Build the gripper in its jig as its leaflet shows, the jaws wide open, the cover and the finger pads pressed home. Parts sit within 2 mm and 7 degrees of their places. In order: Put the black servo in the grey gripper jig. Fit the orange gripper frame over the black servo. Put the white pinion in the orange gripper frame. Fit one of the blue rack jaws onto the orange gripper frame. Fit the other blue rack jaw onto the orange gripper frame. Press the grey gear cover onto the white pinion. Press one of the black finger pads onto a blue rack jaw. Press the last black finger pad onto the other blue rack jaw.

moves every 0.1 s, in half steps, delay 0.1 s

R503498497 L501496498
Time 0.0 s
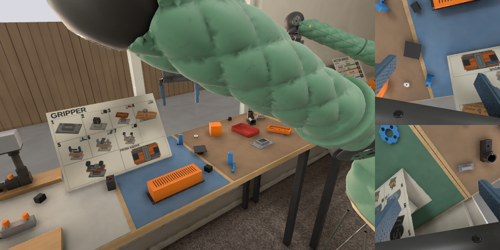C523 R638539535498600506400498494110e744539499 L491552433503600500401503487110e486486303

L495496489
L485498477500498500495
R501496498 L468498462500494500500
L451498448500492500500
L441498440500490500500
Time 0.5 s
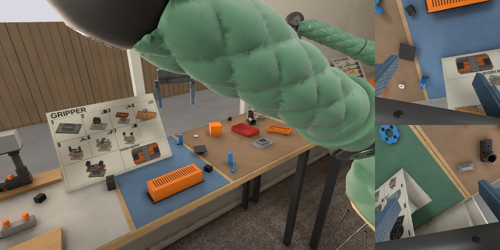C523 R638539535498600505400498493110e744539499 L486552428504600500401504484105e488486299

L439500441501490502495
L437500442501490502500
L435502444500490500500
L432506447498490501500
L431512450499490502495
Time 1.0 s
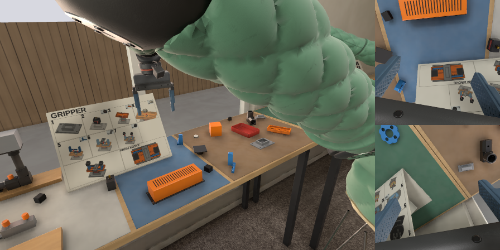C523 R638539535498600505400498494110e744539499 L469553413504600501403504476100e495486287

L432518453499490502500
L435522457500490500500
L439526462500490500500
L442530467501490502495
L455524476
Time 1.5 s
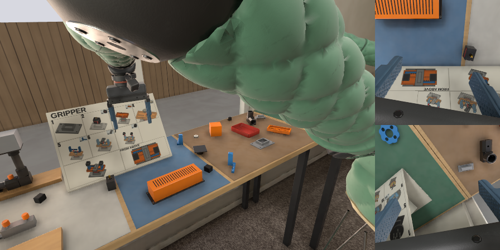C523 R638539535498600506400498494110e744539499 L451559403504600500406504467090e497488282

L468518482501496502500
L482508489
L494500493500498500500
hold
hold
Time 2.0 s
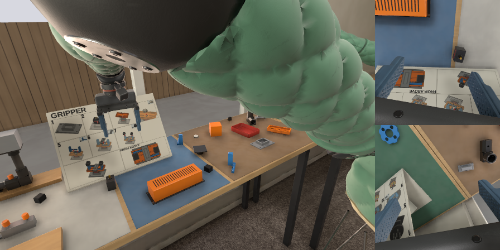C523 R638539535498600505400498494110e744539499 L444563399504600501407504464090e497489282

hold
hold
hold
L505494496
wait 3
L487506500500500500495
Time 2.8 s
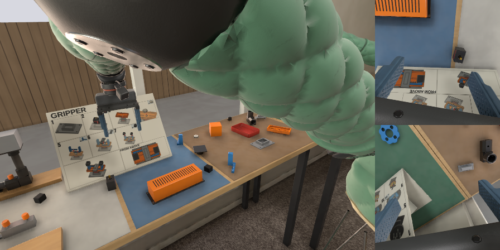C523 R638539535498600505400498494110e744539499 L445563399503600501407503464090e497489282

L471520500500498500490
L454540501
L444554502501498502491e463518538
L442564503501496502500
L450568500500496500495
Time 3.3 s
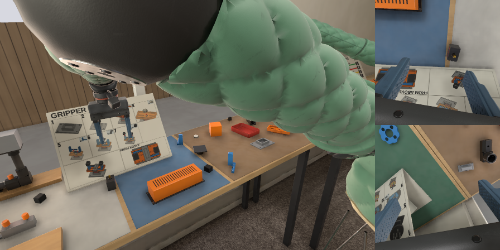C523 R638539535498600505400498494110e744539499 L436571400504600501407504463075e493492286

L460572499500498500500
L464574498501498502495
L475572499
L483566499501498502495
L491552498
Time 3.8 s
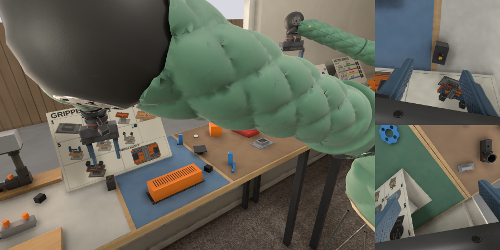C523 R638539535498600506400498494110e744539499 L425590400504600501408504461065e485498292

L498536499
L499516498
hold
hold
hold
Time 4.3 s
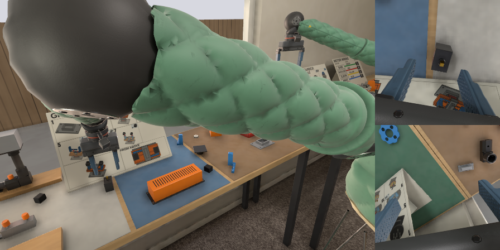C523 R638539535498600505400498494110e744539499 L423599400503600501408503460060e483501294

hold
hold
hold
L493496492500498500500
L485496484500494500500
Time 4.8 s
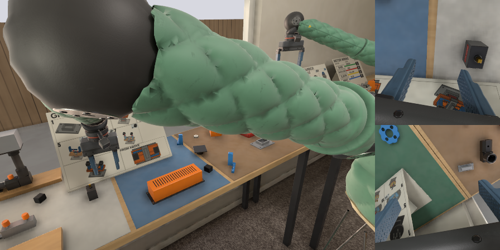C523 R638539535498600505400498494110e744539499 L423599400503600501408503460060e483501294

L471498473500490500500
L463500467500488500503
L460504464500486500500
L461508466500484500495
L469522474501486502500
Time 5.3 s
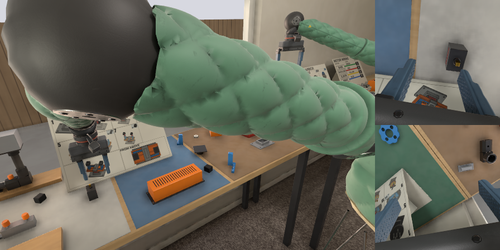C523 R638539535498600506400498494110e744539499 L415600394504600501412504453060e483501293

L480534481501490502490
L491542490
L496538495498498501497
L501530498
L503518497500500500500
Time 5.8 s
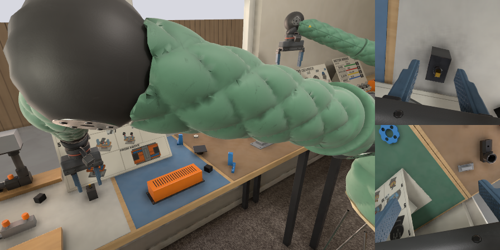C523 R638539535498600505400498494110e744539499 L409609390503600501416503446050e481503295

L504508499
hold
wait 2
L501496498500500500460
L501496498500500500460
L501496498500500500460
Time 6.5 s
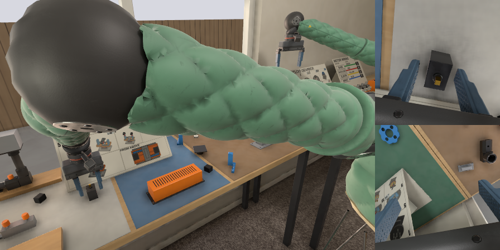C523 R638539535498600505400498494110e744539499 L410612390503600501416503446050e480504296

L502496499501500502460
L502496499501500502472
hold
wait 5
L501494498
L501490498
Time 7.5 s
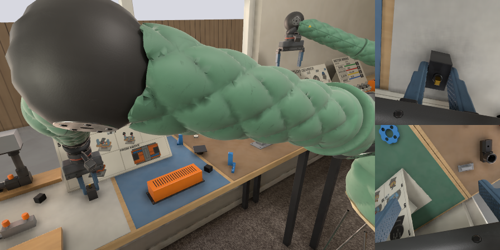C523 R638539535498600505400498494110e744539499 L409612390503600501416503446027e481504296

R504498499e492498502 L502486499e491500511
Re494496502 L504482499e491494511
Re494494502 L504480499e489490512
L501478498
R501498498e492494502 L501474498e491488511
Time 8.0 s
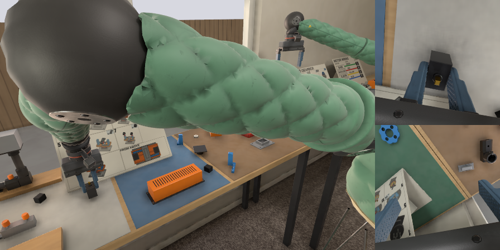C523 R638540535498600505400498493110e745538499 L410610390503600501416503446027e481502295

Re494492502 L501472498e491484511
Re494488502 L502468499e489478514
Re496492501 L502468499e489480514
Re494490502 L502464499e491478511
Re496486501 L501462498e491474511
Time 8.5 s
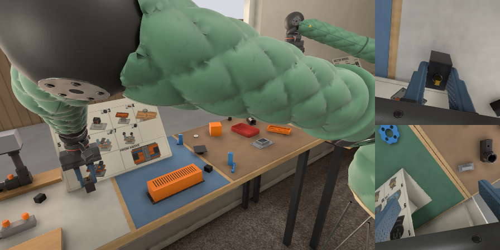C523 R638540535498600506400498494110e746536498 L409603390503600501416503446027e481495296

Re496486501 L503460497e491472511
Re496486501 L503458497e491470511
Re496486501 L502456499e491470511
Re496484501 L502454499e491468511
Re496482501 L502452499e491466511
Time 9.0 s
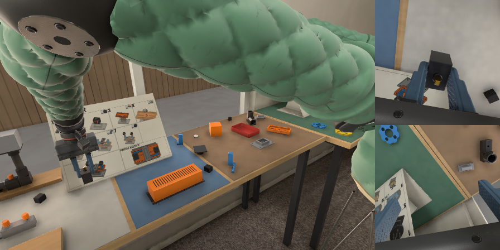C523 R638540535498600506400498494110e748531498 L410594390503600501416503446027e481486295

Re496482501 L501450498e491464511
Re496484501 L501450498e491464511
Re496482501 L501448498e491464511
Re496482499 L504448499e491464511
Re496482499 L504446499e491464511
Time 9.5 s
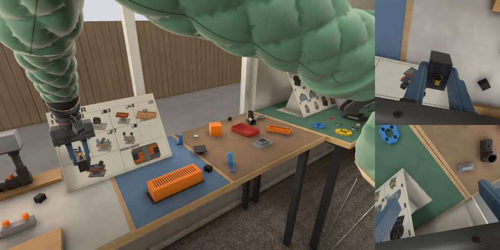C523 R638540535498600505400498494110e749526498 L409582390503600501416503446027e481474295

Re496480499 L501446498e491462511
Re496480499 L501448498e491462511
Re496480499 L501448498e491462511
Re494482500 L504450499e491464513
Re494482500 L501454498e491468513
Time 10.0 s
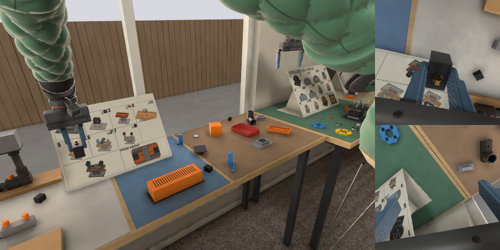C523 R638540535498600505400498493110e751521497 L409569390503600501416503446027e481462295

Re494484500 L501460498e489472512
Re494482500 L501456498e489470512
Re494480500 L504454499e489466514
Re494482500 L503454497e491466513
Re493484498 L503456497e489470512
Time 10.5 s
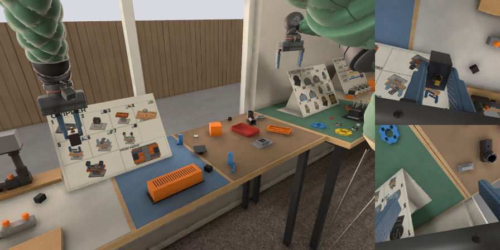C523 R638540535498600505400498494110e752516496 L409559390503600501416503446027e481452295

Re491482498 L501454498e489468512
Re491478498 L502454499e488466514
Re491480498 L502456499e488466514
Re491478498 L504456499e488466514
Re491478498 L503458497e488466514
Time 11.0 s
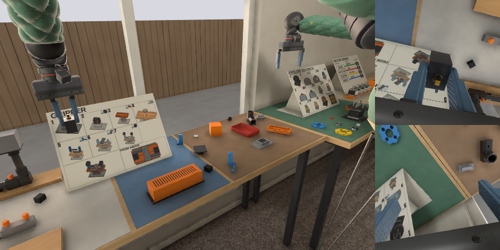C523 R638540535498600505400499494110e753510495 L409548390503600501416503446027e481441295

Re491480498 L503460497e489468514
Re491484498 L503464497e489476514
Re489486499 L504466499e489480514
Re490486501 L501466498e489482514
Re490488501 L501470498e489484514
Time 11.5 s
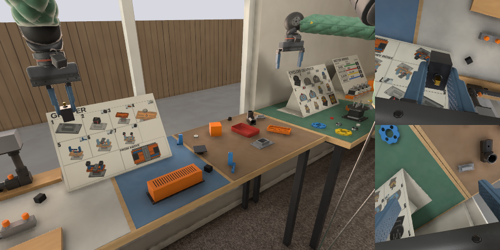C523 R638540535498600505400498494110e754505494 L410539390503600501416503446027e481431295

Re490490501 L503472497e489488514
Re488492501 L504474499e489490512
R503496497 L503478497
Re488494501 L501482498e489496514
L501486498
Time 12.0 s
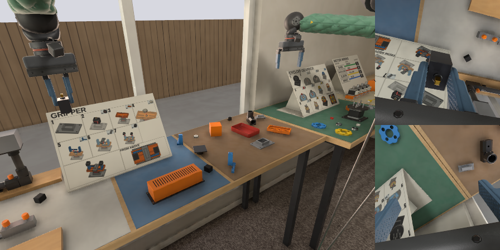C523 R638540535498600505400498494110e754502493 L409534390503600501416503446027e481426295

R502494499 L502486499
Re488500501 Le489506514
hold
hold
hold
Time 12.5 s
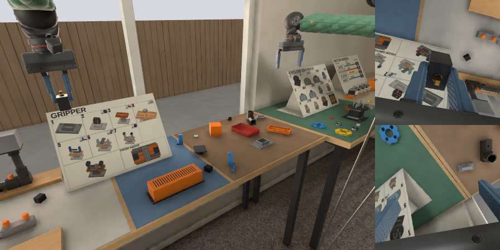C523 R638539535498600506400498494110e754501493 L409532390503600501416503446027e481424295

hold
hold
L519502507500504500500
L536508516500506500500
L557516531500508500500
L570522540500510500500
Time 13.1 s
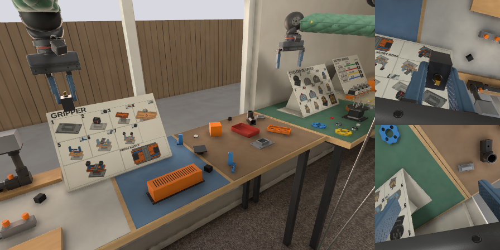C523 R638539535498600506400498494110e754501493 L413533392503600501415503448027e481424296

L578526544500512500500
L581526541500512500500
L583528540502514499500
L581528541502514499500
L581528543499512498500
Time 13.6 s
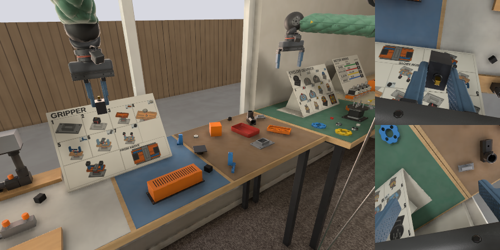C523 R638540535498600505400498494110e754501493 L432541403503600501410503457027e479424299

L580526545499512498500
L584528544500512500500
L584528544502512499500
L583526542502512499500e472538538
L580524539500512500500
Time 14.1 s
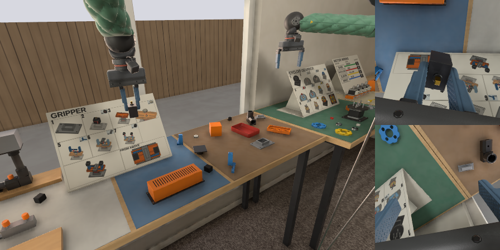C523 R638540535498600505400498494110e754501493 L453549415503600500406503467027e474428306

L584526538500514500500
L584526538500514500500
L582524536500512500500
L582524536500512500500
L584526536502512499500
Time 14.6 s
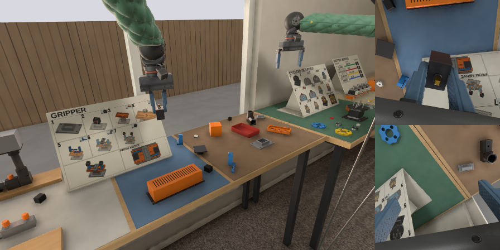C523 R638539535498600505400498494110e754501493 L474557425503600500402503478027e469436315

L584526538502514499500e473566550
L584526536500514500500
L586526537500514500500
L584524538500514500500
L586526535500516500500
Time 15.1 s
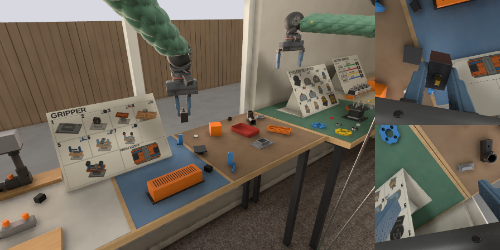C523 R638539535498600505400498494110e754501493 L495564435503600500401503490027e463449326

L586528535500516500500
L586526535502516499500
L587526535502514499500
L585526533500514500500
L585524533500516500500
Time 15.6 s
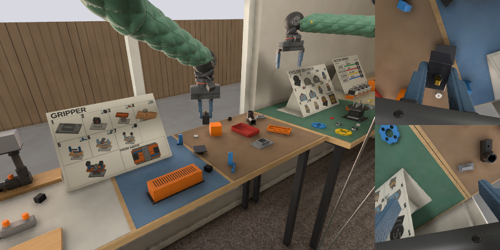C523 R638539535498600505400498494110e754501493 L517572445503600499400503504027e459468341

L589524532500516500500
L586524531500516500500
L589526532500516500500e512592582
L587526533500516500500
L586524531501514502500
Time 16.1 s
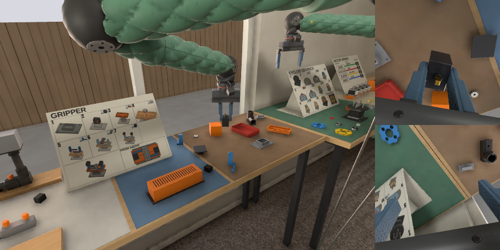C523 R638539535498600505400498494110e754501493 L539580453503600498402504518027e460490358

L579522527500514500500
L571518523502512499500
L555514517502510499500
L541510511
L520504504500504500500
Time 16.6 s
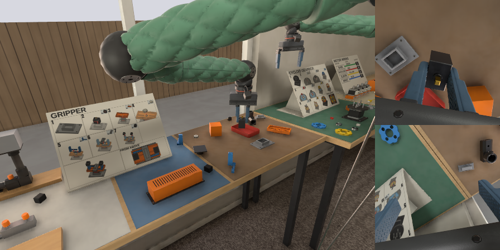C523 R638540535498600505400498494110e754501493 L558586460503600499404503529027e465508374

L508498500
hold
hold
L511498501500506500500
L522498504500512500500
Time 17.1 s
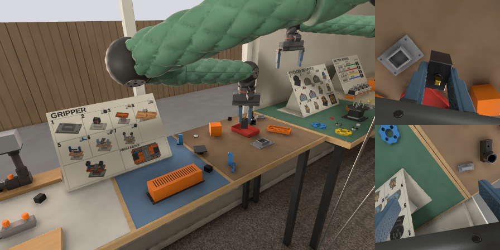C523 R638539535498600506400498494110e754501493 L560586461503600498405503530027e466510377

L534502509500520500500
L540504509501526502500
L542510508501530502500
L542514508500532500500
L540516507500530500500
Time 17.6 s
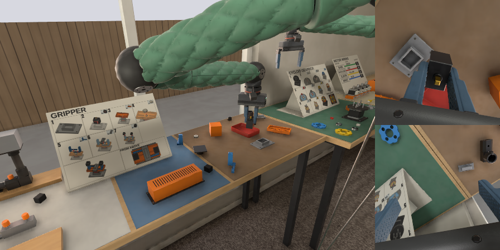C523 R638540535498600505400498494110e754501493 L569588463502600498412503547027e469516383

L538518508500528500500
L537522506500530500500
L537526504500532500500
L532528503502530499500e520522532
L532532503502528499500
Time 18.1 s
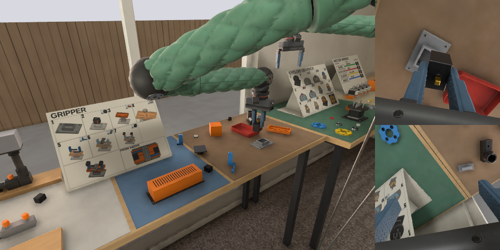C523 R638539535498600505400498494110e754501493 L579594465502600497428503569027e474523391

L528534502500526500500
L525536501500524500500
L519532501500518500500
L512526499500510500500
L508512498
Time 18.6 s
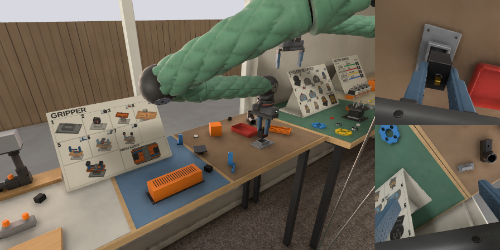C523 R638539535498600505400498494110e753501493 L585604465501600497445503583027e478529396

hold
hold
hold
L499498498500502500500
L499500496
L499500496
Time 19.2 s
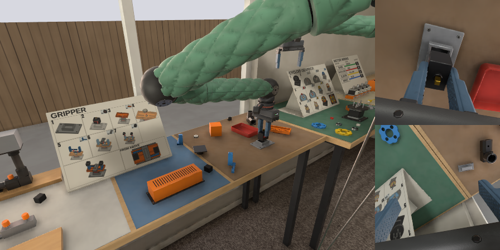C523 R638539535498600505400498494110e753501493 L586606465502600497447504585027e479530396

L501502498
L501502498
L501502498
L501502498
L502502499
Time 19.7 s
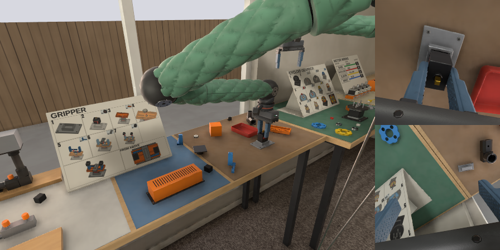C523 R638539535498600505400498494110e753501493 L585607464502600497447504585027e479530396

hold
L502500499
L503502497
L501504498
L502504499
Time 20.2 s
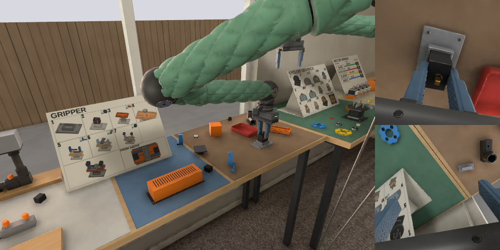C523 R638539535498600505400498494110e753501493 L586608464501600497447504585027e479530396

L502504499
L502504499
L501504498
L501502498
L501502498
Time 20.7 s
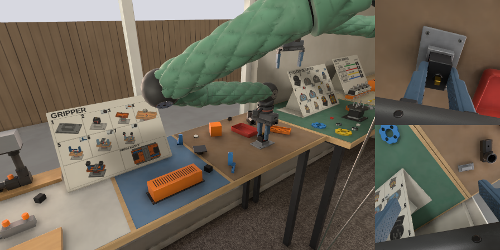C523 R638539535498600505400498494110e753501493 L586610464502600497447504585027e480531395

L502502499
L501502498
L501500498
L501502498
hold
L501504498
L501496498
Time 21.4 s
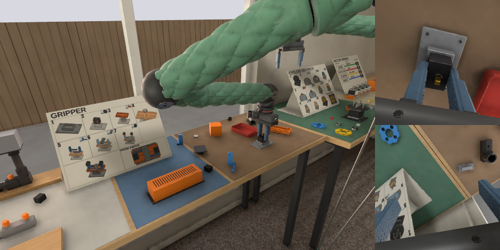C523 R638539535498600506400498494110e753501493 L586611465501600497447503585027e480531396

hold
hold
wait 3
L501498498
L501500498501500502523
hold
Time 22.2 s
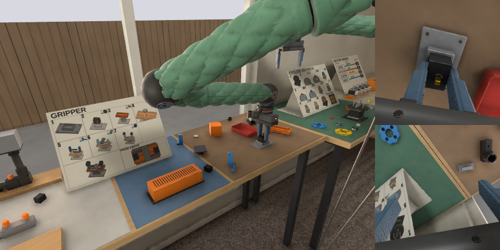C523 R638539535498600506400498494110e753501493 L586611464502600497447504585027e480531395

hold
hold
hold
L504498499
hold
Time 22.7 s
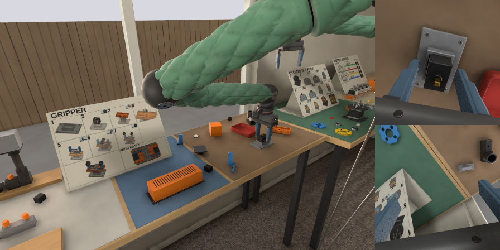C523 R638539535498600505400498494110e753501493 L585611464501600497447503585050e480532395

hold
hold
hold
L499478498
L499456498500498500500
L496434501500492500500
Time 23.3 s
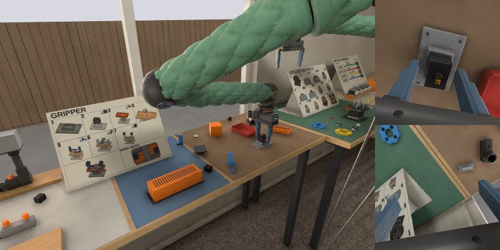C523 R638539535498600505400498494110e753501493 L585609464501600497447503585050e480531395

L488428503501486502500
L462438511501478502500
R503498497 L433458520500472500500
R499508490500494500500 L414472528500470500500
R494520479500488500500 L407480530500474500500
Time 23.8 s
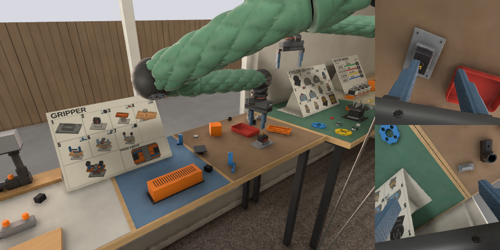C523 R638540535498600505400498493110e753501493 L575595468501600498433503574050e475523392

R488536468500482500500 L407486530500476500500
R489546462500478500500 L407488530500478500500
R487554458500476500500 L405488532500476500500e483464478
R489552457500476500500 L409492529500476500500
R489552455501474502500 L407496530501474502500
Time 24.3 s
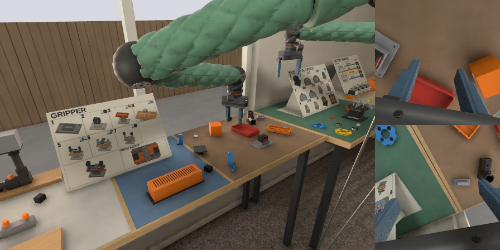C523 R634551527497600505403499476110e753506492 L550592477502600497419503558050e468512382

R489552457501474502500 L409502529501472502500
R489556457500474500500 L407508530501470502500
R488552460500474500500 L411516531500472500500
R489554457500474500500 L411522531500472500500
R491554457500476500500 L415526529501474502500
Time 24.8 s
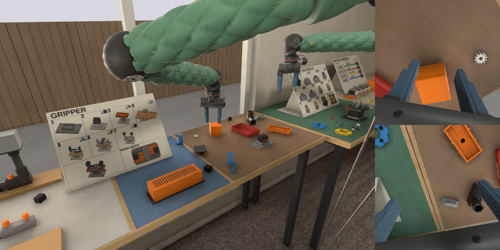C523 R629565518496600504411498454110e751512491 L525595486503600497407503536050e465507377

R491556457500478500500 L422530525501474502500
R489554457500478500500 L432528522501478502500
R491554457500476500500 L446522516502484499500e505510515
R492554459501476502500 L465514510502490499500
R494556460501478502500 L483504505501494502500
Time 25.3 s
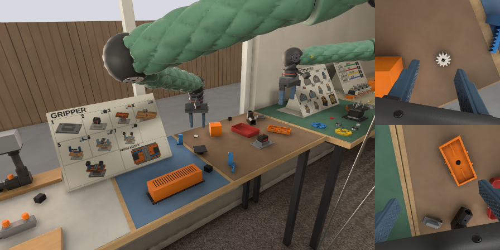C523 R624580508496600503423499436110e749519489 L507603492503600498402503518050e465507377

R494552460500478500500 L498498501
R494550460500478500500
R494544466500480500500
R496534474500486500500
R497520484500490500500
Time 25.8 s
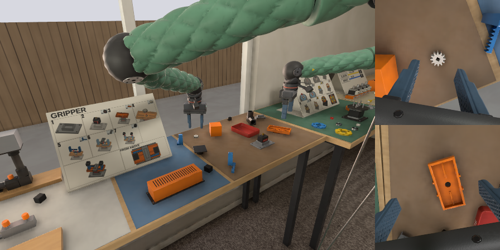C523 R621594499495600502436499423110e747525487 L506603493502600498401503516050e465507377

R501510489
hold
hold
R501496498
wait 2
R503496497
R503494497
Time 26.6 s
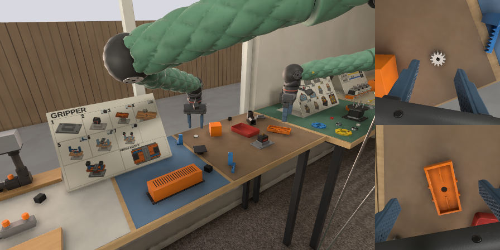C523 R620596497495600502439499421110e746526487 L506603493502600498401503516050e465508377

hold
hold
hold
R494506502500500500489e484514496
R485516505500498500478
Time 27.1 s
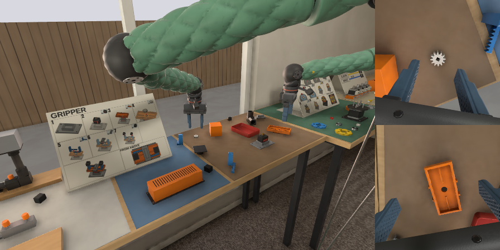C523 R620595497495600502439499421110e746526487 L506603493502600498401503516050e465508377

R476530505
R474540510501498502489
R479548508501498502500
R487552506501498502495
R494552502
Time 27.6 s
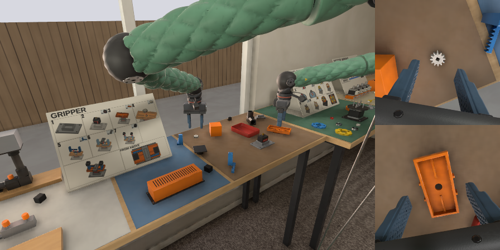C523 R614606499495600502440498420072e740531486 L506604493502600498401503516050e465507377

R496546499
R498534501
R500520500
R502510499
hold
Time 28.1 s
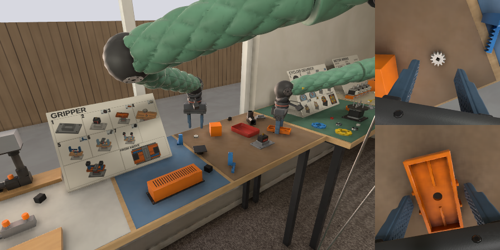C523 R613615500494600502440498420072e737535484 L506603493502600498401503516050e465507377

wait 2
R503498497500500500490
R505498494500500500460
R505498494500500500460
R503498497500500500460
R502496499500500500490
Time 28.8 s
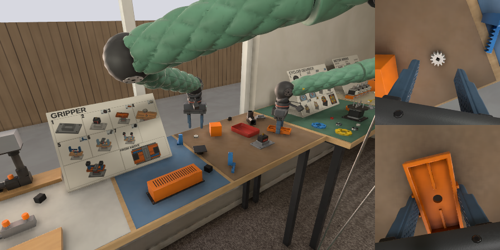C523 R614616499494600502440498420051e738535484 L506603493502600498401503516050e465507377

R502496499500500500490
R501498498500500500490
R501498498
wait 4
R501482498500498500500
R501466496500496500500
R501452496500490500500
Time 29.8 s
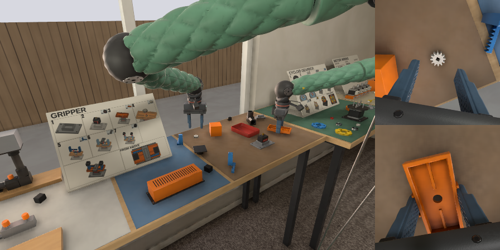C523 R613614499494600502441498419051e738535484 L506603493502600498401503516050e465507377

R500448494500484500500
R495454491500478500500e487480512
R489464491500472500500
R482472489500470500500
R478474490500470500500
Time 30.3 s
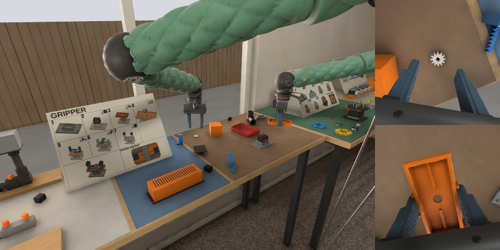C523 R610604497494600501457498410051e737529487 L506603493502600498401503516050e465507377

R473478487500470500500
R467478487500470500500
R460480485500470500500
R458482483500470500500
R453486483501472502500
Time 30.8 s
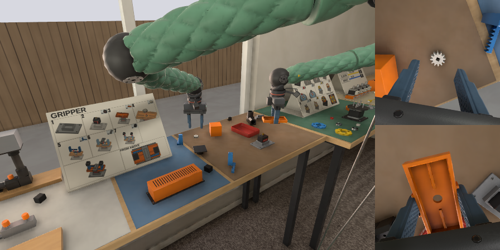C523 R600599494495600499482498402051e729524491 L506603493502600498401503516050e465507377

R449488484501472502500e428446525
R454490485501476502500e416398540
R465490487500482500500e411364543
R474494489500486500500e401348533
R475494487498488501500e385332521
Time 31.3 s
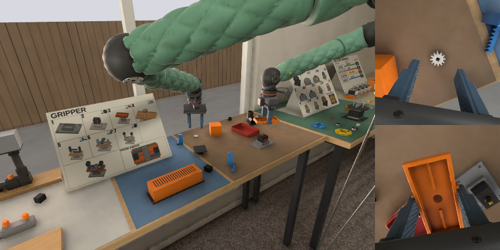C523 R587597489494600498503498400051e712505498 L506604493502600498401503516050e465507377

R476494484498488501500e366322504
R487496491500492500500e358326484 Le505512511
R498492507502498499500e381360473
R505490511
hold
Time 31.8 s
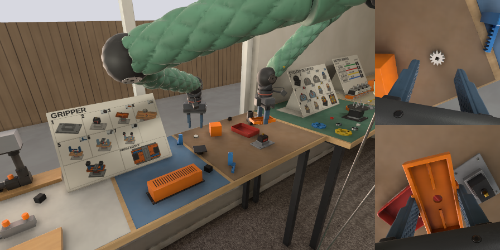C523 R582597488495600498509499400051e682460498 L505603493502600498401503516050e465507377

R506496500
hold
R501498498502500499500
hold
R501496496
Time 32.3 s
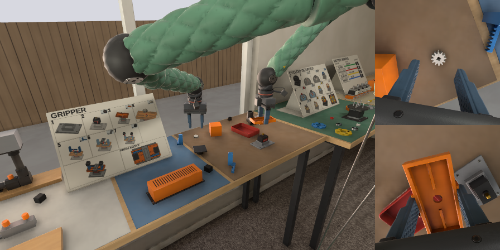C523 R583597488495600498509499400051e680458497 L506603493502600498401502516050e465508377

hold
hold
hold
hold
R501496496500508500500
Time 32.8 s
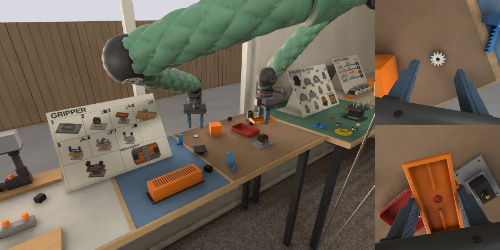C523 R583597488495600499509499400051e680458497 L506603493502600498401503516050e465508377

R500496494500516500500e506530505
R499496490500526500500e517544508
R501498489501534502500
R500498487500538500500
R499494488500538500500
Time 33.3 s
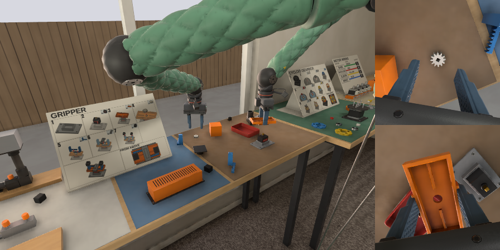C523 R584597488494600500489499401051e683462498 L506604493502600498401503516050e465508377

R500496485500536500500
R500496485500538500500
R500496487500538500500
R500498487500538500500
R500496487501538502500
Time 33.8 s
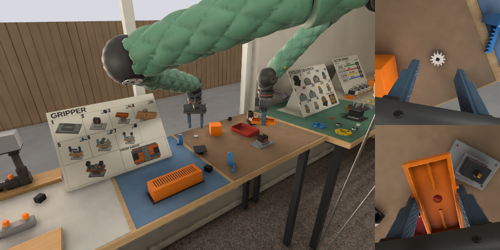C523 R585597486495600501457499410051e682462498 L506603493502600498401503516050e465508377

R500496487500538500500
R500496487500538500500
R499498488500538500500
R499496488500536500500
R499496488500538500500
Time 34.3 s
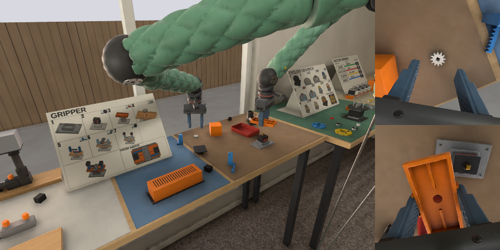C523 R587597483495600503429499429051e681463498 L506603493502600498401503516050e465508377

R500496487500538500500
R501498489500536500500
R501498489502538499500e487508498
R499498490502538501500
R499496488501538502500
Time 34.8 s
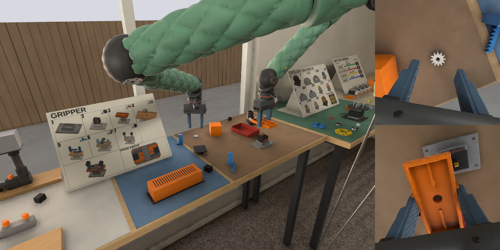C523 R589597481497600505410499457051e680463498 L506603493502600498401503516050e465508377

R500498487500536500500
R501496489500538500500
R499496490500538500500e489512497
R499498490500538500500
R499498490500536500500
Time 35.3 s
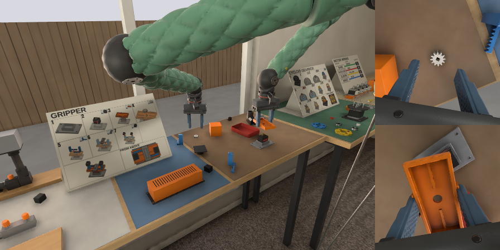C523 R590597477498600505401499489051e679463497 L506604493502600498401503516050e465508377

R500496492500538500500
R502496491500538500500
R502498491500538500500
R500498492501538502500
R499498490501538502500e489512499
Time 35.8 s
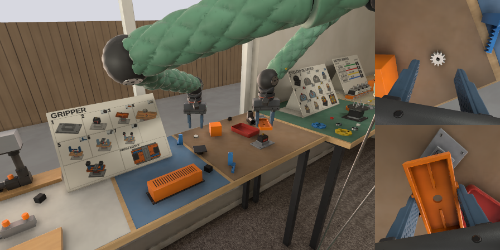C523 R591597473501600505403499522051e678464497 L506603493502600498401503516050e465508377

R499498490500538500500
R501500489500538500500
R501504489500536500500
R499496490500536500500
R499496490500538500500
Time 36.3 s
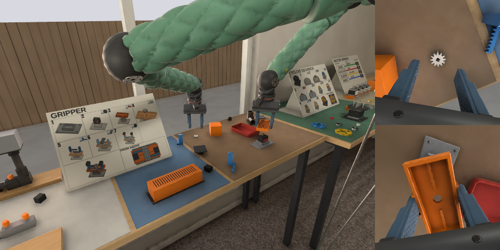C523 R591597469502600505415499553051e677465497 L506603493502600498401503516050e465507377

R500500487500538500500e489512497
R500500487502538499500
R498500486502538499500
R498502486500538500500
R498512486501534502500e507548502
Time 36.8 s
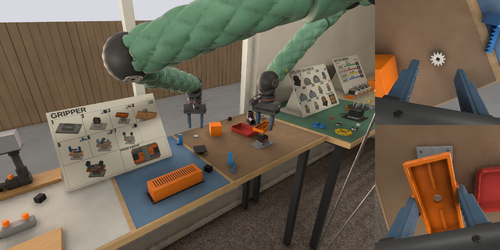C523 R591598464504600504438499579051e676465497 L506603493502600498401503516050e465507377

R499520488501528502500e518570505
R502526491500516500500 Le505512509
R501516498500506500500e500540500
R501508498 Le508496512
hold
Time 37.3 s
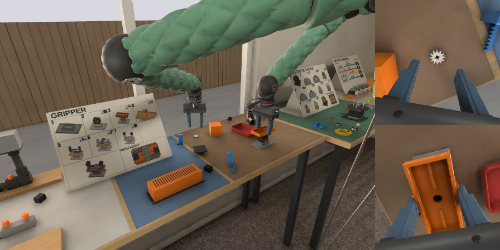C523 R590603461505600504452499588051e678474498 L505603493502600498401502516050e465508377

hold
hold
hold
hold
hold
R504496499
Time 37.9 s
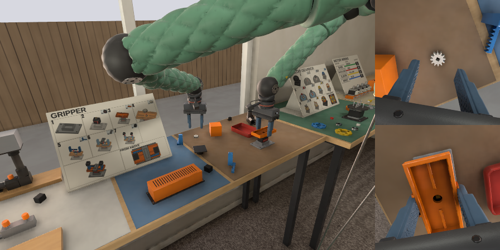C523 R590604461505600504452499588051e678475497 L506603493502600498401503516050e465507377

hold
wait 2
R499498498
hold
R499500498
hold
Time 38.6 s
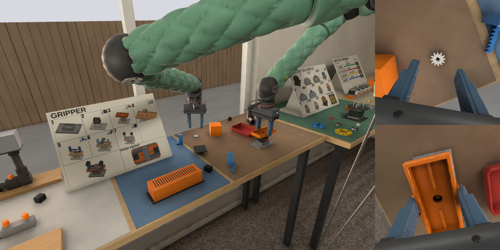C523 R590604461505600504452499588051e678475497 L506603493502600498401503516050e465507377

R501500498
R501500498
hold
R503500497
R503500497
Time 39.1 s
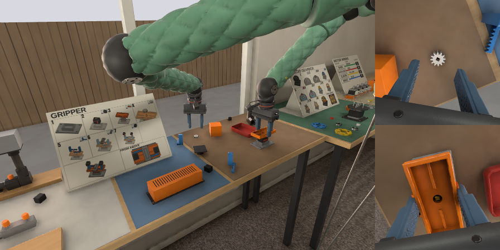C523 R589605461505600504452499588051e677476497 L506603493502600498401503516050e465507377

R501502498
R502502499
hold
R503500497
R501502498
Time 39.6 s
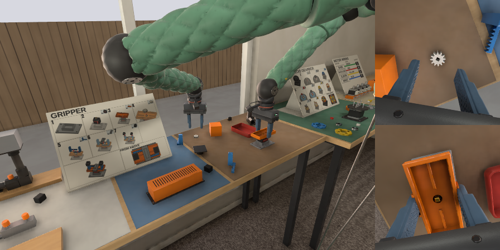C523 R589606461505600504452499588051e677477497 L506603493502600498401503516050e465507377

R501502498
R501502498
R503502497
hold
R502500499
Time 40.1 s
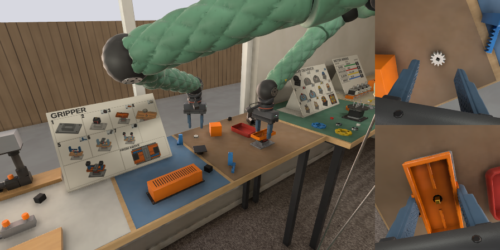C523 R589607461505600504452499588051e677478497 L506603493502600498401503516050e465507377

R502502499
hold
R501496498
hold
R502498499
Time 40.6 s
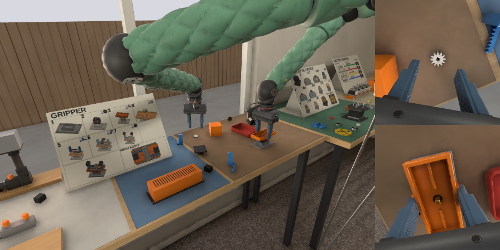C523 R589607461505600504452499588051e677478497 L506603493502600498401503516050e465507377

hold
hold
hold
R503498497
R503500497500502500519
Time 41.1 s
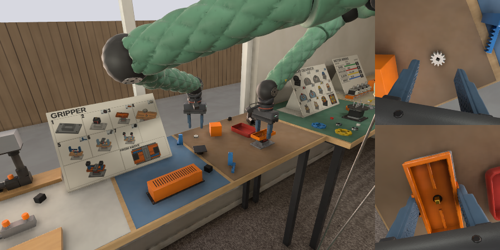C523 R589607461505600504452499588051e677478497 L506603493502600498401503516050e465507377

hold
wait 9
R501498498
hold
hold
hold
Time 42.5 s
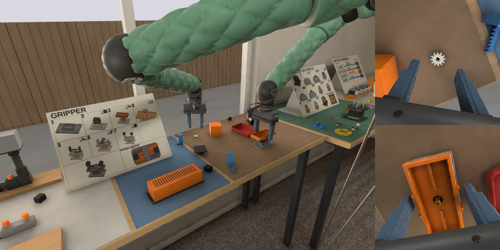C523 R589607460505600503453499588070e677478497 L506603493502600498401503516050e465507377

R504478499500498500500
R504458499500496500500
R504444505502490501500
R508444512502484499500
R514454533500476500500
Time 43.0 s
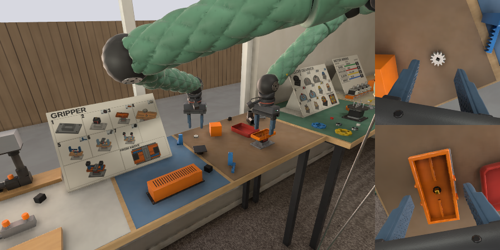C523 R590599462504600505449498586070e679473498 L506603493502600498401503516050e465507377

R518470553500472500500
R524480574500470500500e533490507
R528484581500470500503 Le505510511
R529486590500472500500
R529484591500472500496
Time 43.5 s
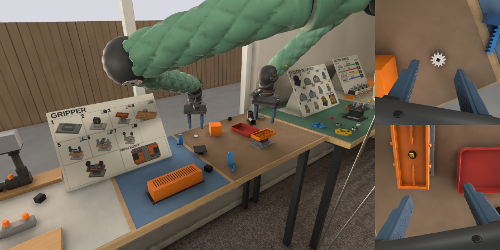C523 R595593480503600505429499570073e687467499 L506603493502600498401503516050e465509377

R532498586500472500500
R529492590500472500492
R529494590500470500500
R527498584502468501500 L501498498500500500503
R528502579502468501500 L502504499
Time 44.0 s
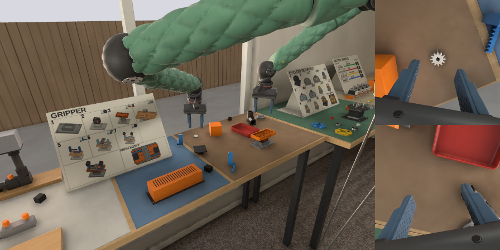C523 R602592505502600505413499550065e698467501 L506603493502600498401503516050e465507377

R526504574500468500497 L502510501500500500497
R527510577500468500500 L501520502
R527514576500468500500e504536501 L501528502500500500497
R528518579502468499500 L501532502e513528521
R527518576502468499497 L502532501
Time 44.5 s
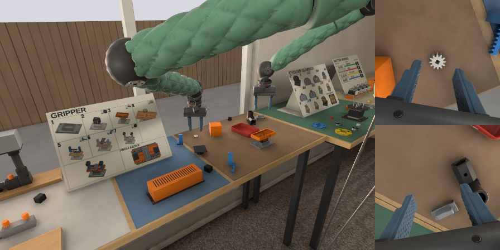C523 R608595528500600505403499523062e705472502 L506609493503600498401503516045e466510378

R525518570502470501500 L500526500501498502500
R523524558501474502500 L503530497501498502497
R518516547500480500500 L502518499502500499507
R514510531500486500500 L504510499502500499500
R506504515 L501502498
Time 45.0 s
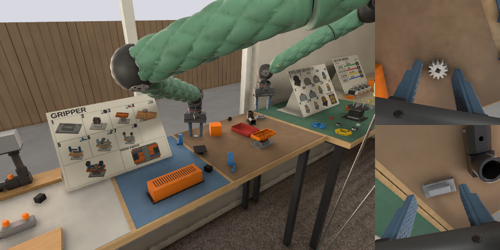C523 R612601545499600505400499500059e707479502 L505616494503600498401503516042e467513380

R503500503502498499503
hold
R501496498
hold
R504496499501500502496
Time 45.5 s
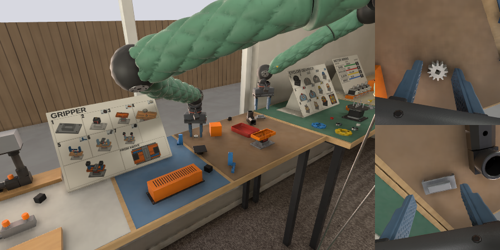C523 R612601546499600506400499498062e707480502 L505617494502600499401503516042e467514380

hold
hold
hold
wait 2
L502496499500500500460
L502496499500500500460
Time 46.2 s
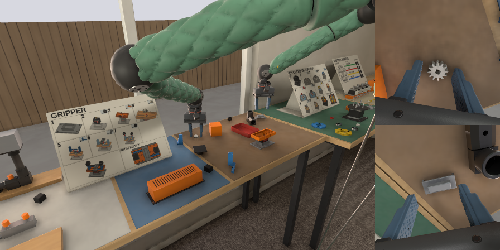C523 R612601546498600506400498498058e708480502 L505617494502600499401503516042e467514380

L504496499500500500460
L503496497500500500468
hold
hold
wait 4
L504478499
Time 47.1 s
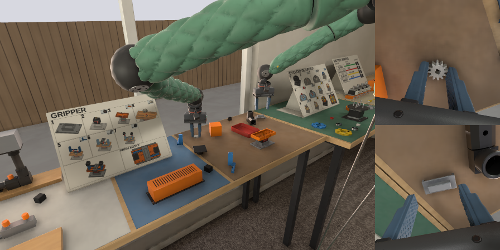C523 R612601546498600506400498498058e708480502 L506617494503600498401503516026e467514380

L505458496500498500500
R501496498 L511436495500490500500
L522428489500484500500
L541428484501478502500
L560438476498472501500
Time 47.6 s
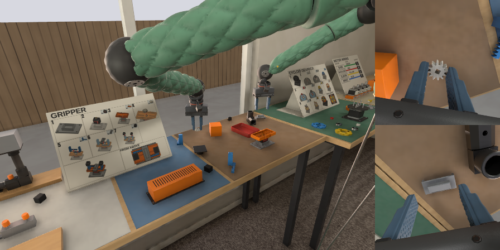C523 R612601546498600506400498498058e708480502 L508604493503600499400503508026e466509378

L571450473498472501500
L577458471500474500500
L585464469500474500500e505508515
L586470468499474498500
L587476470499474498500
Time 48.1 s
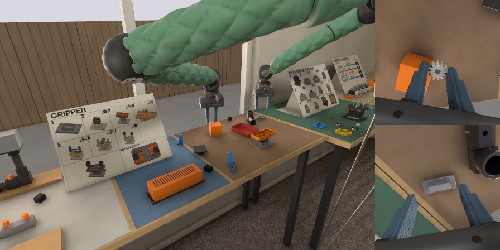C523 R612601546498600506400498498058e708480502 L526593486502600499401502483026e465508377

L587482470500474500500
L588488468500474500500
L588494468500472500500
L586498468500472500500
L588498468500474500500
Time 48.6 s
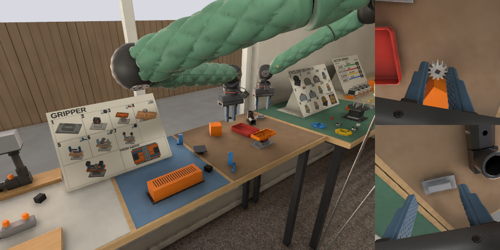C523 R612601546498600506400498498058e708480502 L548591478503600500408502460026e467513381

L586498466500474500500e523540535
L588498468499474498500
L590498467499474498500
L589498469500474500500
L579500472498472501500
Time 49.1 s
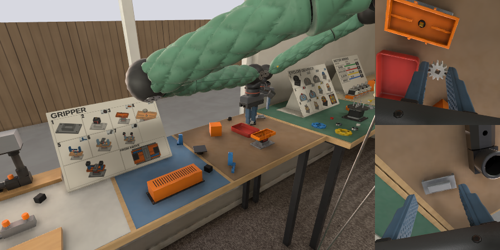C523 R612601546498600506400498498058e708481502 L569591470503600501420503440026e473523388

L564500477500474500500
L544506485500482500500
L528512490500490500500
hold
L505502496
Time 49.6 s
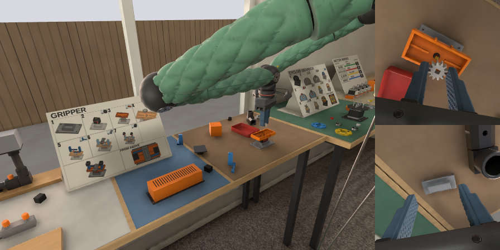C523 R612601546498600506400498498058e707480502 L581593465503600501431502427026e479533393

hold
hold
L504502499
L502506501
L502514499
L502518499502498499500
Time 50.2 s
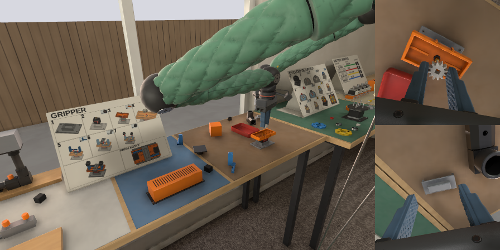C523 R612601546498600506400498498058e707481502 L581594466503600501431502427026e479534393

L502522499
L500520500502498501500
L502520499
L502516499e506502505
L502512499
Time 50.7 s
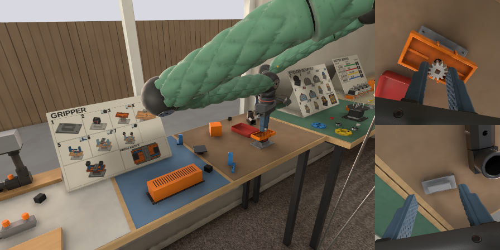C523 R612601546498600506400498498058e707481502 L581600466503600502432503427026e480536392

L499506498
L501504498
hold
hold
hold
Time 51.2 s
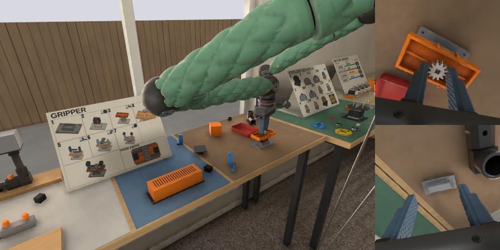C523 R612601546498600506400498498058e707480502 L581602466503600502432503427026e480536392

L501496498500498500500
hold
L501498498
L501500498
hold
hold
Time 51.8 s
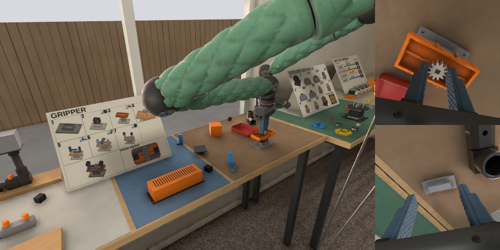C523 R612601546498600506400498498058e707480502 L580602466503600502433503426026e480536391

L501498498
L501500498
hold
L502502499
hold
L501502498
L503500497
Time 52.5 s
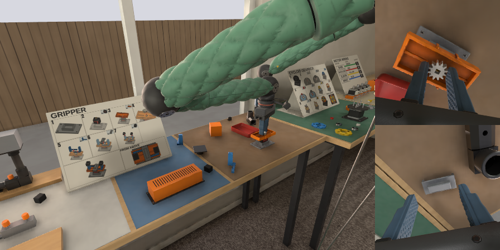C523 R612601546498600506400498498058e707480502 L580603466503600502433503426026e480536391

L503502497
L501502498
L501502498
hold
L502500499
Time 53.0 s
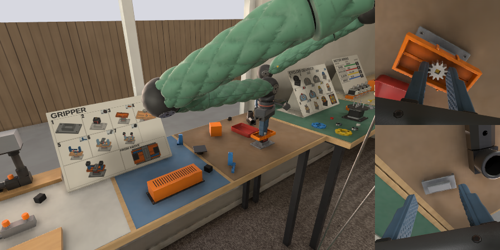C523 R612601546498600506400498498058e707480502 L580604466503600502433503426026e481537391

L502500499
hold
L501496498
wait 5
L502498499
L502500499500500500514
L501500498500500500509
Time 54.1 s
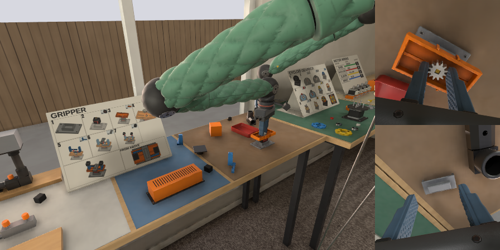C523 R612601546498600506400498498058e707480502 L580605466503600502433503426026e481537391

hold
hold
hold
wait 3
L504480499
L501460498501498502500
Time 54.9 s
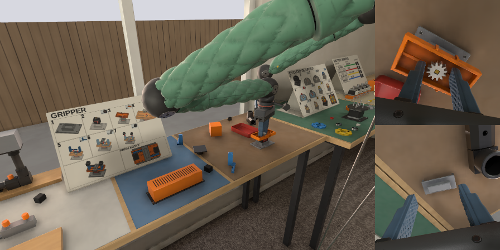C523 R612601546498600506400498498058e707480502 L580605466503600502433503426035e481537391

L490448488501492502500
L477450478500486500500
L459464460500482500500
L443480448500482500504
L436492440498484501500
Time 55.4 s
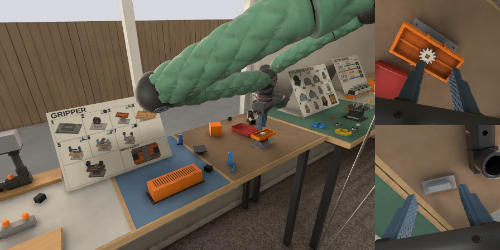C523 R612601546498600506400498498058e707480502 L575595462502600502439503420035e476530386

L436494440500484500500
L436496438500484500500
L436496438500484500500
L436502438498482501500
L438504437498482501500
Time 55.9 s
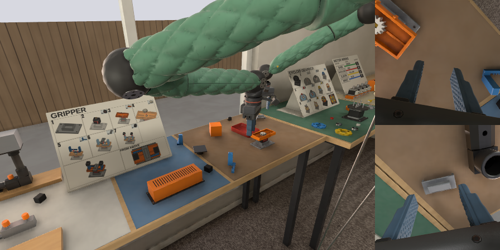C523 R612601546498600506400498498058e707480502 L558594446502600503451503413039e465513367

L440510439500482500500
L441514440501482502500
L447516443500484500500
L456516449500486500504
L465512460500488500500
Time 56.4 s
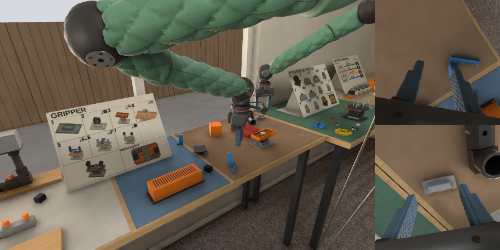C523 R612601546498600506400498498058e707481502 L542597431502600502466503406039e460493352

L477510471500492500500
L489504484
L498500492500500500497
hold
hold
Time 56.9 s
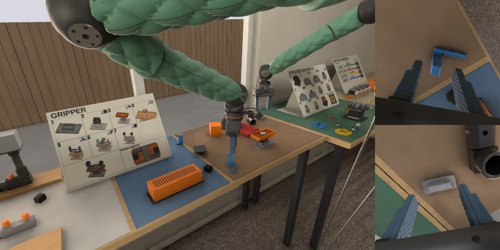C523 R612601546498600506400498498058e707481502 L536600424502600503471503404043e459485348

hold
hold
L498504501501500502497
L492514502501500502494
L490526501
L492534500500500500497
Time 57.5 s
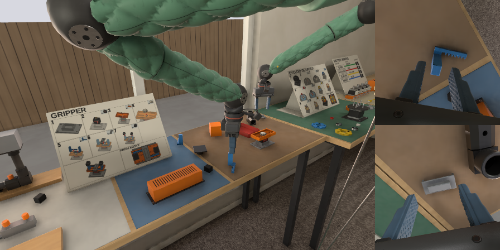C523 R612601546498600506400498498058e707481502 L535601425501600503471503404034e459486348

L498536501
L499534498500498500497
L501526498
L501516498
L502506499
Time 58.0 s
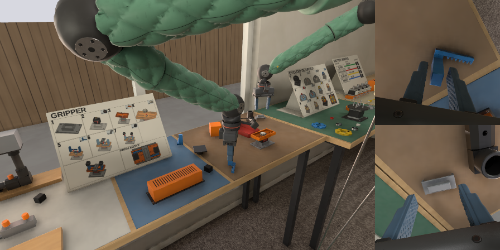C523 R612601546498600506400498498058e707481502 L534610425501600502472503404028e460492349

hold
hold
hold
L501498498500500500472
hold
hold
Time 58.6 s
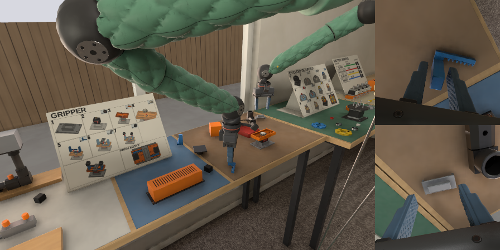C523 R612601546498600506400498498058e707481502 L534611425501600502472503404027e460492349

hold
hold
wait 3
L504480501500502500500
L509462503500504500500
L520444511501510502500
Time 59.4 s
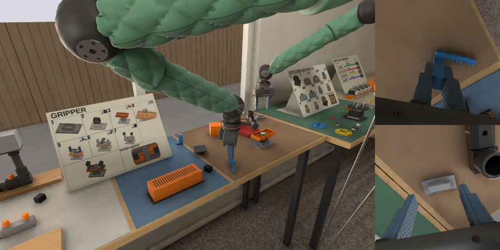C523 R612601546498600506400498498058e707481502 L534609425502600502471503404013e460492349

L531440520500516500500
L547442532500520500500
L557454544500522500500e508550541
L562466546500522500500
L565470552500522500500
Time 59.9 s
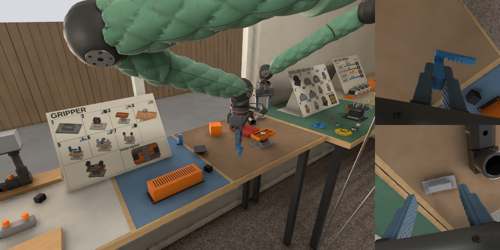C523 R612601546498600506400498498058e707481502 L545596434502600502457503410013e460495353

L567480549500520500500
L567484551500520500500
L565490552501520502500
L567492551501522502500
L567496551500522500500e535570577
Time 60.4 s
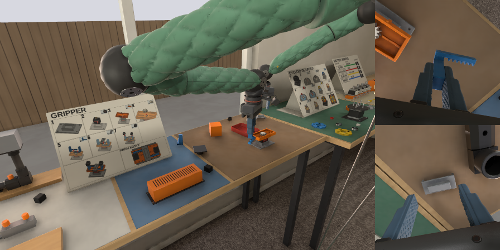C523 R612601546498600506400498498058e707480502 L561593448502600502441503419013e466514368

L567496551500522500500
L567496551502520499500
L567496549502520499500
L567496549500522500500
L567498549500522500500
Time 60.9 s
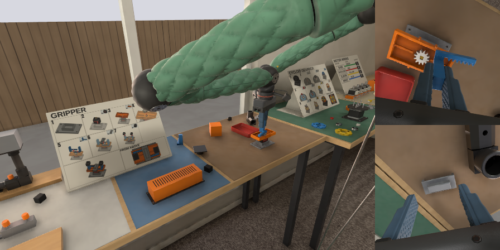C523 R612601546498600506400498498058e707480502 L578592462503600502427503432013e476530387

L562498546500524500500
L546504536502522501500
L530512524502516499500e524514539
L515520510500508500500
L507512502
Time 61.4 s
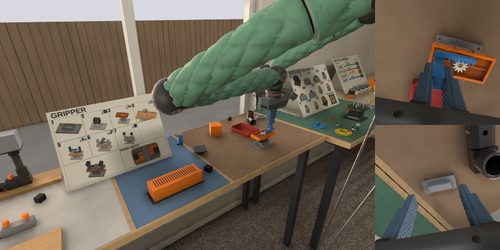C523 R612601546498600506400498498058e707480502 L591595472503600501416503446013e486539401

L503504497
hold
hold
hold
L502498499
L500500500500502500500
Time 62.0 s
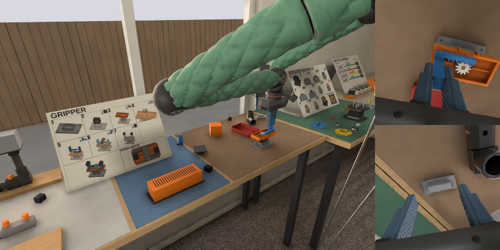C523 R612601546498600506400498498058e707480502 L591596472503600501416503446013e486539402

hold
L499500498
L501500498
hold
L504500499
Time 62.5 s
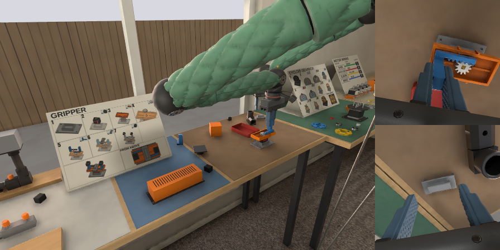C523 R612601546498600506400498498058e707480502 L591597472503600501415503447013e486539402

hold
L501500498
L501500498
L501502498
hold
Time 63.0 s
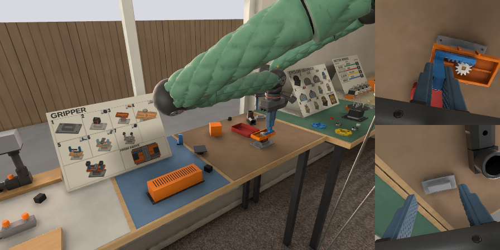C523 R612601546498600506400498498058e707480502 L591597472503600501415503447013e486540401

L504500499
L504500499
L502502499
L501502498
L501502498
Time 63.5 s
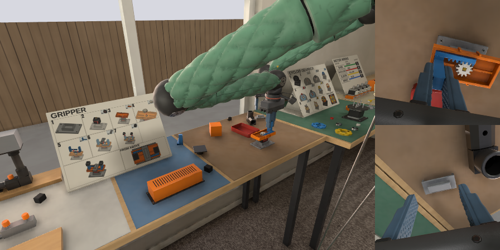C523 R612601546498600506400498498058e707480502 L591599472503600501415503447013e486540401

hold
L502500499
L502500499
L503502497
hold
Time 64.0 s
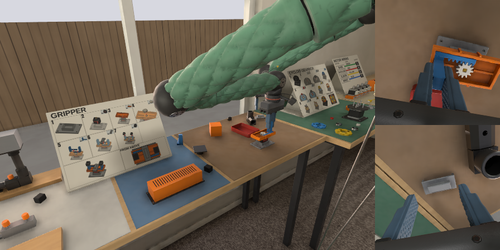C523 R612601546498600506400498498058e707480502 L591599472503600501415503447013e486540401

L501496498
hold
hold
hold
hold
hold
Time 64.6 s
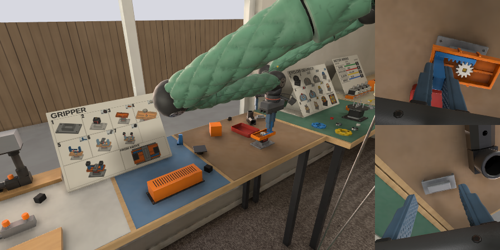C523 R612601546498600506400498498058e707480502 L590599472503600501415503447013e486540401

L504498499
L504500499500500500515
hold
L501498498
hold
hold
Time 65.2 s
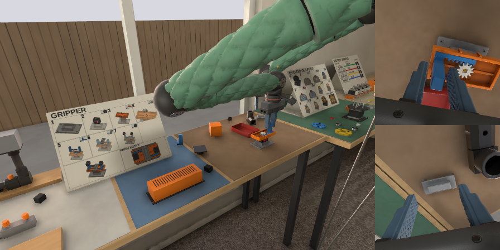C523 R612601546498600506400498498058e707480502 L591599472503600501415503447028e487540401

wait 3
L501478498
L499456498
L485436500502496501500
L466434500501492502500
L437452500500484500500
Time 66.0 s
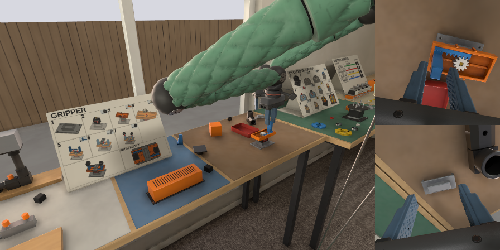C523 R612601546498600506400498498058e707480502 L589592472503600501416503446028e485538401

L416478498500478500500
L402494500500474500500
L406498501500474500500e459450447
L406500501500474500500
L404502499500472500505
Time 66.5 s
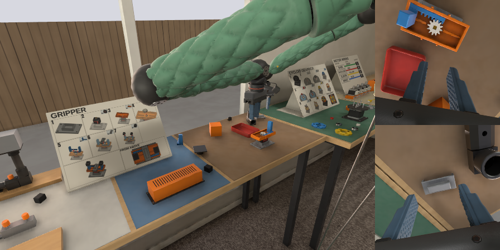C523 R612601546498600506400498498058e707480502 L568587472503600502427503432028e474525389

L404502499500474500500
L406502501501474502500
L405502503501474502500
L404504501500474500500
L404506501500474500500
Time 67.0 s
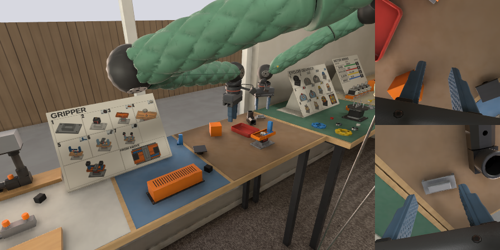C523 R612601546498600506400498498058e708480502 L542588472502600502445503416033e466512374

L401506502500474500500
L405510503501476502500
L405512503501476502500
L407516503500476500500e494478485
L402516502500474500504
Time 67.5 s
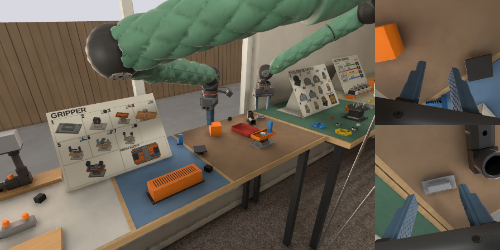C523 R612601546498600506400498498058e708480502 L517591473501600503465503406033e462502364

L407518503501476502500
L409520502501476502500
L417520502500478500500
L426516503500480500500
L444512502501486502500
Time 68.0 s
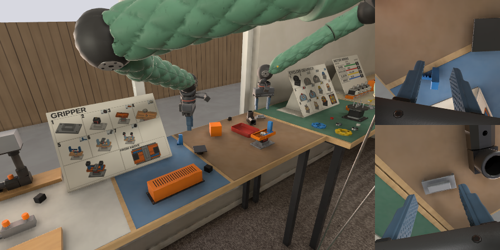C523 R612601546498600506400498498058e708481502 L492597473501600502486503401037e460496360

L461508501501490502500
L481502499
L495498497502498499503
hold
hold
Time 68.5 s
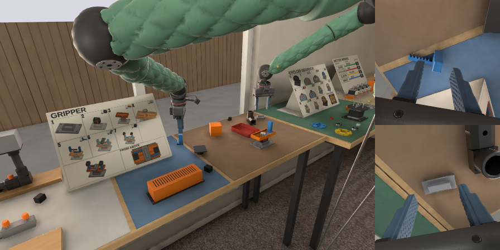C523 R612601546498600506400498498058e708480502 L483599474501600503494503400037e460496359

L502496499501500502496
L502496499
hold
L503496497500500500506
hold
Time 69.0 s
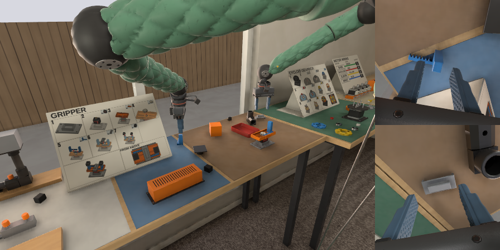C523 R612601546498600506400498498058e708481502 L483599474500600503494503400036e460496359

L501498498
L498504499
L498514499500500500496
L498526499
L498534499
L498536499
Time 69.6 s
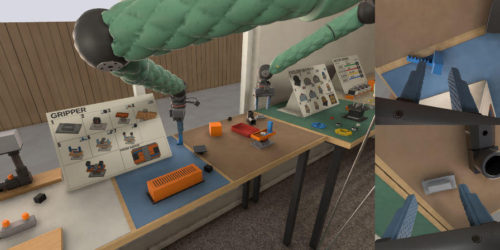C523 R612601546498600506400498498058e708481502 L483603473501600503494503400032e461497359

L499532498500500500496
L501524498
L501516496
hold
hold
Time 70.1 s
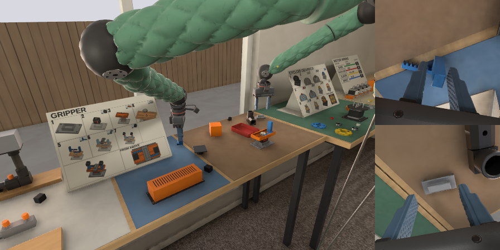C523 R612601546498600506400498498058e708480502 L482611473501600503494503400028e462502361

hold
L502496499501500502472
hold
hold
hold
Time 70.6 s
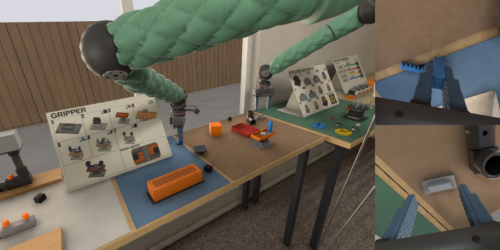C523 R612601546498600506400498498058e708481502 L482611473500600503494503400013e462502361

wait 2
L506478498500502500500
L512458499500504500500
L524440497500512500500
L542434494500520500500
L564442491500526500500
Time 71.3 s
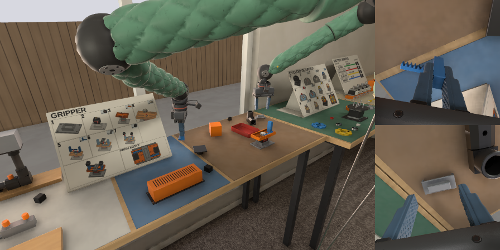C523 R612601546498600506400498498058e708480502 L485603473500600503488503401013e461499360

L580454489500528500500
L588466486500526500500e503510518
L591472483500524500500
L595478482499524498500
L595484482499524498500
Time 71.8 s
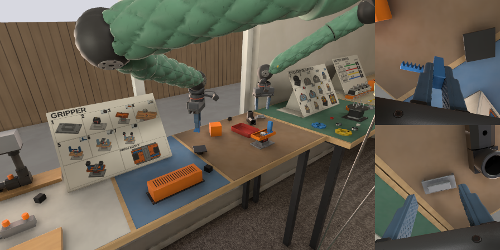C523 R612601546498600506400498498058e708480502 L506593471501600503466503406013e461496360

L597486484500524500500
L597488484500524500500
L599492481500526500500
L596496480500526500500
L596498480500526500500
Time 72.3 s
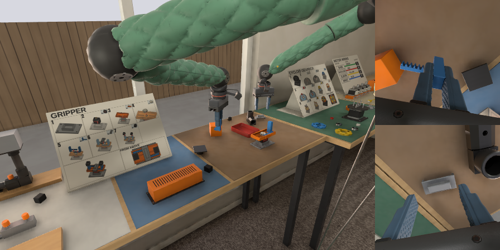C523 R612601546498600506400498498058e708480502 L531591468502600503446503416013e462504365

L594498480500524500500
L596498480500524500500e520550546
L596498478498524501500
L596498478498526501500
L594500478499528498500
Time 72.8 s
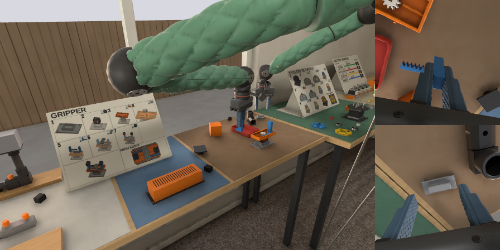C523 R612601546498600506400498498058e708481502 L556591463502600502429503430013e467515374

L583502484499528498500
L566504489500526500500
L542512494500518500500
L524520495500510500500
L509516495500504500500
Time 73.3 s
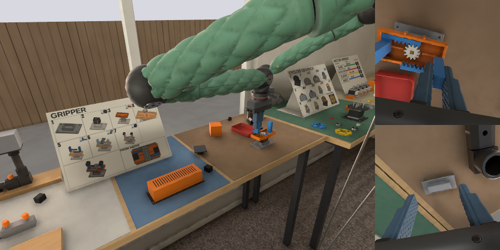C523 R612601546498600506400498498058e707481502 L572594461503600501416503446013e473527383

hold
hold
hold
L502498499
L500498500500498500500
L500498500
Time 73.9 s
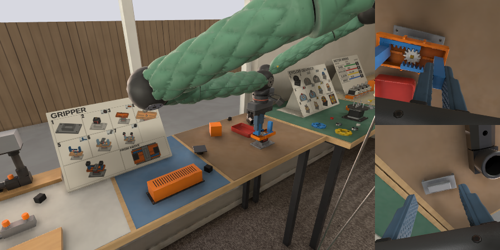C523 R612601546498600506400498498058e708481502 L573596461503600501415503447013e474528384

L500498500500498500500
hold
L501500498
hold
L501500498
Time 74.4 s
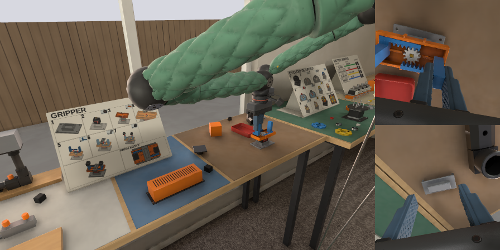C523 R612601546498600506400498498058e707481502 L572596461503600501416503446013e474528383

hold
L501500498
L502500499
L502502499
hold
L503500497
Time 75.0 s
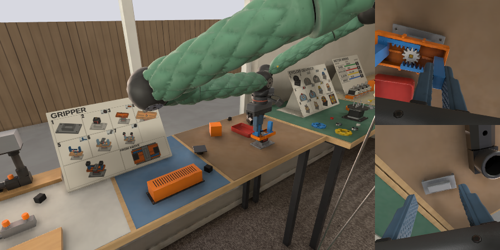C523 R612601546498600506400498498058e707481502 L572597461503600501416503446013e474528383

L503500497
L501502498
L501502498
hold
L504500499
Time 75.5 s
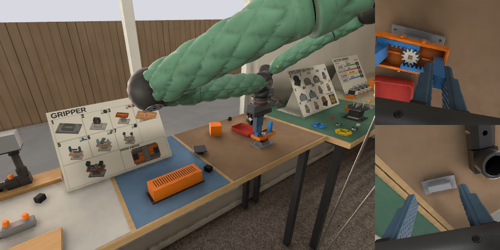C523 R612601546498600506400498498058e707481502 L572598461503600501416503446013e474529383

L502500499
L502502499
L501500498
L503500497
hold
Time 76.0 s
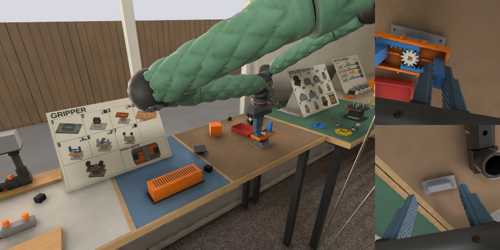C523 R612601546498600506400498498058e707481502 L572599461503600501416503446013e474529383

L501500498
L501502498
L501496498
hold
hold
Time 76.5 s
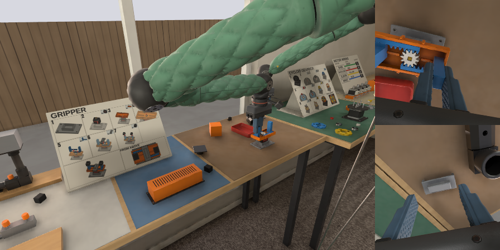C523 R612601546498600506400498498058e707481502 L572599461503600501416503446013e474529383

hold
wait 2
L504498499
L504498499501500502515
hold
L501498498
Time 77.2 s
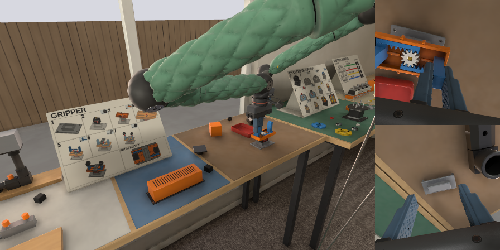C523 R612601546498600506400498498058e707481502 L572599461503600501416503446013e474529383

hold
hold
hold
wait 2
L502478499
L499458498
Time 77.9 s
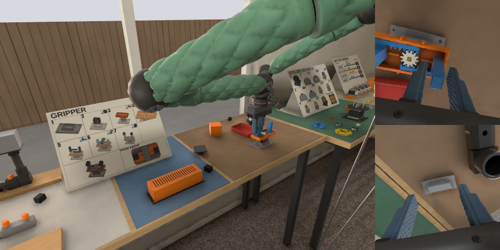C523 R612601546498600506400498498058e707481502 L572599461502600501416502446028e474529383

L486442489500506500500
L472442477500514500500
L455458467500524500500
L444480458500530500500
L441496455500534500500
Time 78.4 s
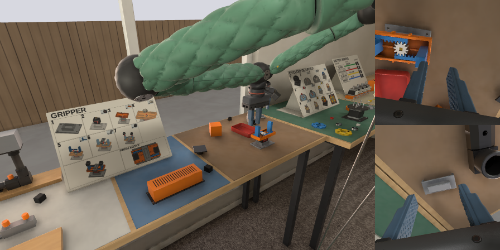C523 R612601546498600506400498498058e707481502 L566587456502600501410503456028e469520378

L443500456500534500504
L448502457500534500500
L448504457500534500500
L448504457500534500500
L450504457500534500500
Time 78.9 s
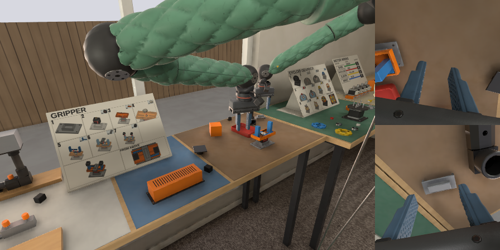C523 R612601546498600506400498498058e708481502 L552588446503600501401503485032e462503363

L450504458500534500500
L451504460500534500500
L449506461498534501505
R501498498500500500503 L451508460500534500504
R502504499 L449510461500534500500
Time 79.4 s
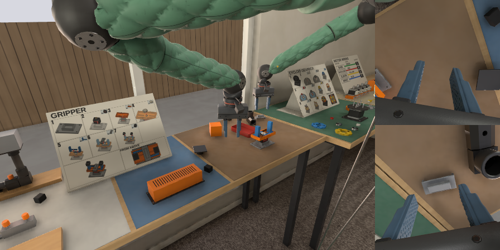C523 R612601546498600506400498498058e708481502 L539590436503600499401503516037e459486351

R501510504 L446512460500534500500
R502518506500498500495 L449516461500534500500
R500526506500498500494 L449520463501534502503
R501530504 L449524463501534502500
R502530501 L450524465500532500504
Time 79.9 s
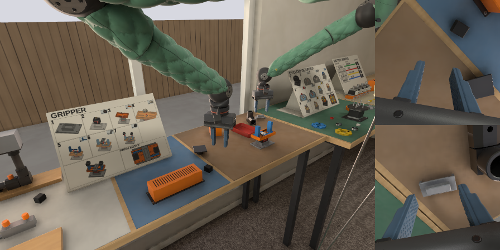C523 R612606548498600505400498497055e706484502 L527595426502600498411503545039e459473342

R501528498 L454526466500530500500
R501524498 L457524469500528500500
R502516499 L468518478500522500500
R502510499 L479510485500514500500
R501504498501498502503 L491504492501508502505
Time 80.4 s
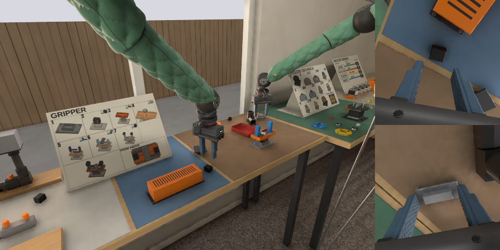C523 R612613548498600506400498497055e704490501 L516602418503600498424503565040e459465339

hold
R504498499500500500496 L503498497500500500497
L503496497
hold
R501496498
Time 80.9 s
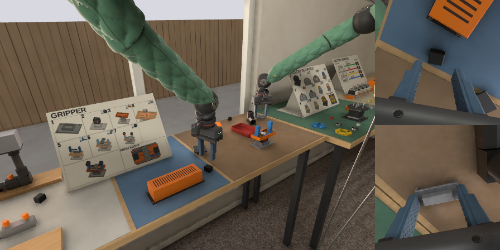C523 R612614548498600505400498497053e704491501 L515602418502600498425503566042e459465338

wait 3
R503496497500500500494
hold
R502498499
hold
R501498498502500499460
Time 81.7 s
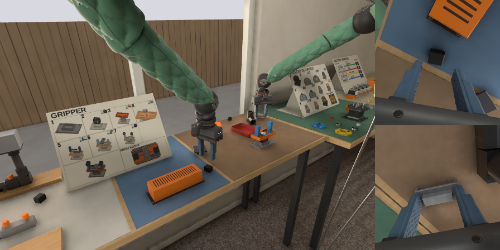C523 R612614548498600505400498497047e704491501 L515602418502600498425503566042e459464338

R501496498502500499460
R501496498500500500490
R504496499501500502490
R504498499501500502490
hold
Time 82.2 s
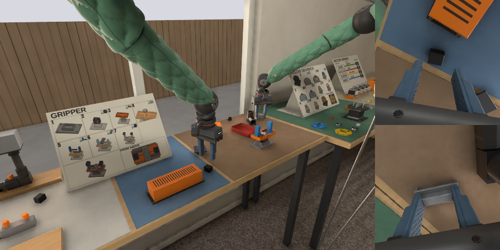C523 R612614548498600506400498497039e704491501 L515602418502600498425503566042e459464338

hold
R501496498
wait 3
R503480497500502500500 L503504497
R502460493500504500500 L503512497500498500503
R500438487500508500500 L504524499
R499430477500514500500e499456504 L504530499501498502500
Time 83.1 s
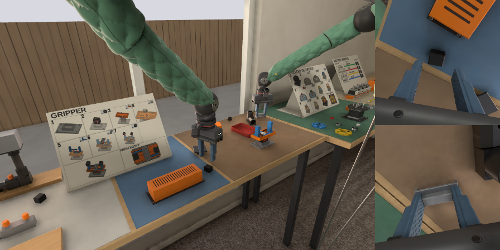C523 R612610548498600506400498498039e706488501 L516604418503600498425503566042e459466339

R497430463500522500500 L505534496
R493438450500528500500 L505534496500498500495
R488448437498530499500 L503530497
R483456428498528501500 L504528499
R479462423500528500500 L504522499
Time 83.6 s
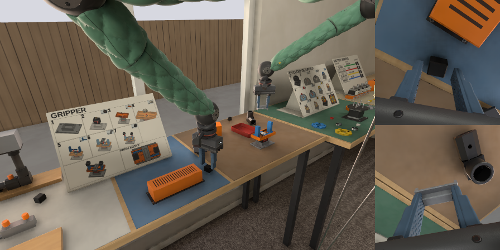C523 R611595536499600506402498518039e708474502 L516612417502600498424503565040e459473341

R479468423500526500500 L502514499
R477472421500526500500e468478497
R479476416500526500500
R479480416500526500500
R481484416498526501500
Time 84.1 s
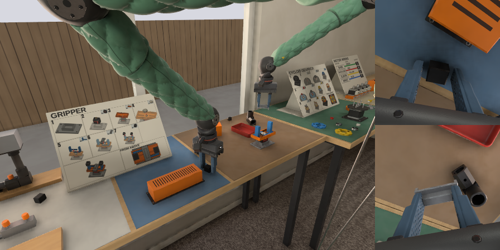C523 R605587515501600507409498541039e704465502 L516616418502600498424503565040e459476343

R479488414498528501500
R477490415500530500500e455494495
R474494418500530500500
R471494417500530500500
R474498418500528500500
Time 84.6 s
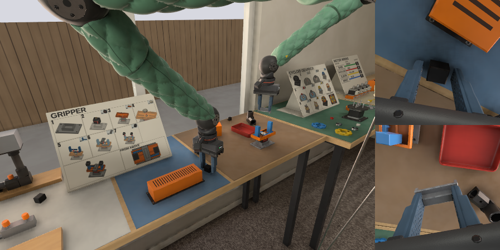C523 R599585492502600506422498563039e696461501 L516616418502600498424503565040e459476343

R473496416500528500500e445504491
R476496418498530501500
R479498421498530501500
R483512428500528500500
R488522439500524500500e453524489
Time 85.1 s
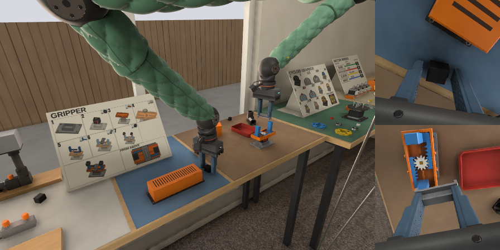C523 R592585470504600505441498581039e685460499 L516616418502600498424503565040e459476343

R494540460500514500500
R501554481500508500500
R503548495
R503536497
R503516497
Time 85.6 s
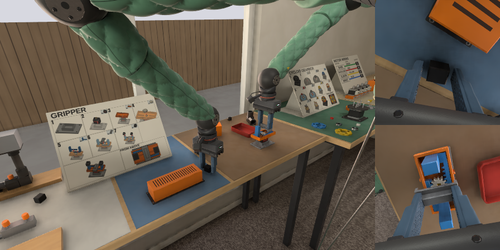C523 R590596460505600504452499588039e678467497 L516616418502600498424503565040e459476342

hold
hold
R502498499
R501498502
R499500502
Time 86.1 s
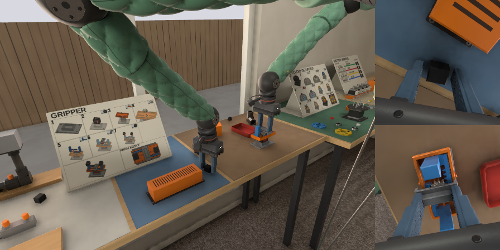C523 R590598460505600504451498587039e677469497 L516616418502600498424503565040e459476342

hold
R500500500
hold
R501500498
hold
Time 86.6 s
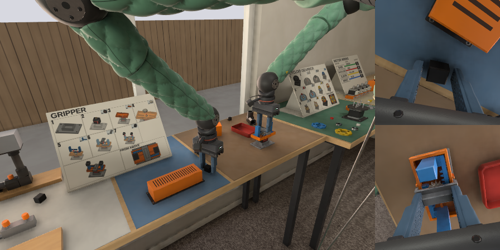C523 R589599461505600504451498587039e677470497 L516616418502600498424503565040e459476342

R501500498
R502500499
hold
R503500497
R503500497
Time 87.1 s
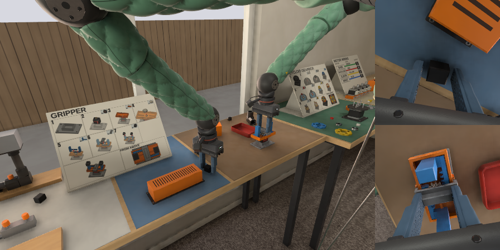C523 R589599461505600504451498587039e677470497 L516616418502600498424503565040e459476342

R501500498
R501500498
R501500498
R503500497
R502500499
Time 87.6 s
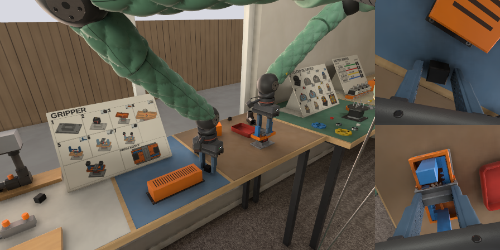C523 R589600461505600504451498587039e677471497 L516616418502600498424503565040e459476342

R502502499
R501502498
hold
R502500499
R502500499
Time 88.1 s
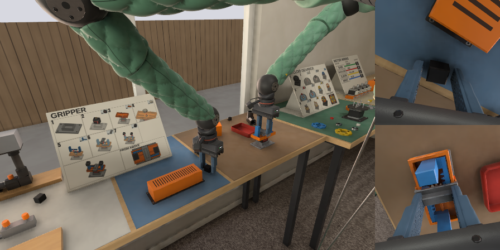C523 R589601461505600504451498587039e677472497 L516616418502600498424503565040e459476342

hold
R501500498
hold
R501498498
R502498499
hold
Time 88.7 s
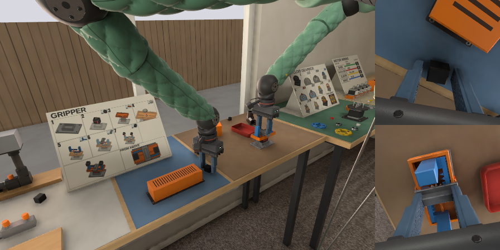C523 R589601461505600504451498587039e677472497 L516616418502600498424503565040e459476343

hold
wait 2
R504498499501500502517 L501496498500500500460
hold
hold
L504498499
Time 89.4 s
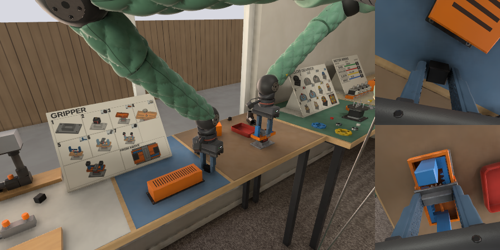C523 R589601461504600504452498587053e677472497 L516616418503600498424504565026e459476342

R501496498
hold
hold
hold
R501480498
R502458499
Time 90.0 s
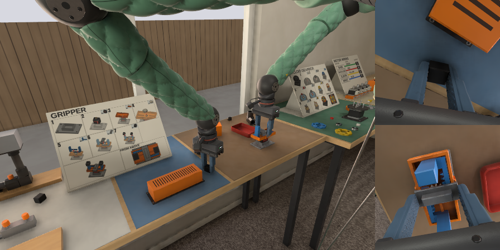C523 R589601461504600504451498587056e677472497 L516616418503600498424503565025e459476342

R504432501502498499500
R508420506
R521424527501494502500
R536440550501488502500e550462508 L501494498
R548454563500482500500 L502478499
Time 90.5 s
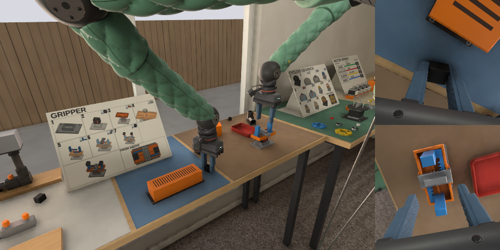C523 R591586463504600505450497586056e683461498 L516616418503600498424503565025e459476343

R552462564500480500505 L505458503
R557468565500478500500 L511436507500502500500
R559470566500476500506 L522422512500504500500
R561474563500476500500 L536422523500508500500
R562476563500478500504e559492503 L550434535500508500500
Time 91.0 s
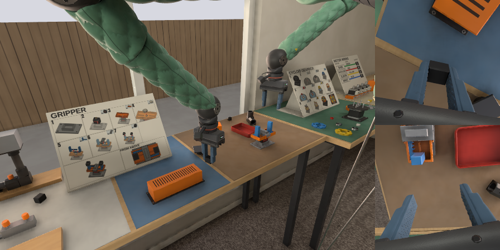C523 R604577482502600506435497576062e701454500 L518605419502600498425503566025e459470340

R564480562499478498500 L561448544500508500500
R566482562500480500503 L566456547500508500500
R571486562500480500500 L571462548500508500500
R572486560502480499504 L573466549500508500500
R571486558502480499500e557498496 L576472551500508500500
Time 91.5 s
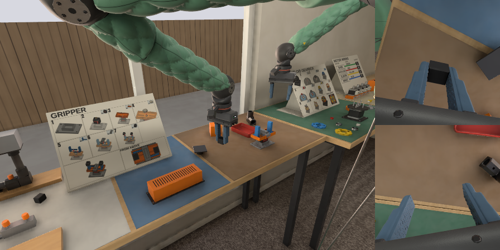C523 R621573500501600506421497561069e720451500 L533591430502600497430503571025e459477345

R570488554500480500503 L574476551500508500500
R567490551500482500500 L578482552500508500500
R561494544500484500504 L580486553501508502500
R548496534500488500500 L582490551501508502500
R533496521500492500500 L582490551500508500500e529592583
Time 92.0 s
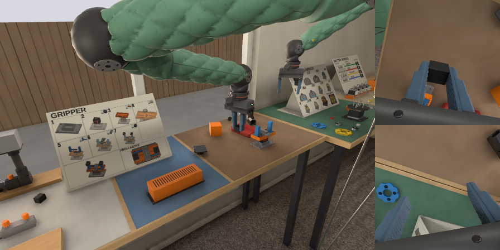C523 R637570515500600506412497547080e737450498 L552586444502600497435504576025e461500359

R515496508 L577492550502506499500
R507496502 L577492550502506499500
L579494548500508500500
L583492548500508500500
L583494546500508500500
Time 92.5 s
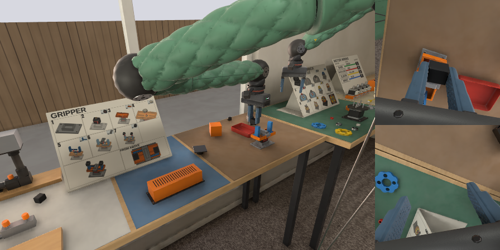C523 R642570518500600506410497544080e741450498 L573585457502600497440504580025e470521380

L580496545502506499500
L573504541502506501500
L560516534e547544565
L547520524500504500500
L532516516
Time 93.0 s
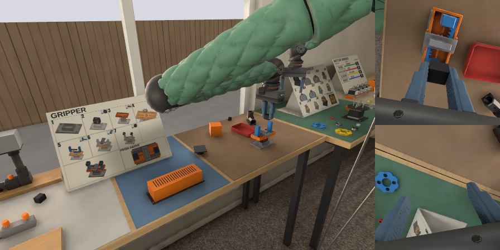C523 R642570518500600506410497544080e741450498 L591586468501600497444503583025e482537399

L516508504
hold
hold
L502498499
hold
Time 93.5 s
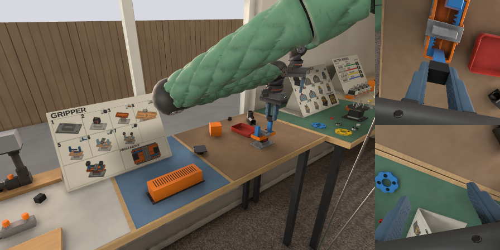C523 R642570518500600506410497544080e741450498 L595589470502600497445503584025e485539402

hold
hold
L502498499
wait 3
L501498496
L498498494500498500500
L496498495500496500500
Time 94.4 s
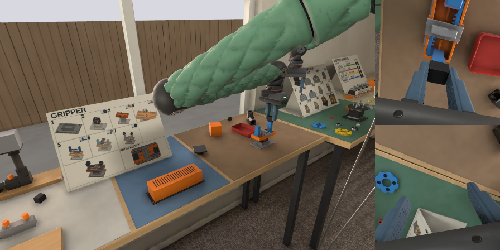C523 R642570518500600506410497544080e741450498 L595589471502600497445503584025e485539402

L499498496
hold
L501500498
hold
L501500498
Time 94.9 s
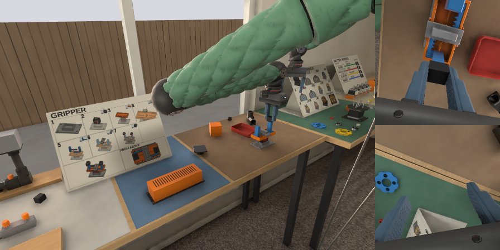C523 R642570518500600506410497544080e741450498 L594590470502600497444503583025e485539401

L501500498
hold
L502500499
L504500499
L503500497
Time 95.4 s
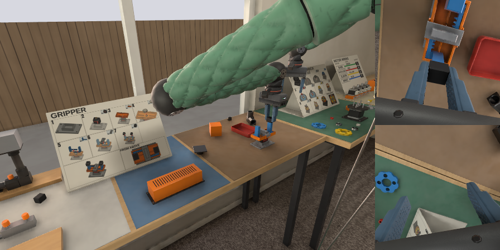C523 R642570518500600506410497544080e741450498 L594590470502600497444503583025e485539401

L501502498
L501502498
L501504498
L501504498
L501496498500500500500
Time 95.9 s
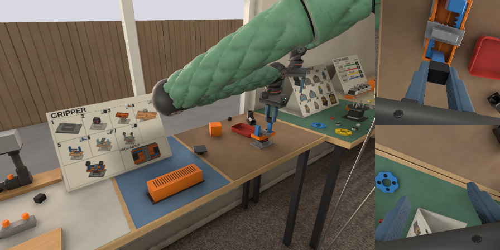C523 R642570518500600506410497544080e741450498 L595591470502600498444503583025e485540401

hold
hold
hold
hold
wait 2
L502498499499500502500
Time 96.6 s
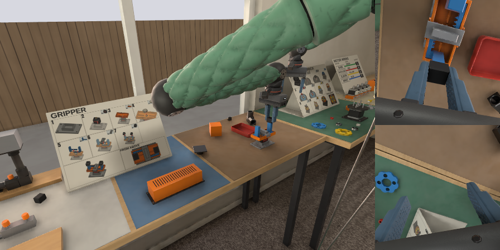C523 R642570518500600506410497544080e741450498 L594591470502600498444503583025e485540401

L502500499
hold
L503502497
hold
L504500499501502502500
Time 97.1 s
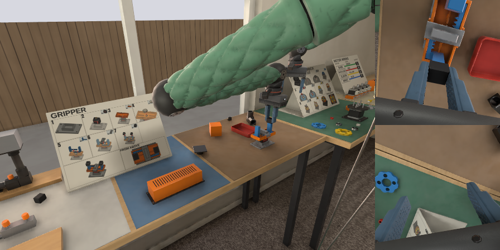C523 R642570518500600506410497544080e741450498 L595591470501600497444503583025e485540401

L502500499
hold
L501500498
L504500499
L504500499
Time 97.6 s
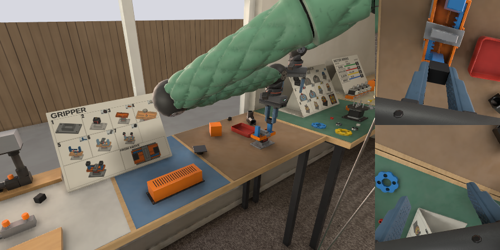C523 R642570518500600506410497544080e741450498 L595592470501600497445503583025e486540402

L502500499
L501500498
L501500498
L503500497
hold
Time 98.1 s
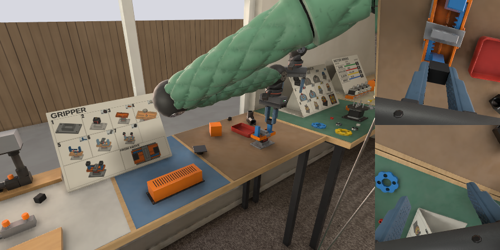C523 R642570518500600506410497544080e741450498 L595593470501600497445503583025e486541401

L501500498
L502500499
L502502499
hold
L501500498
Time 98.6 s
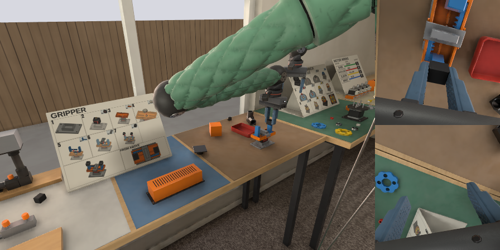C523 R642570518500600506410497544080e741450498 L595594470501600497445503583025e486541401

L501500498
L501502498
hold
L503500497
L503500497
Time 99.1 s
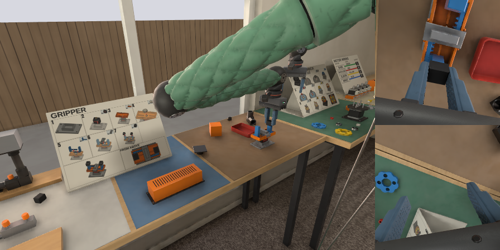C523 R642570518500600506410497544080e741450498 L595595470501600497445503583025e486541401

hold
L501502498
hold
L501504498
L501506498
hold
L501508498
hold
L502498499
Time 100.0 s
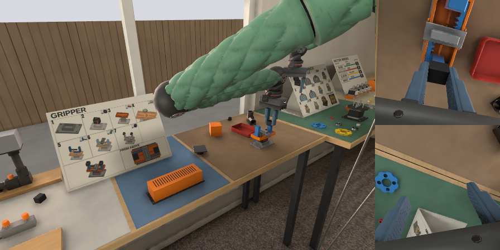C523 R642570518500600506410497544080e741450498 L595595470500600497445503583025e486541401

hold
L501498498
hold
hold
hold
hold
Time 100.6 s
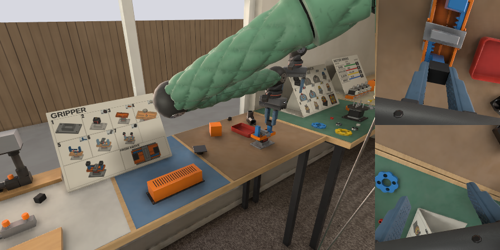C523 R642570518500600506410497544080e741450498 L595595470501600497445503583025e486541401

L502498499500500500517
hold
hold
hold
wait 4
L502476499
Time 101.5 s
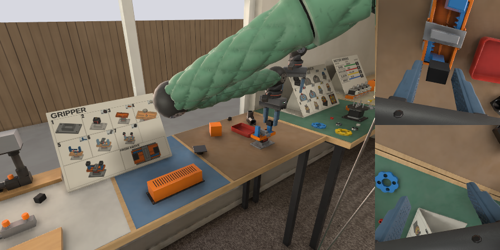C523 R642570518500600506410497544080e741450498 L595595470501600497445503583042e486541401

L497454497500498500500
L473438487502492499500
L447444476500484500500
L421462465500476500500
L406482459500470500500
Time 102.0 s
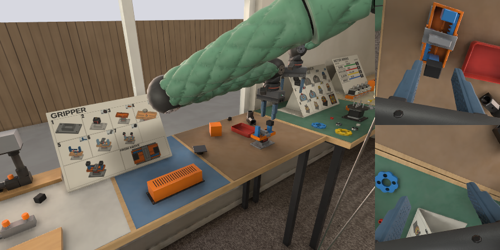C523 R642570518500600506410497544080e741450498 L589585468501600498440503580042e481535398

L401494456500468500500
L403496456500468500500
L403496456500468500500
L405496455500468500500
L405496455500468500500
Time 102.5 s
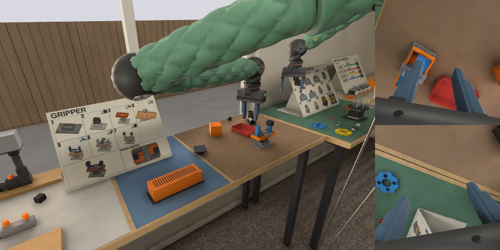C523 R642570518500600506410497544080e741450498 L564583459502600498421503561042e467517374

L403496454500468500500
L405496453500470500500
L402496452500470500500
L405498453498470501500
L403496454498468501500
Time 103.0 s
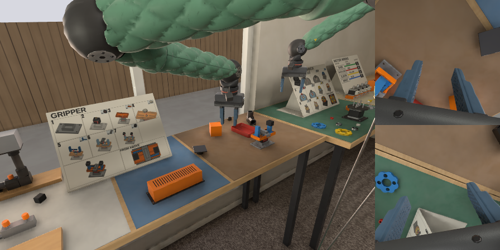C523 R642570518500600506410497544080e741450498 L538582448503600499407503536042e459489353

L401496454500468500500
L403496454500470500500
L403496454500470500500
L405496453501470502500e510432462
L403496454501470502500
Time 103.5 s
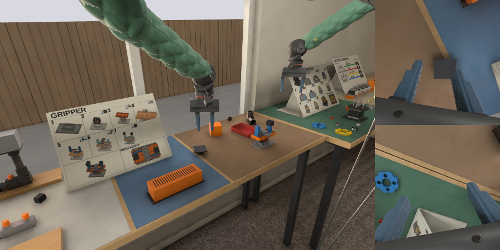C523 R642570518500600506410497544080e741450498 L512582437504600499401504510042e460462339

L404496451500470500500
L402498452500468500500
L401496454500468500500
L401498456500468500500
L405498455501470502500
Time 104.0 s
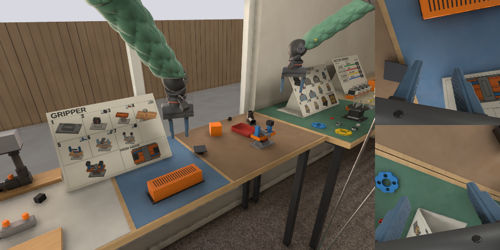C523 R642570518500600506410497544080e741450498 L485582425504600500402503482042e464445330

L407498453501470502500
L402498452500468500500e506488486
L402500452500468500500
L405504453500468500500
L406504451499470502500
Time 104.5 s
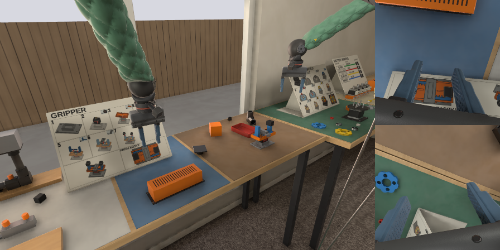C523 R642570518500600506410497544080e741450498 L459583414504600501411504455042e467436325

L407504453499470502500
L405506453501470502500
L403506454500468500500
L403506454500468500500
L401508454500468500500
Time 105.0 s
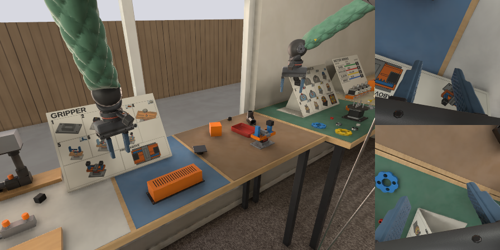C523 R642570518500600506410497544080e741450498 L433585401503600502426503433042e467435323

L400510459501468502500
L400510465501468502500
L400510473501468502500
L397512476500468500500
L397516483498470501500
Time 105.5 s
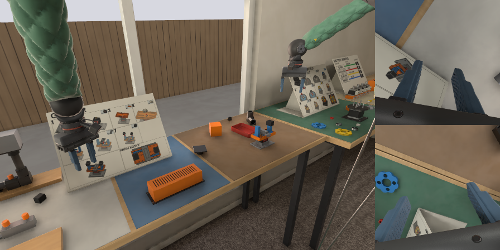C523 R642570518500600506410497544080e741450498 L406589391503600503448504414042e465442324

L398520486499474502500
L401528490501478502500
L401534490501478502500
L412536491501480502500
L424532489499482502500
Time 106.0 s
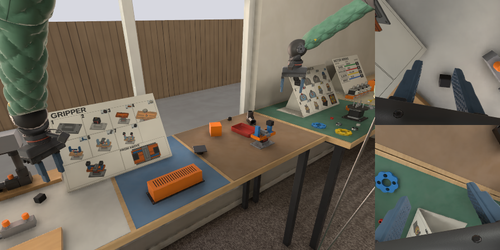C523 R642570518500600506410497544080e741450498 L379596388502600503469504405042e461459331

L443524490499488502500
L464516492501492502500
L482506495501496502500
hold
hold
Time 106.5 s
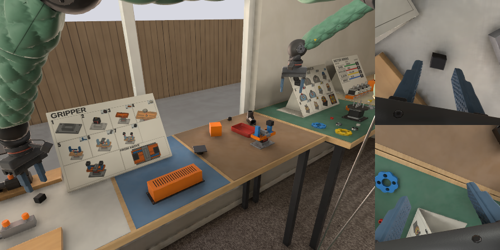C523 R642570518500600506410497544080e742450498 L365603386502600503480503402042e459472339

hold
hold
hold
L499504498
L498512499500500500503
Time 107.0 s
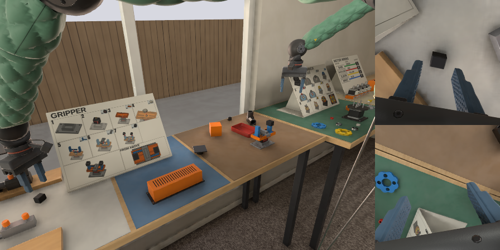C523 R642570518500600506410497544080e742450498 L365602386501600503480503402042e459472339

L498522499
L495528497500500500497
L497532497
L498534499501498502494
L501532498
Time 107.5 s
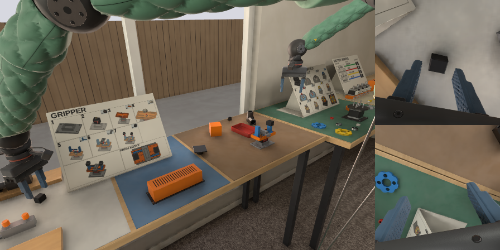C523 R642570518500600506410497544080e742450498 L363610386502600503480503402039e459479342

L501526498
L503518497
L503510497
L503502497
hold
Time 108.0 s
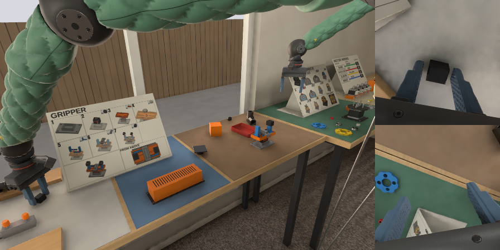C523 R642570518500600506410497544080e742450498 L363616386501600503480503402039e459484345

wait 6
L503494497500502500461
hold
L504494499500500500500
hold
L502496499
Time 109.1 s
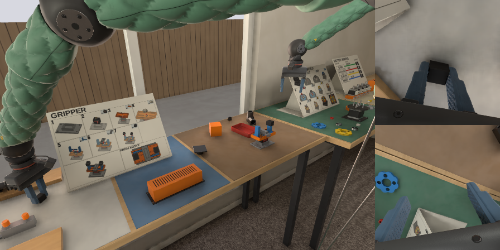C523 R642570518500600506410497544080e742450498 L363616386501600503480503402025e459484345

L501496498
hold
hold
L506474498
L512450499500502500500
L527424498500508500500
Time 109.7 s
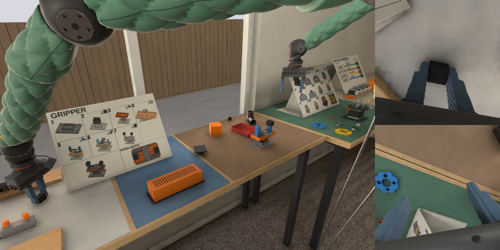C523 R642570518500600506410497544080e742450498 L364615386501600503480503402025e459483345

L548416500500514500500
L570420502500516500500
L587434505500518500500e510432455
L598450508501518498500
L601460512501518498500
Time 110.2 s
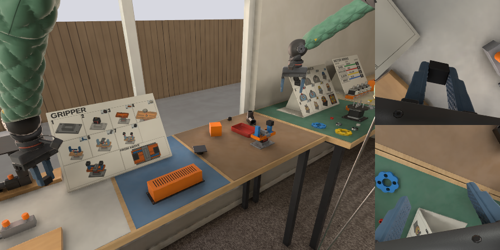C523 R642570518500600506410497544080e742450498 L377597387500600502469502405025e461460332

L601468512499520498500
L604474513499524498500
L607476516499528498500
L606478521500532500500
L605478525500532500500
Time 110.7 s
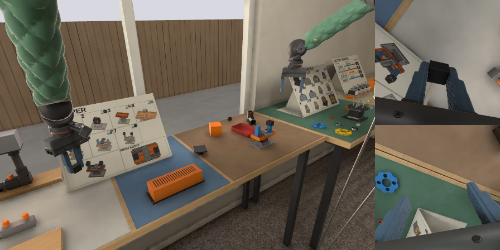C523 R642570518500600506410497544080e741450498 L403590391502600502451503413025e465444324

L605480529501532498500
L602482534501532498500
L601484537500532500500
L601484539500532500500
L599486539499532498500
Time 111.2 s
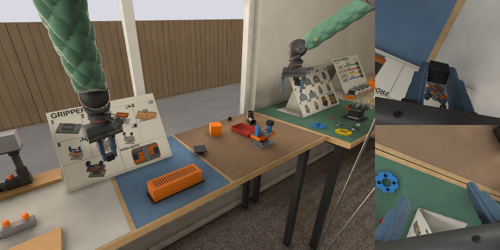C523 R642570518500600506410497544080e741450498 L430585400502600502428503431025e468436322

L598486542499532498500
L598486542500532500500
L599488544500532500500
L596490542502530499500
L599492544502530499500
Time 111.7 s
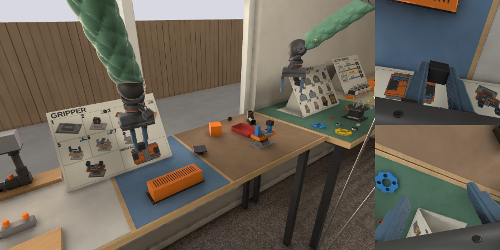C523 R642570518500600506410497544080e741450498 L455583411502600500411502454025e467435325

L600494541500532500500
L599496539500532500500
L602496541500532500500e482558522
L603496538500534500500
L601496537499536498500
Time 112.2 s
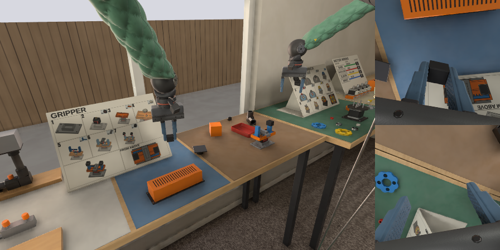C523 R642570518500600506410497544080e741450498 L481582423503600500402503480025e464442329

L599496537499536498500
L601500539500536500500
L601500539500536500500
L602498541502536499500
L601498539502536499500
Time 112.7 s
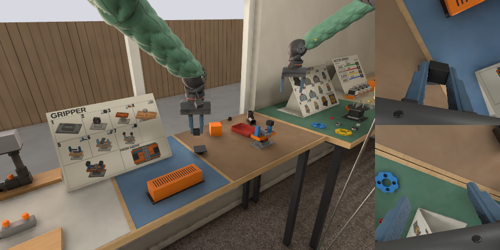C523 R642570518500600506410497544080e741450498 L508582433503600499401503512025e460458336

L601500537500536500500
L603498538500536500500
L603498538500536500500
L601498539500536500500
L597500538500536500500e515618573
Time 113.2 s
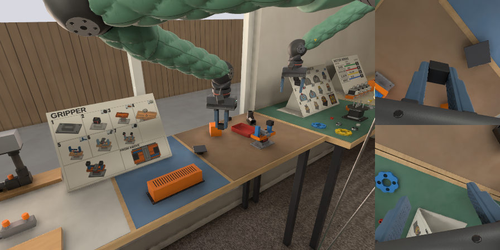C523 R642570518500600506410497544080e741450498 L534582443503600498410503543025e459483349

L594502537500536500500
L597504538502538499500
L596506536500538500500
L592504537501536502500
L583510534501530502500
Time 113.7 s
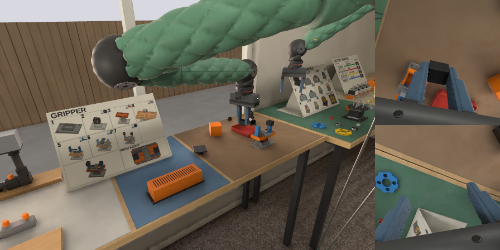C523 R642570518500600506410497544080e741450498 L560584452502600497429503571025e464512367

L573516528502524499500e538572572
L556520519502516499500
L537518512500510500500
L518508505500504500500
L506502500
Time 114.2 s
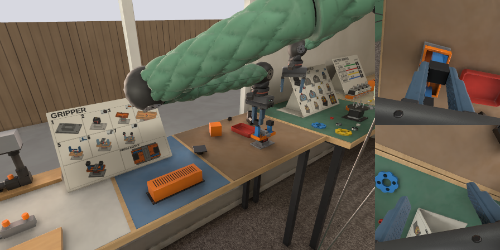C523 R642570518500600506410497544080e741450498 L576588459501600497444503583025e473528382

hold
hold
hold
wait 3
L499498498
L499500498
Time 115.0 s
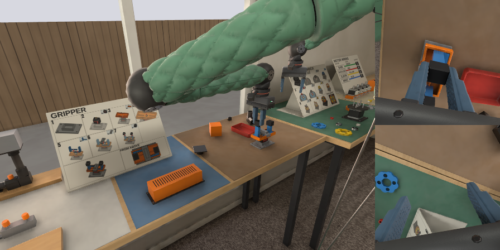C523 R642570518500600506410497544080e741450498 L577589459501600497444503583025e473529383

hold
L501500498
hold
L504500499
L504500499
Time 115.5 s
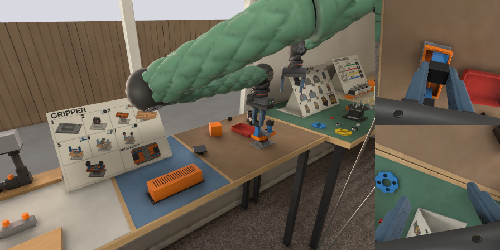C523 R642570518500600506410497544080e741450498 L576590459501600497444503583025e473529382

L503502497
L501500498
L501500498
L502500499
L502502499
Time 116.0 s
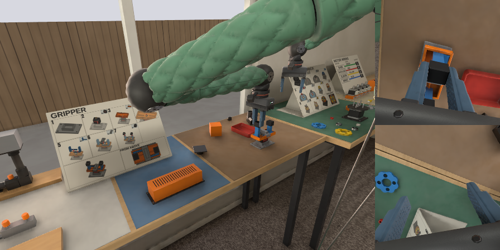C523 R642570518500600506410497544080e741450498 L576590459501600497444503583025e473529382

hold
L501500498
L501500498
L501502498
hold
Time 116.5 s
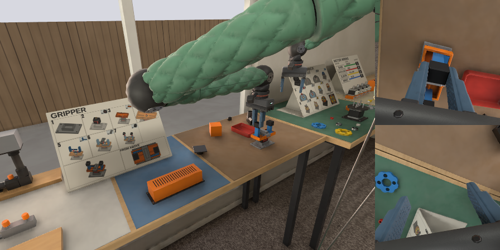C523 R642570518500600506410497544080e741450498 L576591459501600497444503583025e473529382

L501502498
L501502498
L501502498
L503502497
L503502497
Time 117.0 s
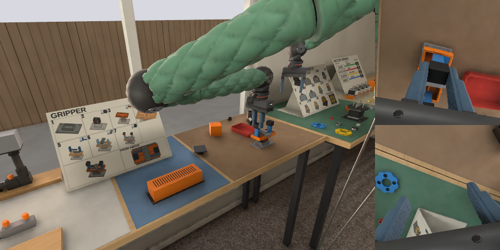C523 R642570518500600506410497544080e741450498 L576592459501600497444503583025e473530382

L501502498
L501502498
L501502498
L501502498
hold
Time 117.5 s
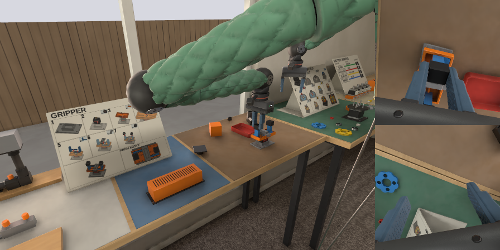C523 R642570518500600506410497544080e741450498 L576594459501600497444503583025e473530382

L502500499
L502500499
L503502497
L503502497
hold
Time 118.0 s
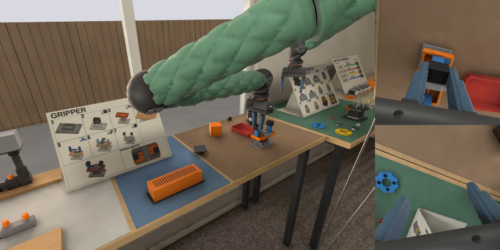C523 R642570518500600506410497544080e741450498 L576595459501600497444503583025e473530381

L502500499
L501502498
L501504498
hold
L501506498
hold
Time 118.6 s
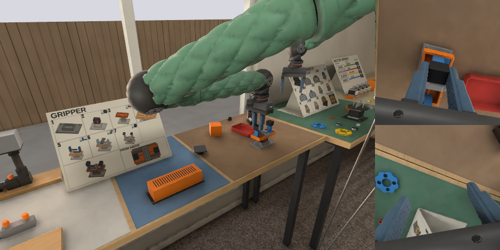C523 R642570518500600506410497544080e741450498 L576595459502600498444503583025e473530381

L501508498
L501510498
L502498499500500500500
hold
hold
hold
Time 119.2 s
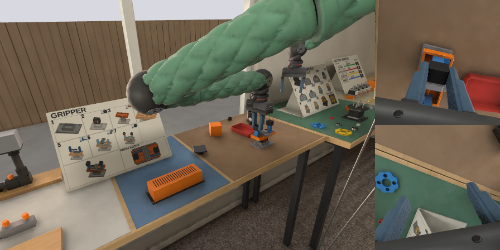C523 R642571518500600506410497544080e741451498 L576595459502600497445503583025e473530381

hold
hold
L503496497501500502500
hold
L502494499
L502496499500500500521
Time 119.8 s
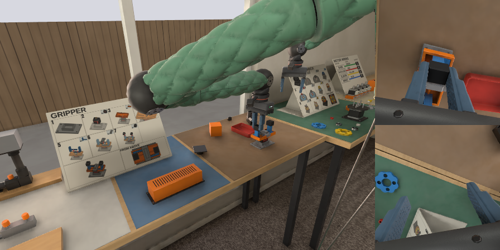C523 R642570518500600506410497544080e741450498 L576595459501600498445503583025e474531382

L501496498
hold
L501496498500500500500
hold
hold
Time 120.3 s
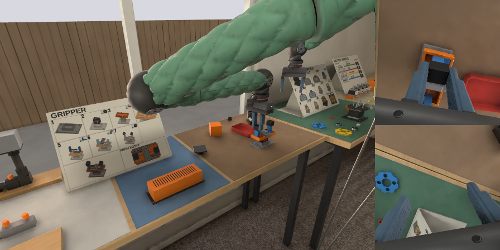C523 R642570518500600506410497544080e741450498 L576594459501600497445503583025e473530381

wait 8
L501498498
hold
hold
hold
L502486499500500500505
L501472498500500500516
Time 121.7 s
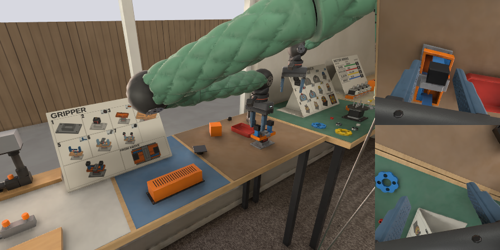C523 R642570518500600506410497544080e741450498 L576594459501600497445503583046e473530381

L501456498
L503448497499500502522
L504444499
L506450500500500500514
L504462501500500500500
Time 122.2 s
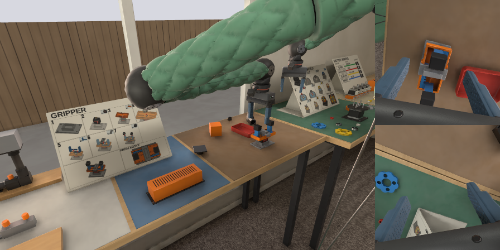C523 R642570518500600506410497544080e741450498 L576583459500600497445503583087e472527383

L504474499
L504484499
hold
hold
L501498498
L499498496500500500504
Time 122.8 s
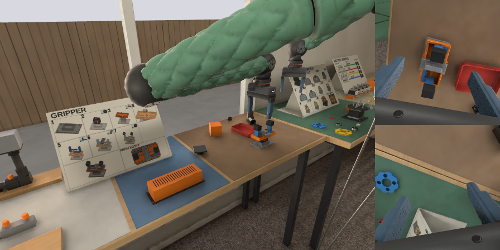C523 R642570518500600506410497544080e741450498 L577579459501600497445503583090e472526384

L488496489500496500500
L473492479500492500508
L451486469500488500500
L438484460500484500504
L432482453500482500500
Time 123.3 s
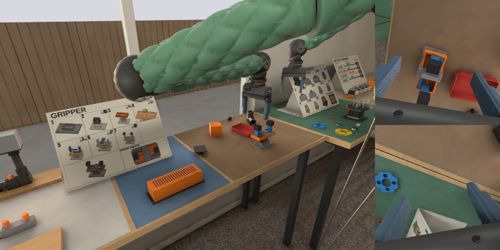C523 R642570518500600506410497544080e741450498 L569577455501600497439503579102e468520378

L432484453500482500504
L437484458501484502500
L443486463501484502504
L456488471500488500500
L472490481500492500500
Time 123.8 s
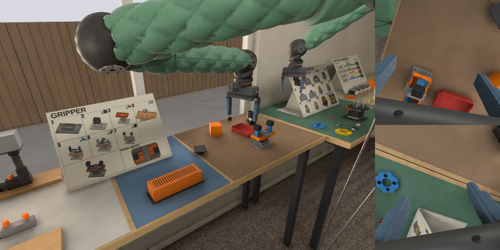C523 R642570518500600506410497544080e741450497 L552574445501600497428503570110e461499360

L486492489500496500500
hold
hold
hold
hold
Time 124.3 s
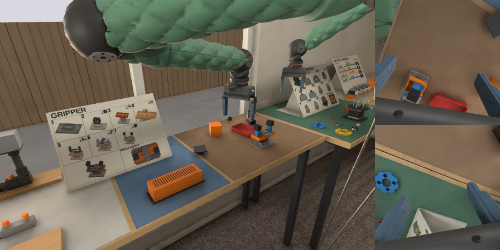C523 R642570518500600506410497544080e741450498 L549574443501600497426503568110e459492355

hold
hold
hold
hold
hold
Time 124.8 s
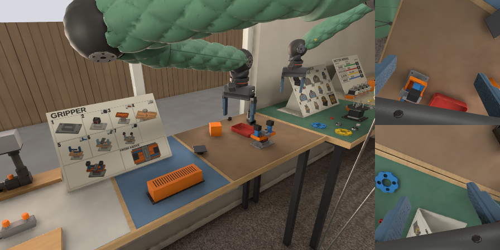C523 R642570518500600506410497544080e741450498 L549573443501600497426503568110e459492355

done
